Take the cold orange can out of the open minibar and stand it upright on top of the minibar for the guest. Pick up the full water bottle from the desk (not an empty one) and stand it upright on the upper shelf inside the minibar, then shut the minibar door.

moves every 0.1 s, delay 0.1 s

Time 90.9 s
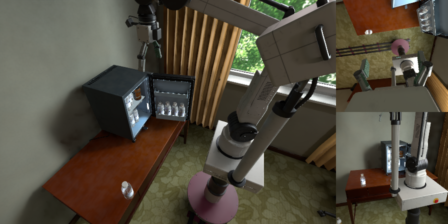C542 R482569407500600500541500591126e604538391

hold
R500501500
R500504500e500504500
R500509500e500509500
R500514500e500515500
R500518500e500519500
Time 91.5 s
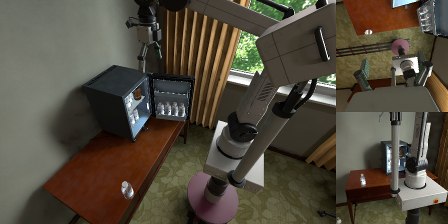C542 R482571407500600500541500591126e604539390

R500523500e500522500
R500527500e501524500
R500530500e501525500
R500529500e501525500
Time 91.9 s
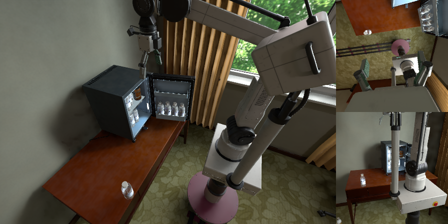C542 R482579407500600500541500591126e604546390

R500526500e500525500
R500525500e500525500
R500525500e500525500
R500525500e500525500
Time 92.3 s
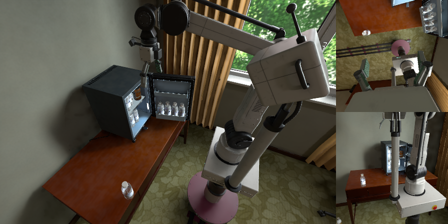C542 R482589407500600500541500591126e605556390

R500524500e500525500
R500525500e500525500
R500524500e500525500
R500525500e500525500
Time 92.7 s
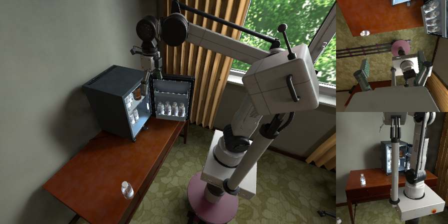C542 R482598407500600500541500591126e605565390

R500524500e500525500
R500526500e500525500
R500525500e500525500
R500525500e500525500
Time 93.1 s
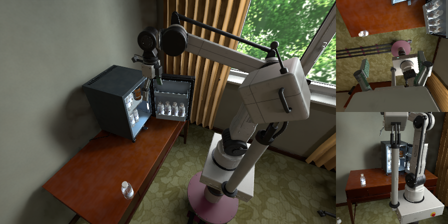C542 R482607407500600500541500591126e605574390

R500524500e499525500
R500525500e500525500
R500525500e500525500
R500525500e500525500
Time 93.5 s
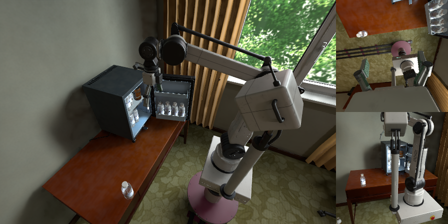C542 R482616407500600500541500591126e605583390

R500524500e500525500
R500524500e499525500
R500524500e499525500
R500525500e500525500
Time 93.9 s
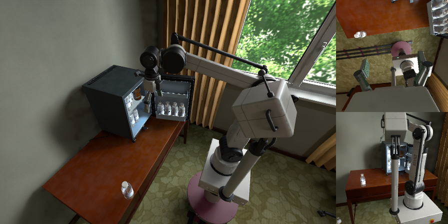C542 R482625407500600500541500591126e605592390

R500525500e500525500
R500525500e500525500
R500524500e500525500
R500522500e499525500
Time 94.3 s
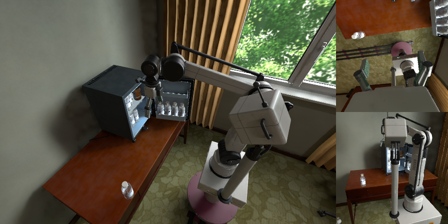C542 R482634407500600500541500591126e605601390

R500517500e498524500
R500512500e498517500
R500507500e499510500
hold
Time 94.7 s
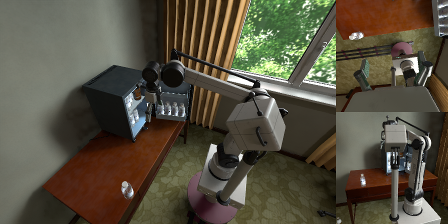C542 R482641407500600500541500591126e604609391

hold
hold
R500504504501500502460
R500507510502501504460
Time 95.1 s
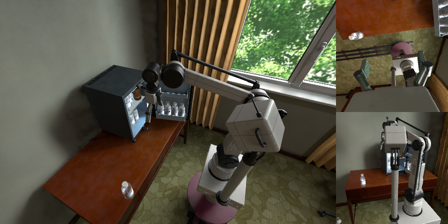C542 R482642407500600500541500591126e604610391

R499510517503502507460
R497512524505503509465
R495516531506503512500
R494520537508504514500
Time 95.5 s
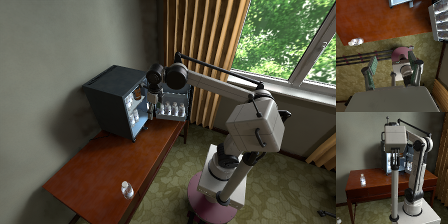C542 R481645414491600504543500590082e608611390

R493522538508504516500
R493523538509505516500
R492522540510505516500
R491521541510505516500
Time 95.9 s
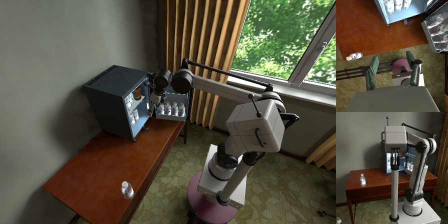C542 R478653427473595514548500588081e616612387

R490520543510504516500
R489520543510504515500
R488519544510504515500
R488519543511505515500
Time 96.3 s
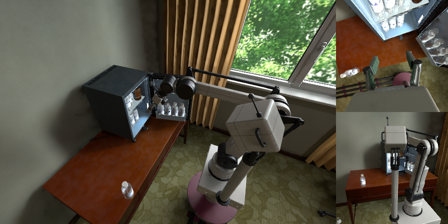C542 R474661443457586527553500585081e621613383

R489519542511505515500
R489519540511505515500
R487520540511505515500
R485520541511505515500
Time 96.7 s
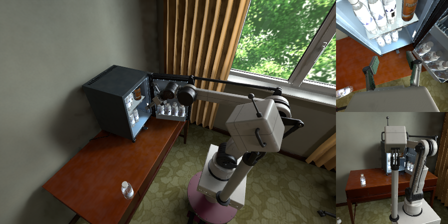C542 R469668458444572540558500582081e621613381

R484519540511505514500
R483517539511505514500
R482516537512505514500
R481516537511504513500
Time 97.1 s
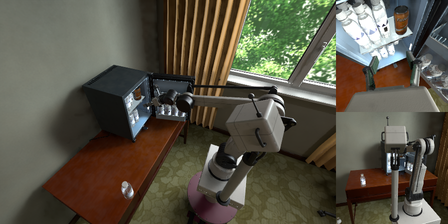C542 R463675472435555552562500578081e616612383

R482515534510504511500
R485513530509504510500
R488510523507503508500
R492506517505502505500
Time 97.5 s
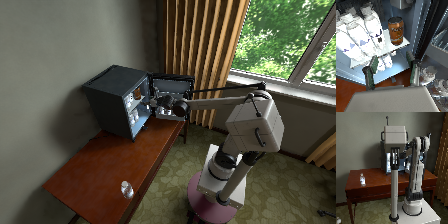C542 R457680484431539561566500575081e604610388

R495503510503501503500
hold
hold
hold
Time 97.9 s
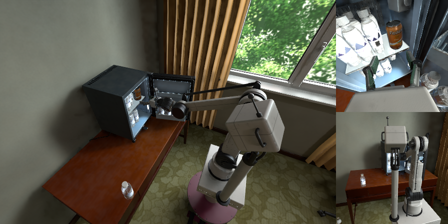C542 R455681488430534563567500574081e599610391

R498502503500501500496
R496503508
R493504513
R490504516500501500500
R486505520
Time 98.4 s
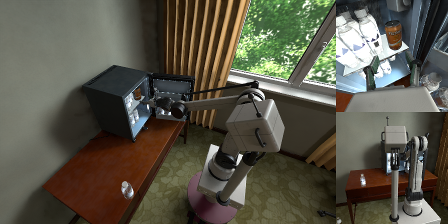C542 R454682490431534564568500574077e597610393

R483505524500502500500
R480504527
R479502526
R481501523500501500500
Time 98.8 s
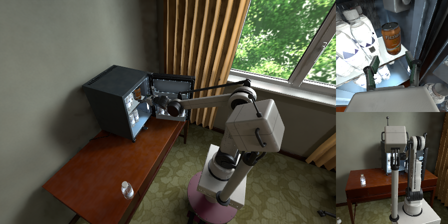C542 R448683498432534565569500572077e588611398

R484501520
R487502516
R490502511
R495501506
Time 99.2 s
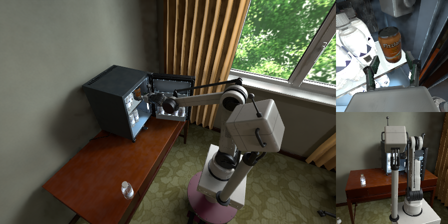C542 R442684506432534565570500572077e581612403

hold
hold
hold
hold
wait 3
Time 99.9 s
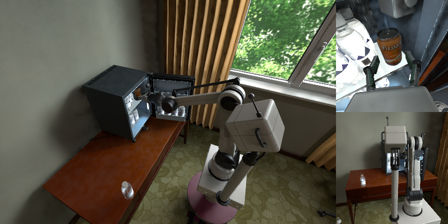C542 R440684507432534566570500572077e579613404

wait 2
R498500501
R497500503
R495500504
R495500504
R495500504
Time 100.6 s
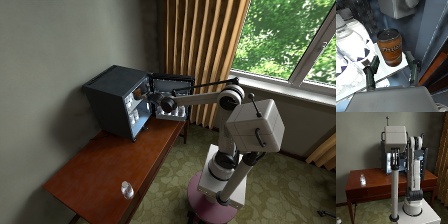C542 R439684508432534566570500572077e578613405

R495500504
R495500505
R495500505
R495500505
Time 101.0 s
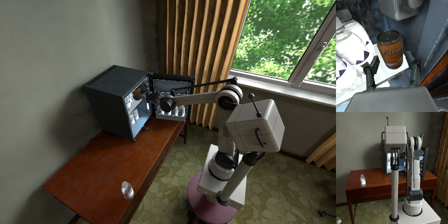C542 R437684510432534566570500572077e576613406

R495500504
R495500504
R495500505
R495500505
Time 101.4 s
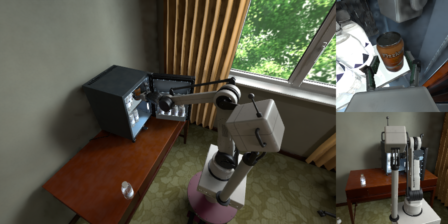C542 R436684511432534566570500572077e575614407

R495500505
R496500505
R496500505
R495500505
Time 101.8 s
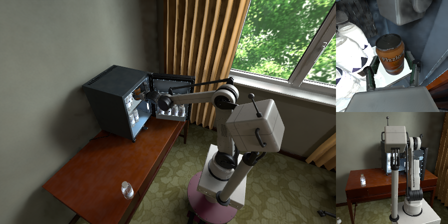C542 R434684513432534566570500572077e573615408

R495500504
R495500504
hold
hold
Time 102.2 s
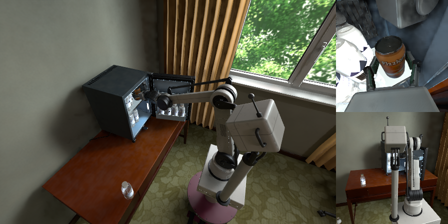C542 R432684515432534566570500572077e571615410

hold
R500500500500500500480
R501500501
hold
R501501501
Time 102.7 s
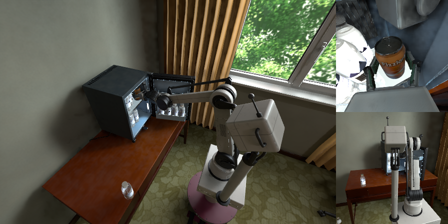C542 R432684515432534566570500572077e571615410

hold
hold
hold
hold
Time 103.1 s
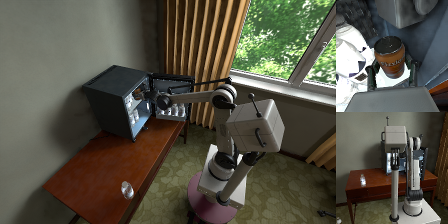C542 R432684515432534566570500572064e571615410

hold
hold
R500497500500500500490
R500494500
R502492497
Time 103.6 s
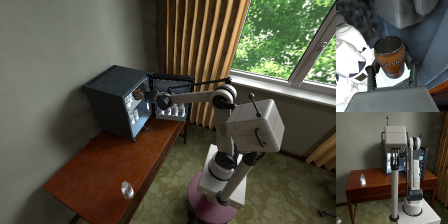C542 R432684515432534566570500572064e571615410

R504492494
R508494490
R512495486
R517497481
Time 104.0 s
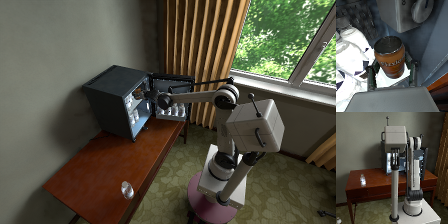C542 R434682513432534566570500572063e573614408

R521499477
R524500472
R527498468
R527496465500499500500
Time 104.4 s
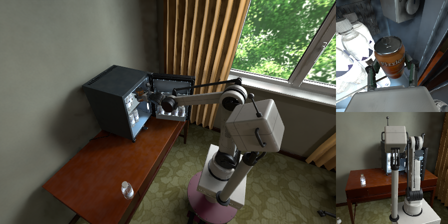C542 R442681504432534566570500572063e581612403

R527493464500498500500
R525488465500497500500
R523481467499497500500
R520474471499496500500
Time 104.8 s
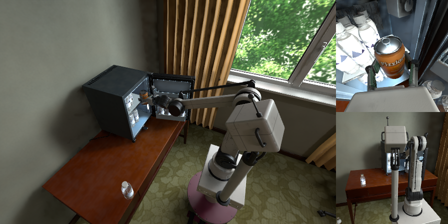C542 R452678491431534564568500574063e594610394

R518468476500496500500
R513462482501495500500
R508457486501495500500
R504455490500496500500
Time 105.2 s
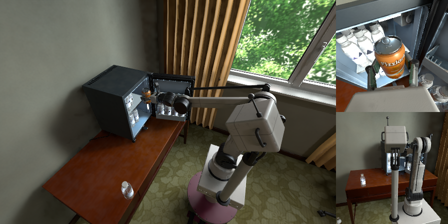C542 R458667483428534560564500577063e608611386

R503454492500497501500
R501454494500497501500
R500454495501496501500
R498455497501496500500
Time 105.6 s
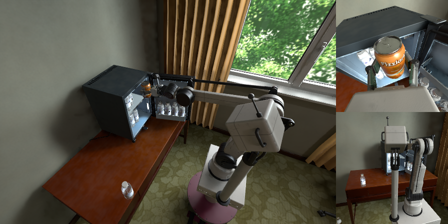C542 R458650480425535557560500580063e615612382

R496455498
R494455498500497501500
R493455498500497501500
R488457501500496501500
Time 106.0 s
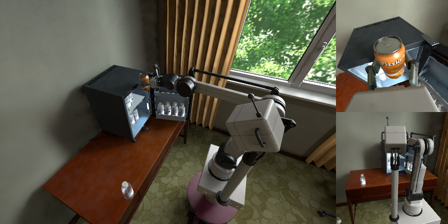C542 R457634479423535554557500582063e616612382

R480461504501496500500
R472469509501497500500
R466478513501497501500
R462487516500497501500
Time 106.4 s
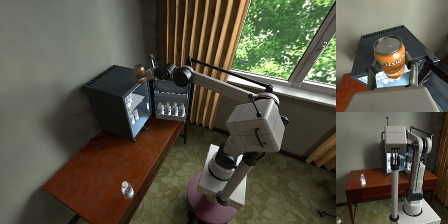C542 R449621481421535550554499584063e610611385

R460494517
R460499517500498500500
R461504516
R466507514
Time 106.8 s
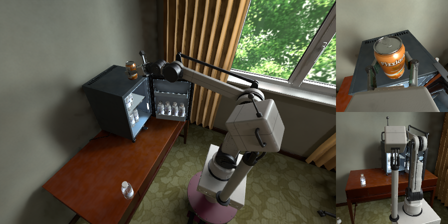C542 R435619487419535548551500586063e597610393

R473509511500499501500
R481509509
R488510507
R493507504
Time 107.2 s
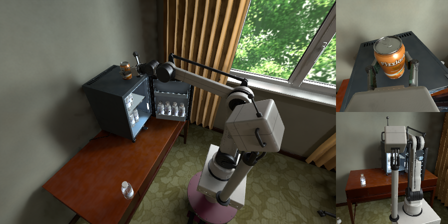C542 R425622491419534547550500586063e587611398

hold
hold
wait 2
R501501500
R501502500
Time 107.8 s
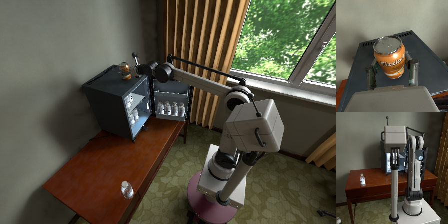C542 R424624492419534547550500587063e585611399

R501503501
R500503500
R500503500
R501502499
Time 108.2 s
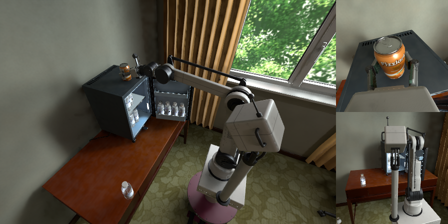C542 R424625492419534547550500587063e585611399

R501502500
R501502500
R500499500
hold
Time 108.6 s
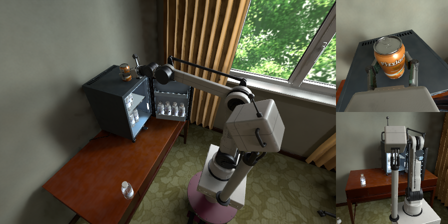C542 R424625492419534547550500587063e586611399

hold
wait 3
R501500500
R501501500500500500527
hold
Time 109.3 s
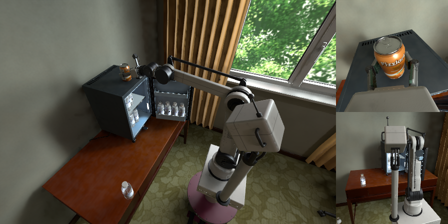C542 R424625492419534547550500587064e586611399

hold
hold
hold
hold
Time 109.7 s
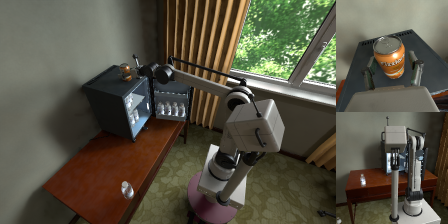C542 R424626492419534547550500587091e586611399

hold
R504499498
R509497496
R517495491
R523494487
R529493483
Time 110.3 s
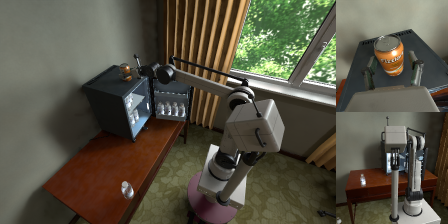C542 R427625491419534547550500587091e588611397

R532493481
R534495479500499500500
R532497479
R522499485500499500500
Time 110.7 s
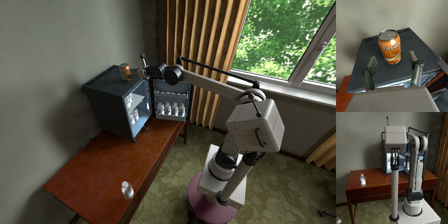C542 R438622484419534547550500587091e600610391

hold
hold
hold
hold
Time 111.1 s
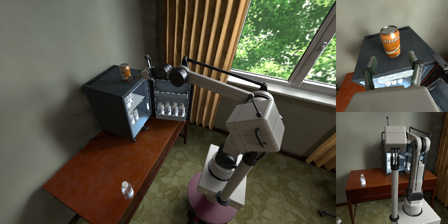C542 R444622480418534546549500587091e605610388

R504503494500498500500
R508506488500497500500
R514510479500496500500
R517514473500494500500
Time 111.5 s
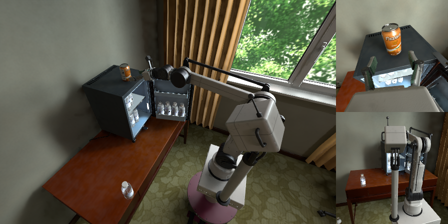C542 R446623478417534544547500588091e607611387

R522520463500492500500
R525525456500490499500
R523530453500488499500
R519533453500487500500
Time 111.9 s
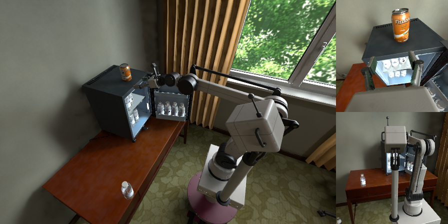C542 R454631464413534536538500592091e618612381

R515539455500486500500
R513543455500486500500
R510545455499486499500
R508545455499486499500
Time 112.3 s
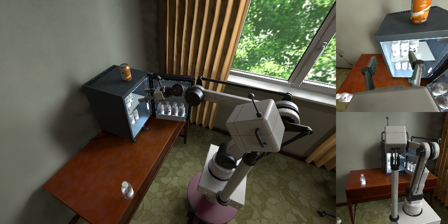C542 R460645448408533521522499597091e629615375

R507545457499486499500
R507546459500487499500
R505546459500487499500
R504546458500486499500
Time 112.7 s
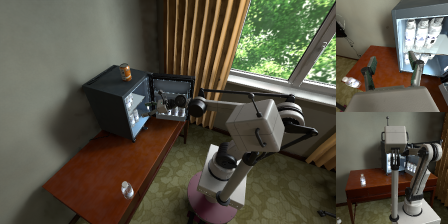C542 R462662432406534506506500600091e634617374

R503546458499486500500
R503547457499486499500
R502546457500487499500
R502546458500487499500
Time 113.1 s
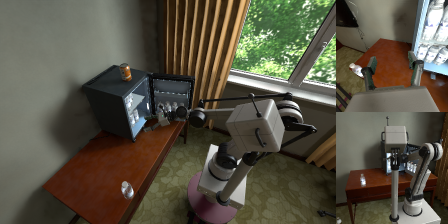C542 R464679417406534490490500599091e633616377

R503547459500487499500
R505548459500486499500
R505547458500486499500
R504545457500487499500
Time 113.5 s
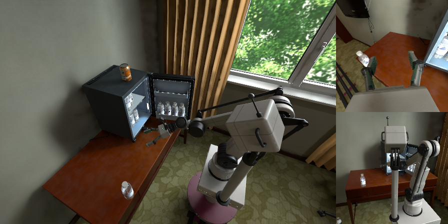C542 R465696402409534476474500597091e625614382

R501544457500487499500
R498544456500487499500
R494544456500487499500
R491543456500488499500
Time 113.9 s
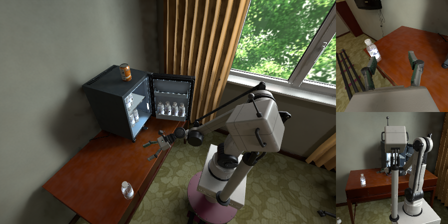C542 R465712386414534462459499591091e609611389

R487541456500489499500
R483539456500490499500
R481537456500490499500
R481536457500491499500
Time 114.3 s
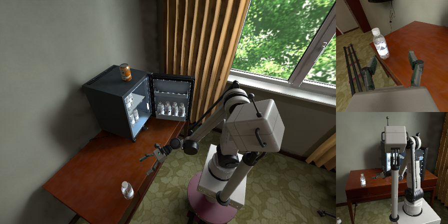C542 R461727370419533451448499585091e581612393

R483532462500492499500
R485528467500494499500
R488521475500495499500
R491515481
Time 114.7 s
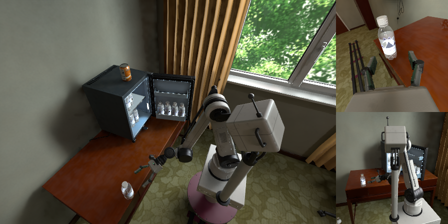C542 R455738356424534444441500580091e558618391

R494508489
hold
hold
hold
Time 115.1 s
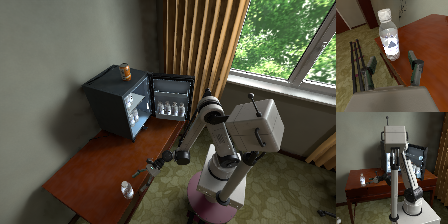C542 R453741352425534443439500579091e552621390

R495502496
R488504492
R480505485
R475505481
R474506480
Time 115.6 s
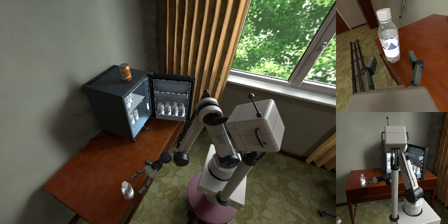C542 R449742349426534443439500579091e549622388

R475506481
R478505484
R482503487
R487502491
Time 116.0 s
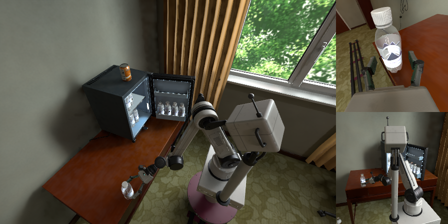C542 R440744342426534443439500579091e544625385

R492502494
R496501497
hold
hold
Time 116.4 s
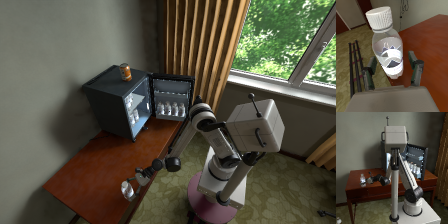C542 R437745340426534443439500579091e541626383

R500500500500500500460
R500500500500500500460
R500500500500500500460
hold
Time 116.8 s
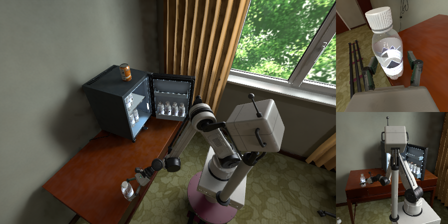C542 R437745340426534443439500579081e541626383

hold
hold
R500500500500500500494
R500500500500500500494
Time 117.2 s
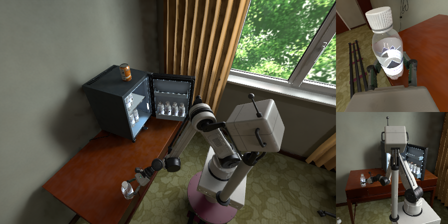C542 R437745340426534443439500579054e541626383

hold
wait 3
R500497500
R501493501
R501488501
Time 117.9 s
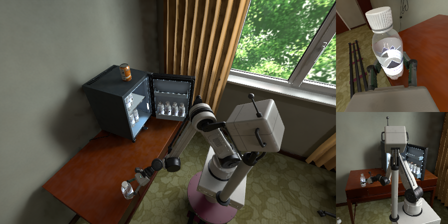C542 R437745340426534443439500579053e542626383

R501484501
R501480502
R502480503
R502486503
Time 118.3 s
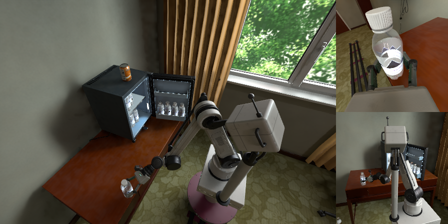C542 R437739340426534443439500579053e548623384

R501493501
hold
hold
hold
hold
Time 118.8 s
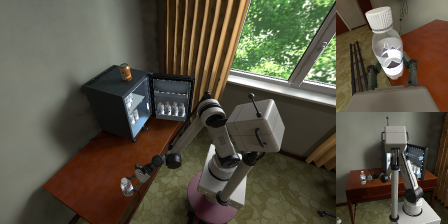C542 R437736341426534443439500579053e551621385

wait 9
R500504500
R500509499
R499513499
R498515498
R499515498
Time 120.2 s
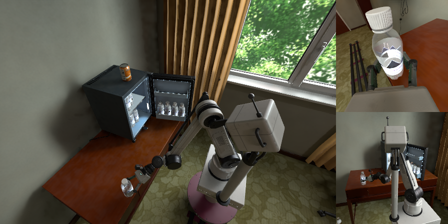C542 R437738340425534443439500579053e549622385

R499514498
R500510499
R500506499
R500503499
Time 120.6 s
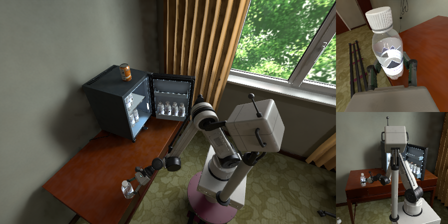C542 R437743340425534443439500579053e543625384

R500502500
R500502500
hold
hold
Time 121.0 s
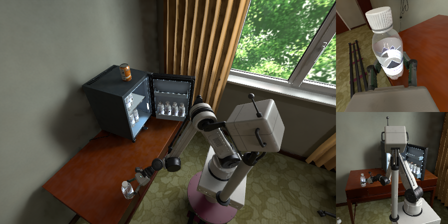C542 R437744340426534443439500579053e542626383

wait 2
R499501500
R498502500
hold
R499501500500500500514
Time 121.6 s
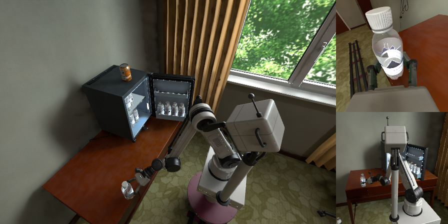C542 R437745340426534443439500579053e542626383

R500500500500500500507
hold
hold
R500500500500500500513
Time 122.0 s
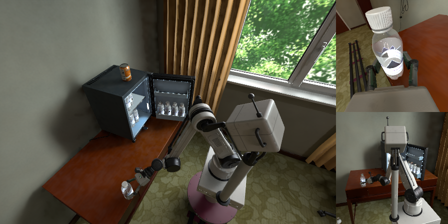C542 R436745340426534443439500579061e541627383

hold
hold
hold
R500500500500500500517
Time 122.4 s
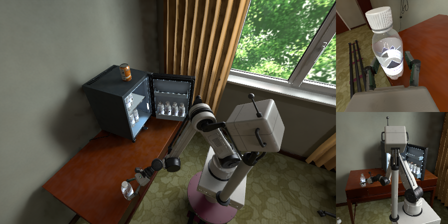C542 R436745340426534443439500579074e541627383

hold
hold
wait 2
R503499502
R507498506
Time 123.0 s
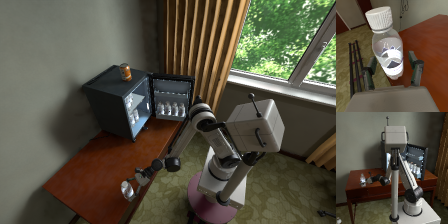C542 R436745340426534443439500579091e541627383

R513495510
R518493514
R522490518
R525488520
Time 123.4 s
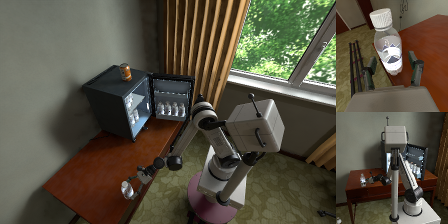C542 R440744343426534443439500579091e544625385

R527484520
R527482519
R519486512
R509493506
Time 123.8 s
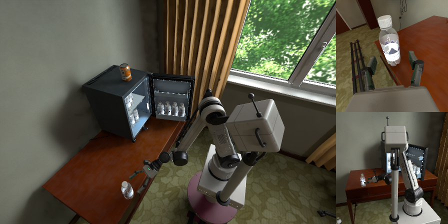C542 R450738350426534443439500579091e554619389

hold
R500500500
hold
B500499499
B500493490
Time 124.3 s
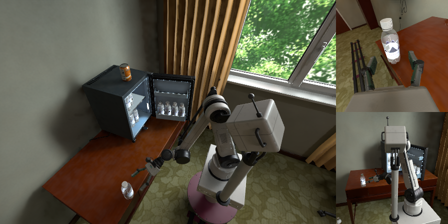C542 R452737352426534443439500579091e558618390

B499483473
B499472455
B501464444
B502462440
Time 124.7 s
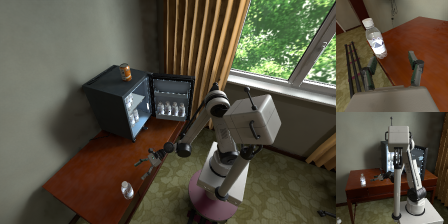C542 R453737375420534450447500585091e561618399

B503465445
B504473456
B503484473
R500500499501500500500
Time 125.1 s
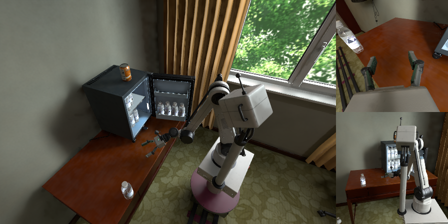C542 R458737412414534462460500592091e569618421

hold
hold
hold
hold
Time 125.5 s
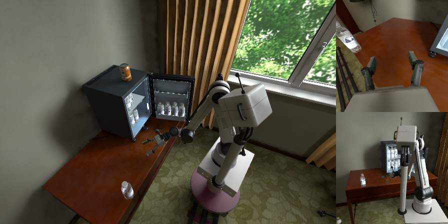C542 R458737413414534463461500592091e570618423

hold
R502493502500502499500
R505486504501504497500
R511475507501506496500
R514468509502508494500
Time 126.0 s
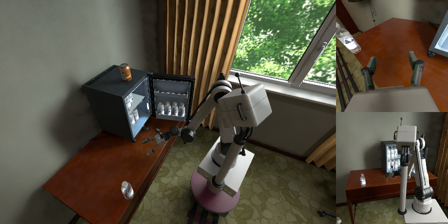C542 R459734413413536465463500593091e574616421

R518461512502510493500
R520458514502511493500
R523456516502512493500
R525454518502513492500
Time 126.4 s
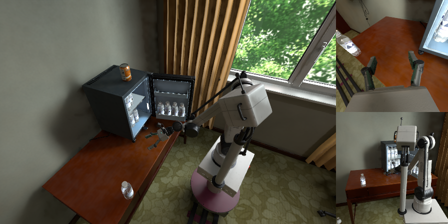C542 R464721417414544476473500596091e602610415

R526451520502514492500
R527449523501515491500
R527448524501515491500
R528448525500515491500
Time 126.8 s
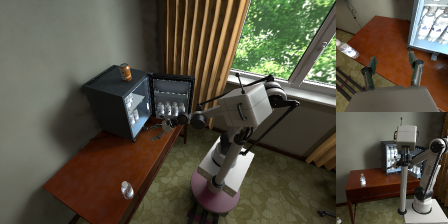C542 R474704425417554491489500599091e634613409

R528450526500515492500
R530452526500515492500
R531452526500515492500
R531451527499515491500
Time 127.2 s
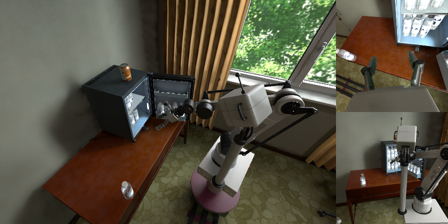C542 R484686434423564505507500600091e654619404

R532450528498515491500
R532450529498514492500
R534451529498514492500
R533453530498514492500
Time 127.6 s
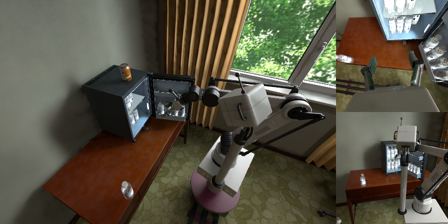C542 R496668444433572517525501597091e662624400

R534456530497515492500
R537459531497515492500
R538462534497516493500
R539465537497516493500
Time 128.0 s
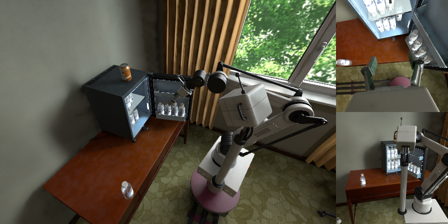C542 R509651454444579525542501591091e661624394

R539467539496517493500
R540469539495517493500
R541472540495517493500
R542476541496517493500
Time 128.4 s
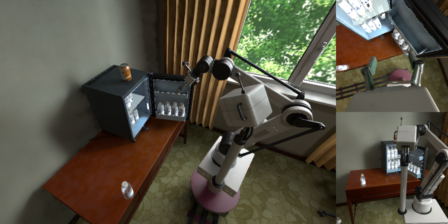C542 R523639468457585531559501581091e655623387

R543479543496516494500
R542482545496516495500
R540486548497516496500
R540492549497515497500
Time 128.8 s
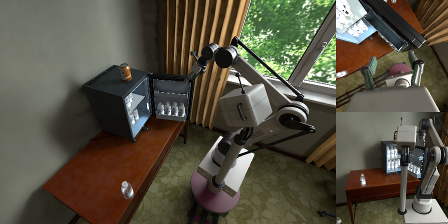C542 R539631483469589533574501567091e644620382

R541497551498514498500
R542501553499513498500
R542502554500513499500
R541503554500512499500
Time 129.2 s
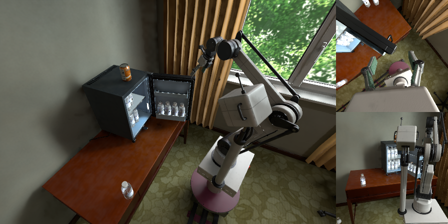C542 R554628500477591535584501554091e632617380

R539503552500511499500
R533503547500509499500
R526504540500507499500
R518503531501505499500
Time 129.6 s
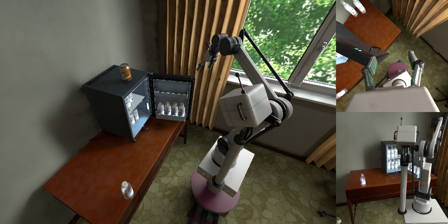C542 R567629518482591537591501542091e621615385

R512503522501504499500
hold
hold
hold
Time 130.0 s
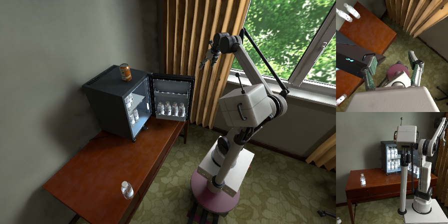C542 R573630527485591538593500537091e618613389

hold
R500500501
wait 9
R498503505500498501500
R498505508501498501500
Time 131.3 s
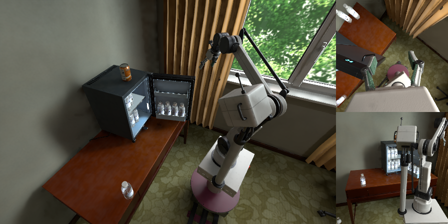C542 R573630527485591538593500537091e618613389

hold
hold
hold
R496505504501499500500
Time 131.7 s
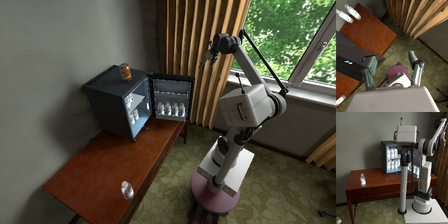C542 R572631529484591539592500538091e617613390

R491511508501498500500
R486519514502498501500
R482525519503497501500
R479530524505496502500
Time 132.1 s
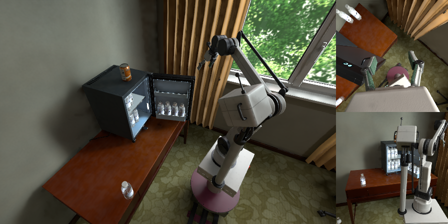C542 R569635532483590539592500540091e617613391

R475533530506495503500
R474534535506495503500
R474534539506494503500
R474536539506493503500
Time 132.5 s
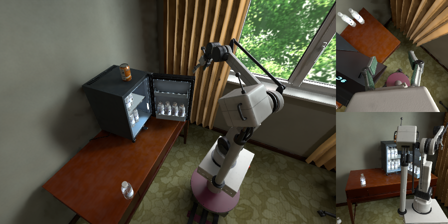C542 R561646542478587544589500545091e617612395

R474537538507493504500
R473538537507492504500
R473538537507491505500
R472537535507490505500
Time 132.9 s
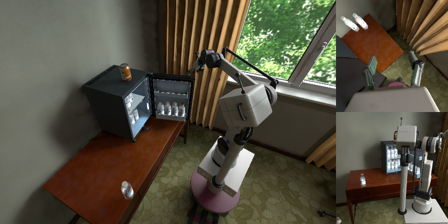C542 R551660556470582549585500552091e613610405

R470535532508489506500
R466533531508488506500
R463533530508487507500
R461533528508486508500
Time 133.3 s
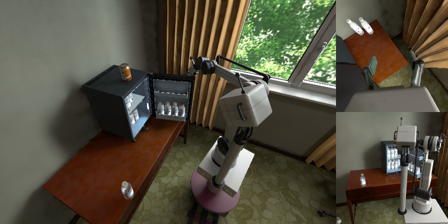C542 R540673568458575551577500563091e609610417

R461532525508485508500
R461532525508484508500
R460532525508484509500
R460533524507484510500
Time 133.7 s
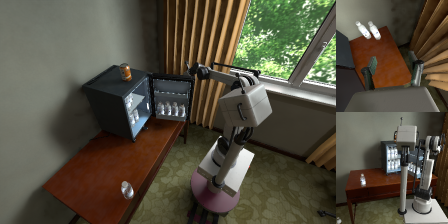C542 R525685578442565549565500576091e604612432

R461534522506484510500
R461535521506483510500
R460536520505482511500
R461537519505482511500
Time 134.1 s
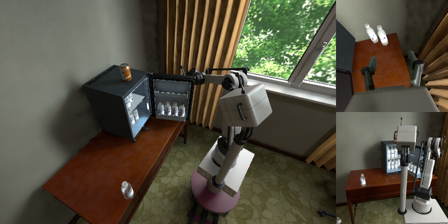C542 R511697586426553541548500588091e597617451

R464538518504483511500
R470534515503484510500
R476528512502486508500
R482520508502489506500
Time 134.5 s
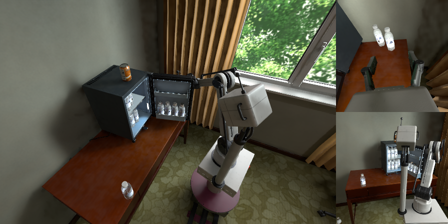C542 R497711592412541526528500596091e589629471

R487515505501492505500
R492509502
hold
hold
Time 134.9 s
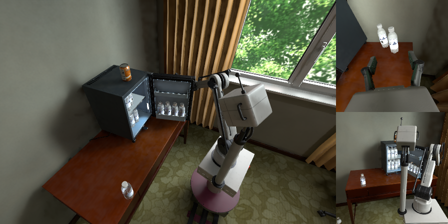C542 R492717595408534517518500598091e586636481

hold
hold
R503494498500501499500
R505488495500503498500
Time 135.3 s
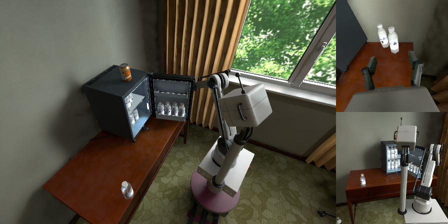C542 R492717594407534516518500598091e586636481

R510479492500505498500
R514472489499506497500
R519463486499508496500
R523456483499509496500
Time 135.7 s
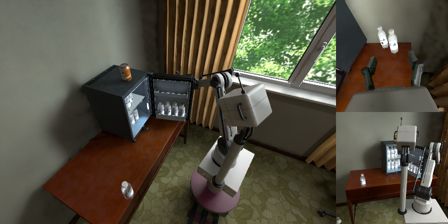C542 R496709592410537522523500597091e589631475

R524454481499510496500
R524455480498510496500
R523455480498510495500
R523454479498510495500
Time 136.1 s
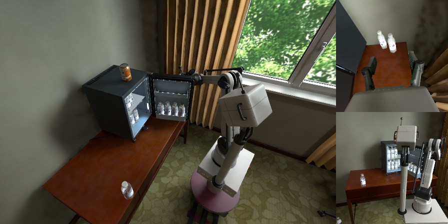C542 R504693585415543531535500594091e595620457

R522453479498510496500
R522453479498510496500
R523454480498510496500
R526455480498511496500
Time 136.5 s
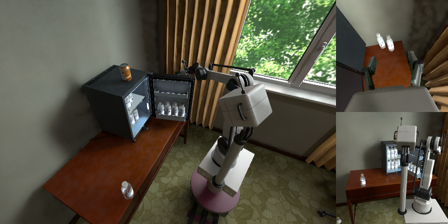C542 R513676577423549540547500589091e601613439

R528455479498511496500
R528454478497510496500
R525453478497509496500
R521452479498508497500
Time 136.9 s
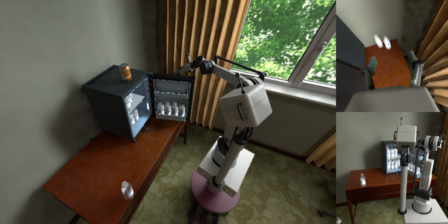C542 R523659570431555548558500582091e607610422

R512450481499506498500
R503448483
R493448482
R488449479500500500500
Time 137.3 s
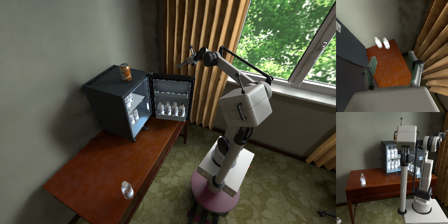C542 R527640563436557552563500578091e611610411

R487455477
R490462480
R492471484
R495479489
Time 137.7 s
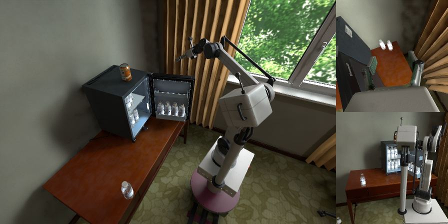C542 R523625555437558552563500578091e613610408

R496488493
R498495497
hold
hold
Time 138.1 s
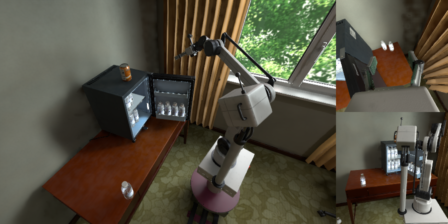C542 R522620553436558552563500578091e613610407

R500500500 B499501501
B498507511
B497517527
B494528544
B493535555
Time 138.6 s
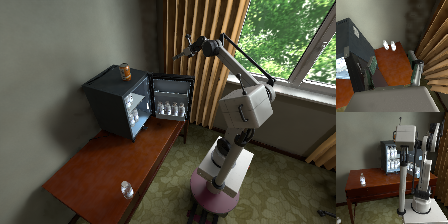C542 R515620547434557549560500580091e612610404

B494538560
B496535556
B499528545
B500517528
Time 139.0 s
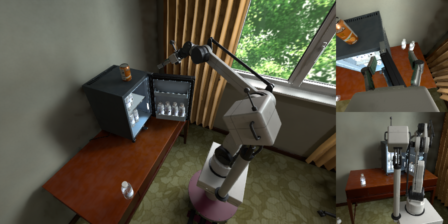C542 R486620512427557537546500589091e605610389

hold
hold
hold
hold
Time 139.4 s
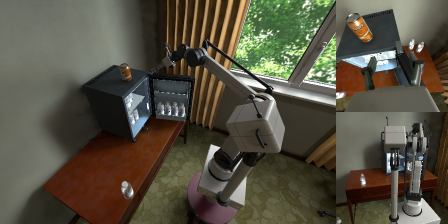C542 R478620503425557534541500591091e604610385

hold
R498503494
R496505485500499501500
R494509474501497502500
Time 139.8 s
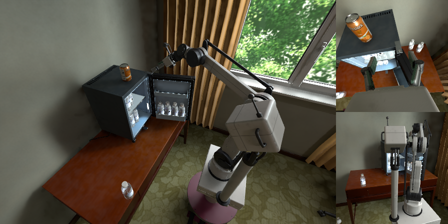C542 R478621503425557534541500591091e604610385

R493511464501496503500
R492516454502495503500
R491520447502494504500
R489525444501493504500
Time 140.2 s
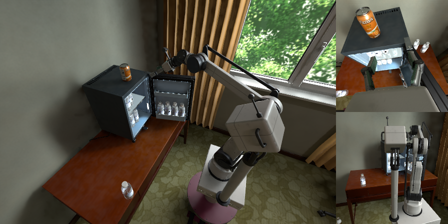C542 R476625491422555531537500593091e610611379

R489528442501492504500
R489531442501491504500
R490532443501491504500
R490533446500490504500
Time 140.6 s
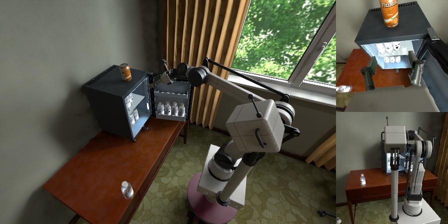C542 R472634470417550525529500596091e621614372

R490533449500490504500
R490536452500489503500
R490540453501489503500
R490543453500488503500
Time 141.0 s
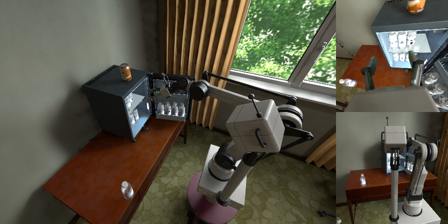C542 R469647451412545515517500598091e630617370

R491544452500488504500
R492544453500487504500
R494544454500487503500
R496544455499487502500
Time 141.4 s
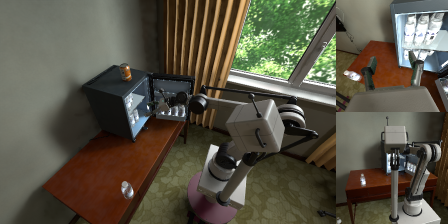C542 R466663434409540503503500600091e634617372

R497545455499488502500
R498545454499488502500
R499545454500487501500
R500546454500487501500
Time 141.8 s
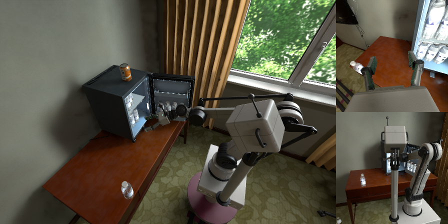C542 R464679417408537489488500599091e632616377

R502548454500487500500
R503549455499487500500
R504549456499487500500
R503548458499487500500
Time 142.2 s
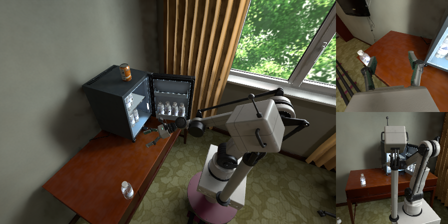C542 R465696400410535475473500596091e624613383

R503548458500486500500
R499545458500487500500
R494543458500487500500
R488542456500488499500
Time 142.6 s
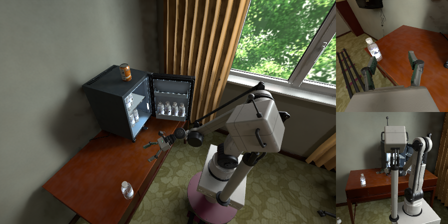C542 R466713385415534461458500591091e604610390

R482542456500489499500
R479541453500490499500
R477537453500491499500
R479532457500493499500
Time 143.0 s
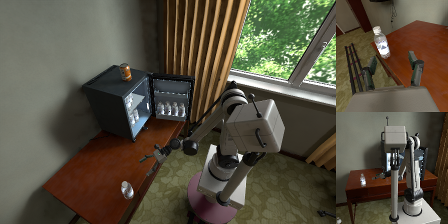C542 R461728368420533450446500584091e575613393

R482525463501494499500
R487519471501495499500
R491514479
R495508488500498499500
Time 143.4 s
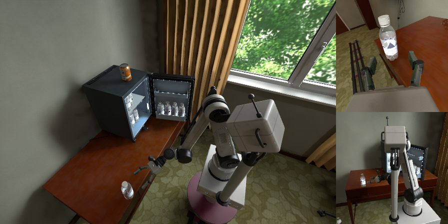C542 R454738354425534444440500580091e556619390

hold
hold
hold
hold
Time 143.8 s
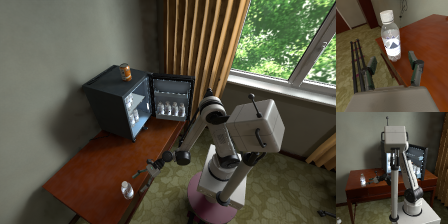C542 R453740351426535442439500579091e553620389

hold
R499500501
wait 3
R495502496
R488503492
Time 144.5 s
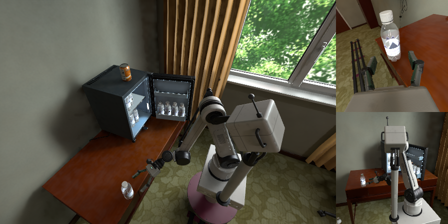C542 R453740351426535442439500579091e553620389

R481505486
R478506483
R476506483
R475506484
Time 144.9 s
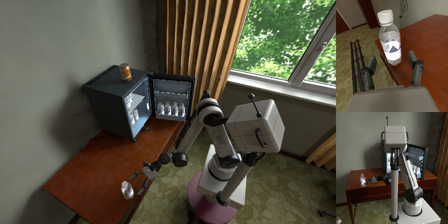C542 R447742347426535442439500579091e549622387

R478505486
R481505488
R486503491
R490502494
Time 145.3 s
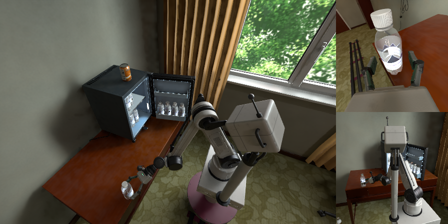C542 R439744342426535442439500579091e544625384

hold
hold
hold
R500500500500500500460
R500500500500500500460
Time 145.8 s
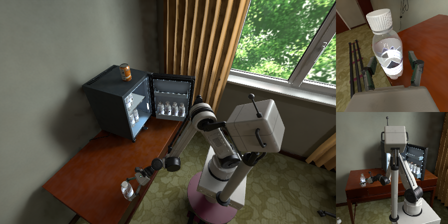C542 R437745340426535442439500579091e542626384

R500500500500500500460
R500500500500500500467
hold
hold
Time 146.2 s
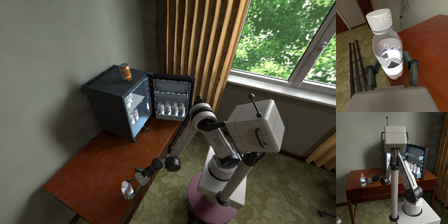C542 R437745340426535442439500579056e542626383

hold
hold
R500500500500500500493
R500500500500500500504
hold
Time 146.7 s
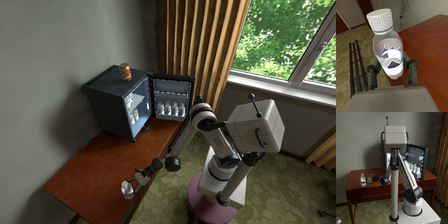C542 R437745340426535442439500579054e542626383

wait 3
R500497500
R501492500
R501485502
R502478505
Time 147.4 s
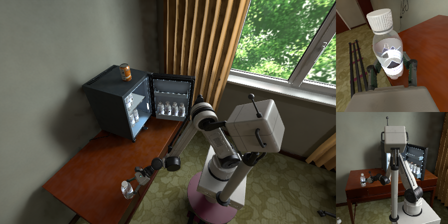C542 R437743340426535442439500579054e543625384

R504468515500504501500
R508459525500508501500
R510454534499510501500
R510455539499512501500
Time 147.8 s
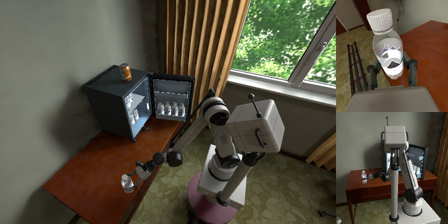C542 R439731346423535447443500582054e556619386

R510459543500513501500
R511463544500514501500
R513466548500515501500
R513468551500516501500
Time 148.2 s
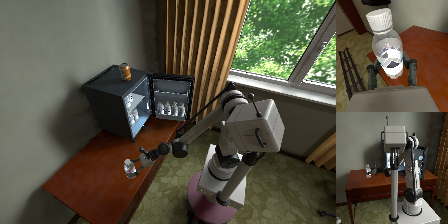C542 R442716362415535459457500590054e579612390

R512471552500516500500
R510472551500516500500
R508473550500516501500
R508472551500517501500
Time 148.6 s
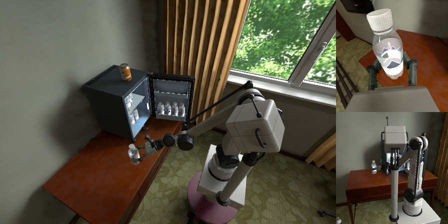C542 R446705380409535476475500597054e598610391

R508474552500517501500
R509476554500517500500
R511478556500518501500
R512479557500518501500
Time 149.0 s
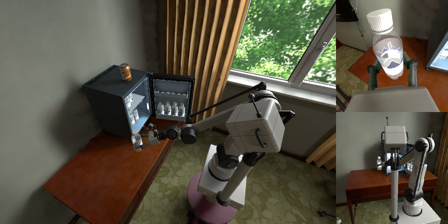C542 R449696399406535495495500600054e612611389

R512480558501518501500
R510481558501518500500
R509482557500518500500
R510483557500518500500
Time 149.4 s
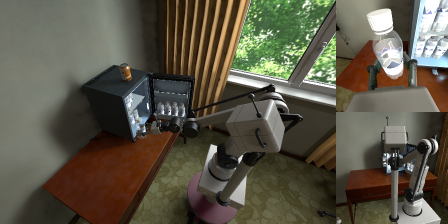C542 R453689420407534515516500599054e620612386

R512485558500518500500
R513487558501518500500
R513488557501518500500
R512489557501518500500
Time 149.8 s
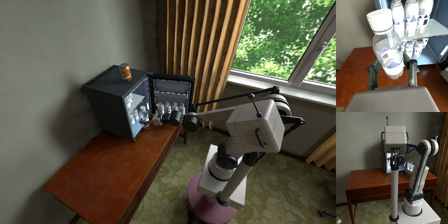C542 R457683440413535534536500593054e622613384

R509491559500518500500
R506494561500518500500
R501496562500516500500
R497497562501515500500
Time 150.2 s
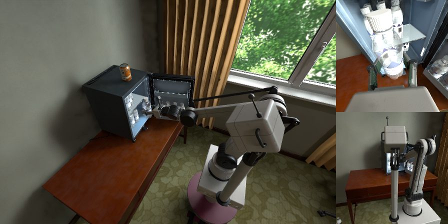C542 R460680461422535552555500583054e618612383

R491499561501513500500
R485500557500511500500
R481501549500508500500
R480501540500506500500
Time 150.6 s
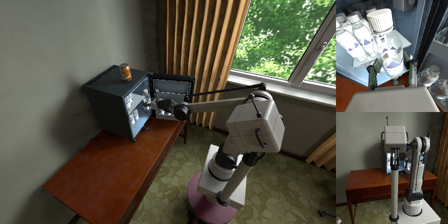C542 R456679482430535563567500574054e605610388

R482501530
R485502522
R490502513
hold
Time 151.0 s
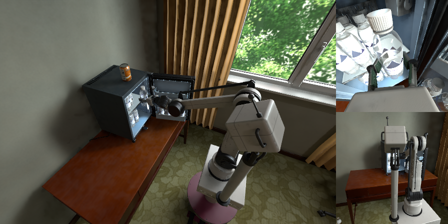C542 R450680493433534565570500572054e594610394

hold
hold
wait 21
R497500504
R492500509
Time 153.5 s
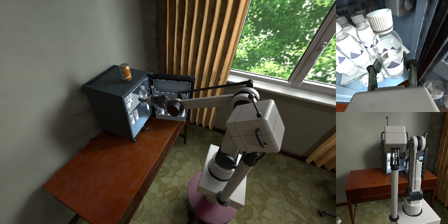C542 R449680494433534565570500572054e592610395

R486501515
R482501518
R480501521
R480501522
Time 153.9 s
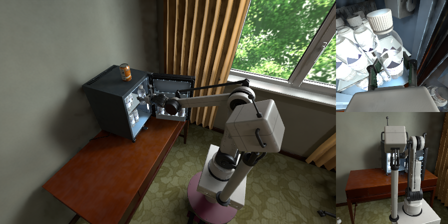C542 R445680498433534565570500572054e587611398

R481500521
R482500518
R485500515
R487501512
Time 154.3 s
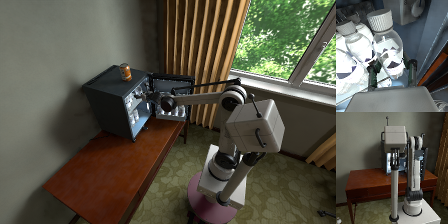C542 R438680505433535565570500572054e579613403

R490501510
R491501509
R492501508
R493500506
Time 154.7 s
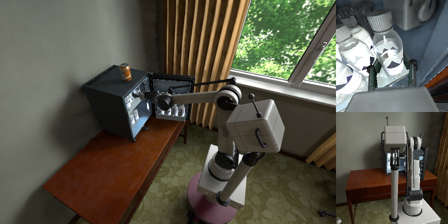C542 R434681510433534565570500572054e575614406

R495500504
hold
hold
hold
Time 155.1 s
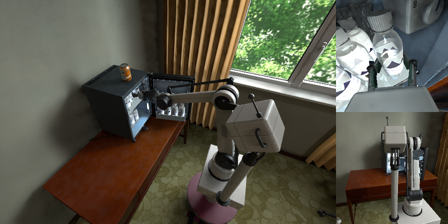C542 R432681511433534565570500572054e573614407

hold
R500501500
R500502500
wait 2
R500501500
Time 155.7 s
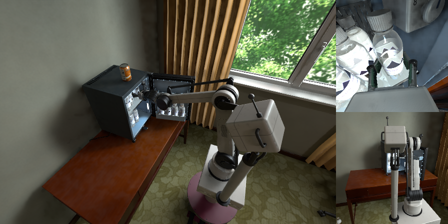C542 R432681511433534565570500572054e573615407

hold
R501502500
hold
R500501499
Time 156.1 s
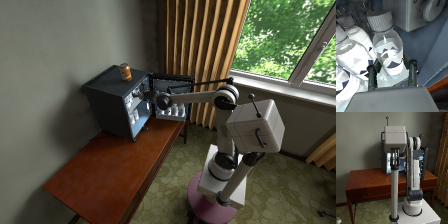C542 R432682511433534565570500572054e573615407

R500501499
R500502499
R500502500
R500502500
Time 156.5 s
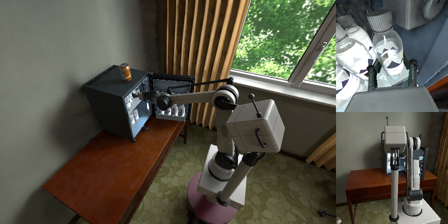C542 R432682511433534565570500572054e573615407

hold
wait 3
R501501500
hold
R501502500
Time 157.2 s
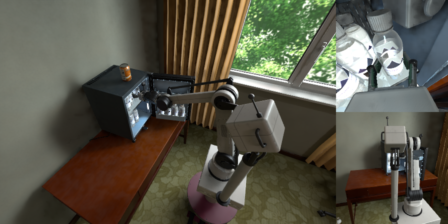C542 R432683511433534565570500572054e572615408

hold
R500500500
R500500501
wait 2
R500500500
hold
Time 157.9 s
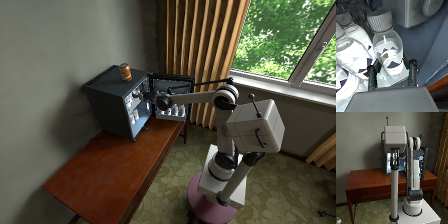C542 R432683511433534565570500572054e573615408

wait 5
R500500501
R500500501500500500514
R500500501500500500507
hold
hold
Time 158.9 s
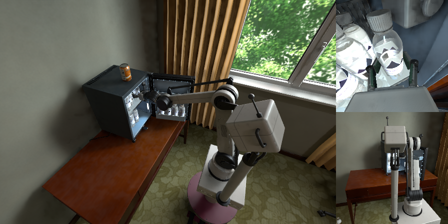C542 R432683511433534565570500572061e572615408

R501500500500500500508
hold
R501500501
hold
hold
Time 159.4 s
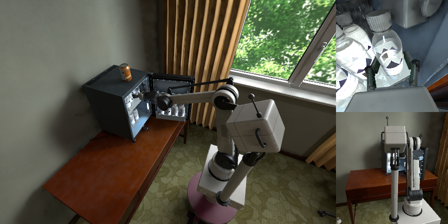C542 R432683511433534565570500572069e573615408

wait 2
R502500498
R504500496
R508499492
R511498489
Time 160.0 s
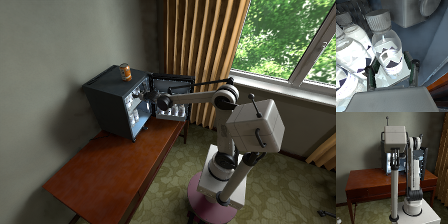C542 R433683511433534565570500572069e573614407

R516498485
R519498481
R522497476
R523496472
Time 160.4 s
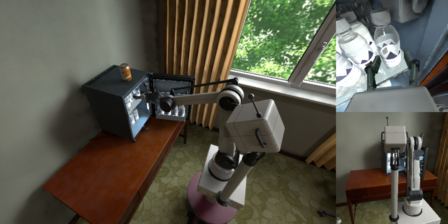C542 R438682506433534565570500572069e579613404

R523495470
R523494470
R520495473
R517496478
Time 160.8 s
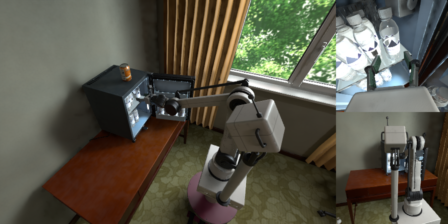C542 R447681496433534565570500572069e589611397

R510498486
hold
hold
hold
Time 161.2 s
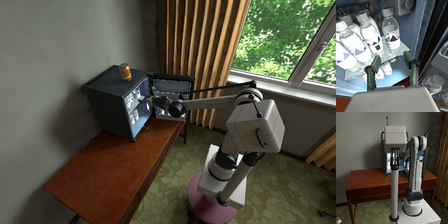C542 R451680490433534565570500572069e595610393

R504497497499500499460
R508494493498500497460
R514488489496500496460
R518483487494500494460
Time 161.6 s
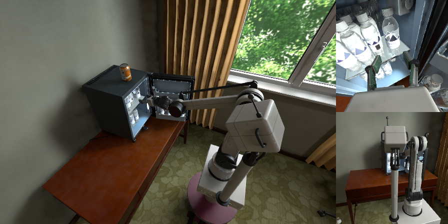C542 R453679489433536565570500572061e597610392

R523477486492500492460
R526471485490500490466
R524466488489500489500
R522462491488500488500
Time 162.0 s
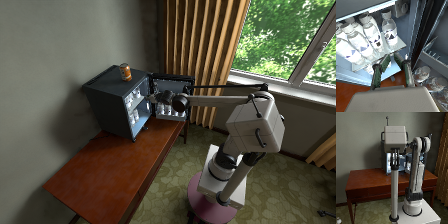C542 R460671484437548561570500572005e608611386

R519460496487500487500
R519459500487500487500
R519460504488501488500
R520461509488501488500
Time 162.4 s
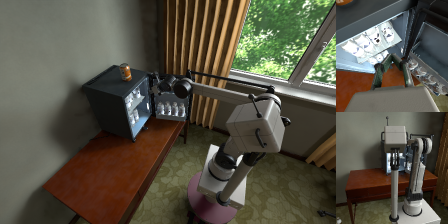C542 R468657482446567552570500572000e611611384

R521462512488501488500
R522463515487501487500
R523465517487501487500
R524468519486501487500
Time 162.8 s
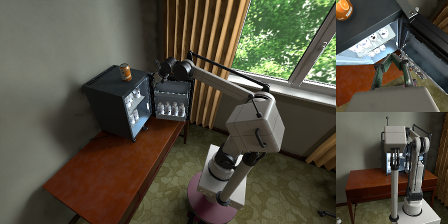C542 R476643486459581541571500571000e605610387

R526473522486501487500
R528476524487501487500
R528480528488501487500
R528484531488501488500
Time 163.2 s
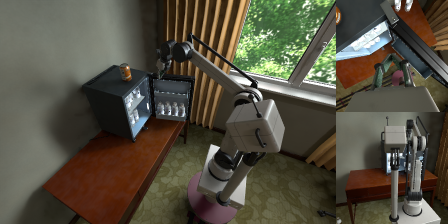C542 R485632493473593526571500570000e593610396

R528489534489501490500
R529493535491501491500
R529498535493501493500
R528503535495500494500
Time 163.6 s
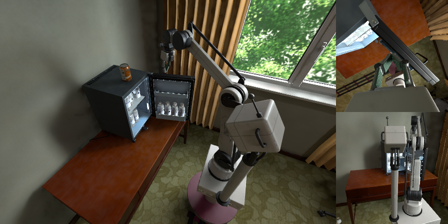C542 R495627505486598513572501569000e582613410

R527509534496500495500
R525514532497500496500
R519525526
R513534518499500498500
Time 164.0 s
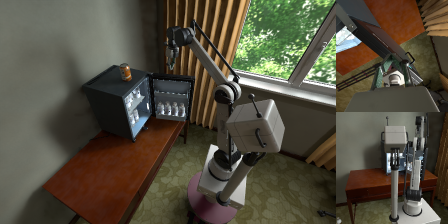C542 R505629518493599507572500569000e578616419

R508537509
R505533504
R503525501
R501519501
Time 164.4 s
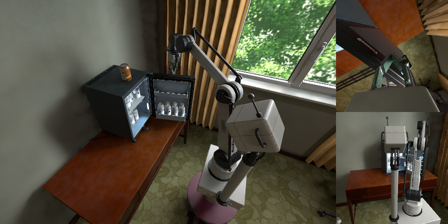C542 R509642522494600506572500569000e581615417

R500512500
hold
hold
hold
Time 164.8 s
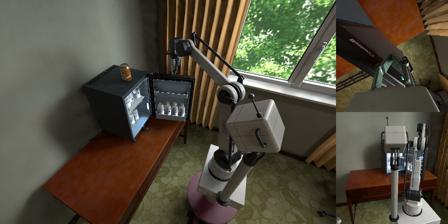C542 R509647522494600506572500569000e582614416

hold
R501500498
R502500496
R503500494
R503500493500499500500
R502500491500498500500
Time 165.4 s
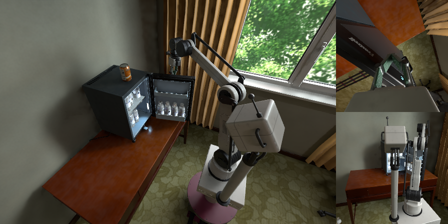C542 R510647521494600506572500569000e583614415

R502500489
R503500487500498500500
R503500486500498500500
R503500485500498500500
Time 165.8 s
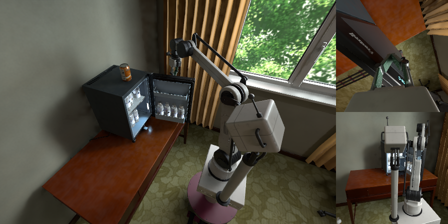C542 R510647518494600506571500571000e585613411

R502500482500497500500
R502500481500497500500
R502500479500497500500
R502501477500497500500
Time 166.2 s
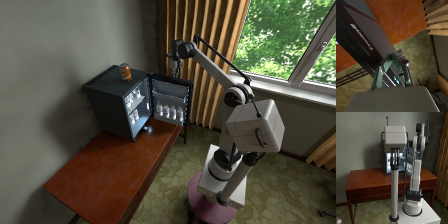C542 R511647512494600506568500573000e588612406

R501501476500497500500
R499501476500497500500
R498500476500497500500
R497500475500497500500
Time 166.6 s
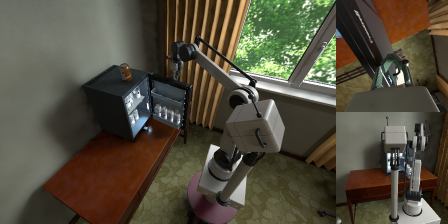C542 R512647503494600506566500576000e592611400

R496500474500497500500
R494500474499496500500
R493500476499496500500
R492500477
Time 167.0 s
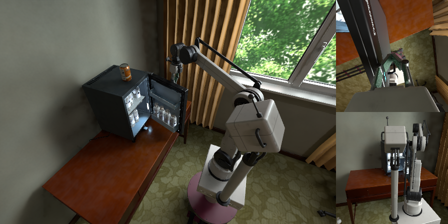C542 R511647494493600506562500578000e595610395

R490500477500497500500
R489500475500497500500
R487500475500496500500
R485500476500496500500
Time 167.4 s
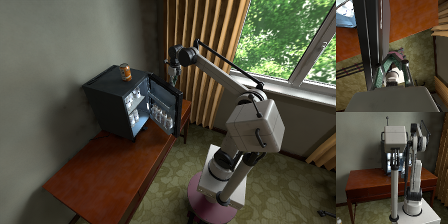C542 R507647485493600505559500581000e598610392

R484500477
R483500477500497501500
R482499478500497501500
R482499479499496500500
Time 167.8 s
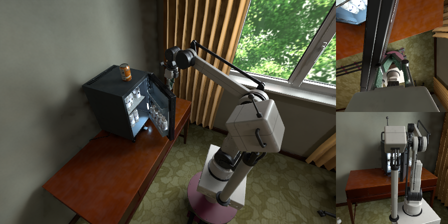C542 R502647477493600505556499583000e600610390

R481500480499496500500
R479501481
R477500481500497500500
R475500482500497500500
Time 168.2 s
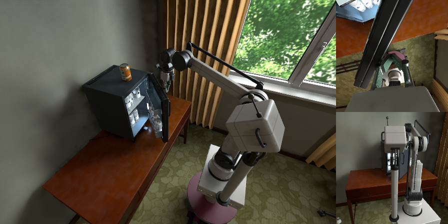C542 R495647469493600505552500585000e599610391

R474499484500496500500
R474499486
R474500487500497500500
R474501486500497501500
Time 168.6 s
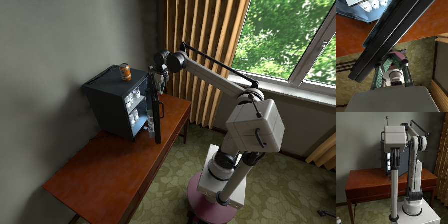C542 R486647463493600505549499587000e596610393

R473501487500497501500
R473500490499497500500
R474500492499497500500
R476500494500497500500
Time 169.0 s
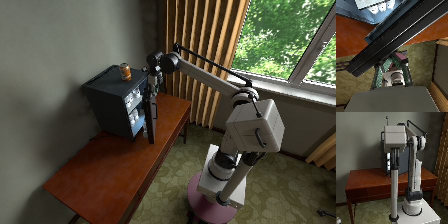C542 R476647458492600504546500589000e590611395

R479501494
R481501495500498500500
R483501497
R484500499500498501500
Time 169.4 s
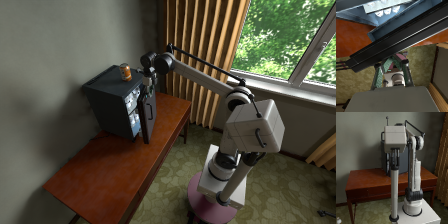C542 R468647456493600504543500590000e585611398

R486500499
R489500500
hold
hold
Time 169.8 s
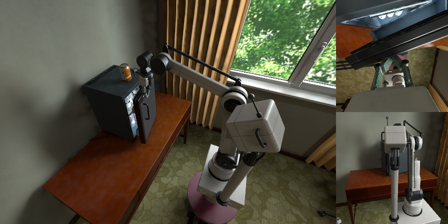C542 R463647456492600504541500591000e581612400

R500500500
hold
hold
R501500501
R501500503
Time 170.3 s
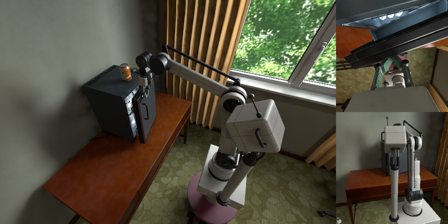C542 R463647456492600504541500591000e580612400

R501500505
R501500506
R501500507
R501500507
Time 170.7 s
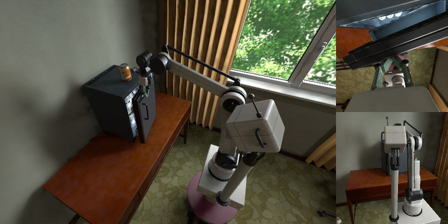C542 R463647457492600504541500591000e580612400

R500500507
R500500507
R501500507
R501500507
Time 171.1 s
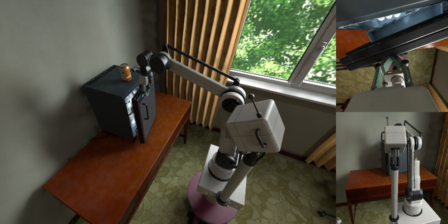C542 R463647460492600504541500591000e579612401

R501500507
R500500507
R501500507
R501500507
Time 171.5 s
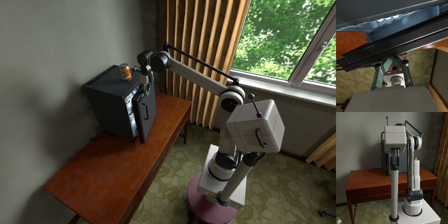C542 R463647462492600504541500591000e578613402

R500500507
R499500507
R499500507
R499500507
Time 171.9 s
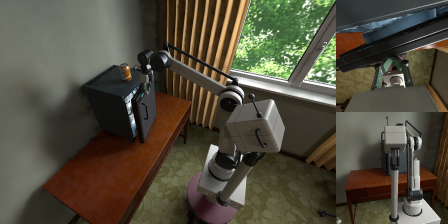C542 R463647465492600504541500591000e577613403

R499500506
R497500506
R496500506
R494501506
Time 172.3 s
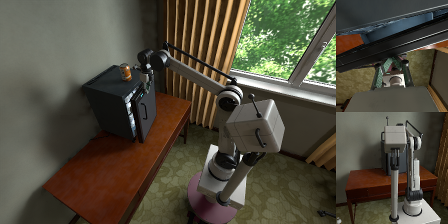C542 R463647467492600504541500591000e576613404

R494501506
R494501504
R494500503
R493500503
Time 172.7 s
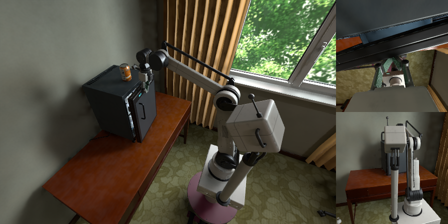C542 R461647469492600504541500591000e574614405

R492500503
R493500503
R494500502
R495500502
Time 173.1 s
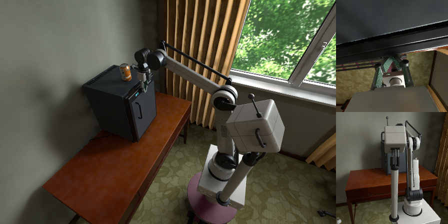C542 R458647470492600504541500591000e571615407

R496500501
R497500501
R497500501
R497500502
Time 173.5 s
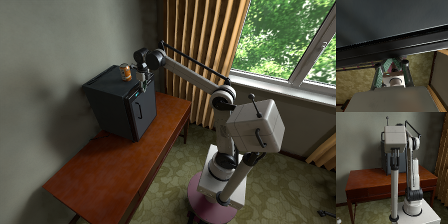C542 R457647471492600504541500591000e570615407

R500500500500500500500
hold
hold
hold
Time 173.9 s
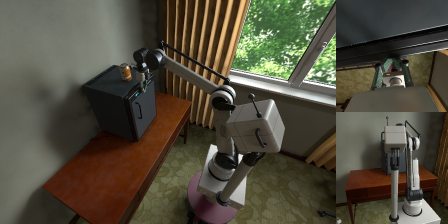C542 R457647471492600504541500591000e569615408

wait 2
R504499498
R509497496500499500500
R518493492
R525489489500500500540
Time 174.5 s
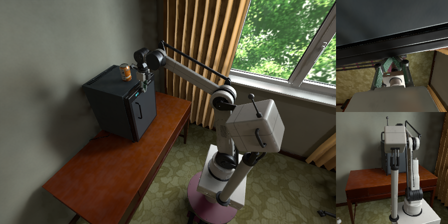C542 R458647470492600504541500591000e571615407

R533483486500500500540
R538478483500500500540
R540476481500500500540
R541476480500500500540
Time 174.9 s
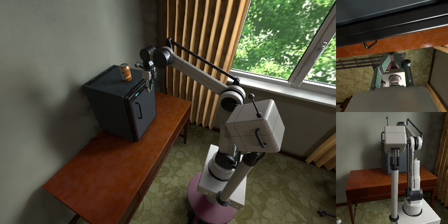C542 R469641466492600504541500591018e580612402

R540477481500500500540
R537478483499500500540
R529482486499500500540
R520486490500500499540
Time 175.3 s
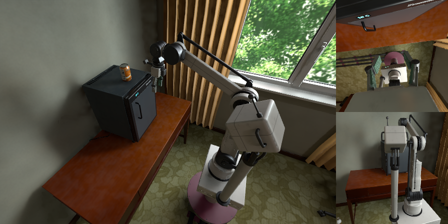C542 R484633459491600504541500591075e592610395

R510492494500500499537
hold
R501500500
hold
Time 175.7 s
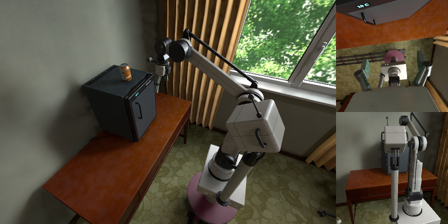C542 R489629456492600504541500591126e596610393

hold
hold
hold
hold
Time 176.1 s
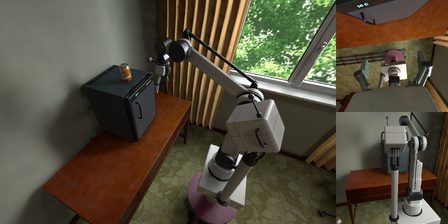C542 R489629456492600503541500591126e596610393

hold
hold
hold
hold
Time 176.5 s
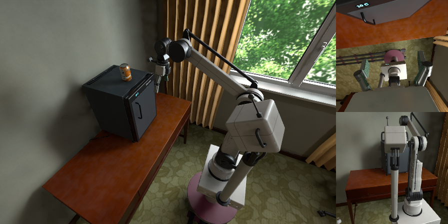C542 R489629456492600503541500591126e596610393

done
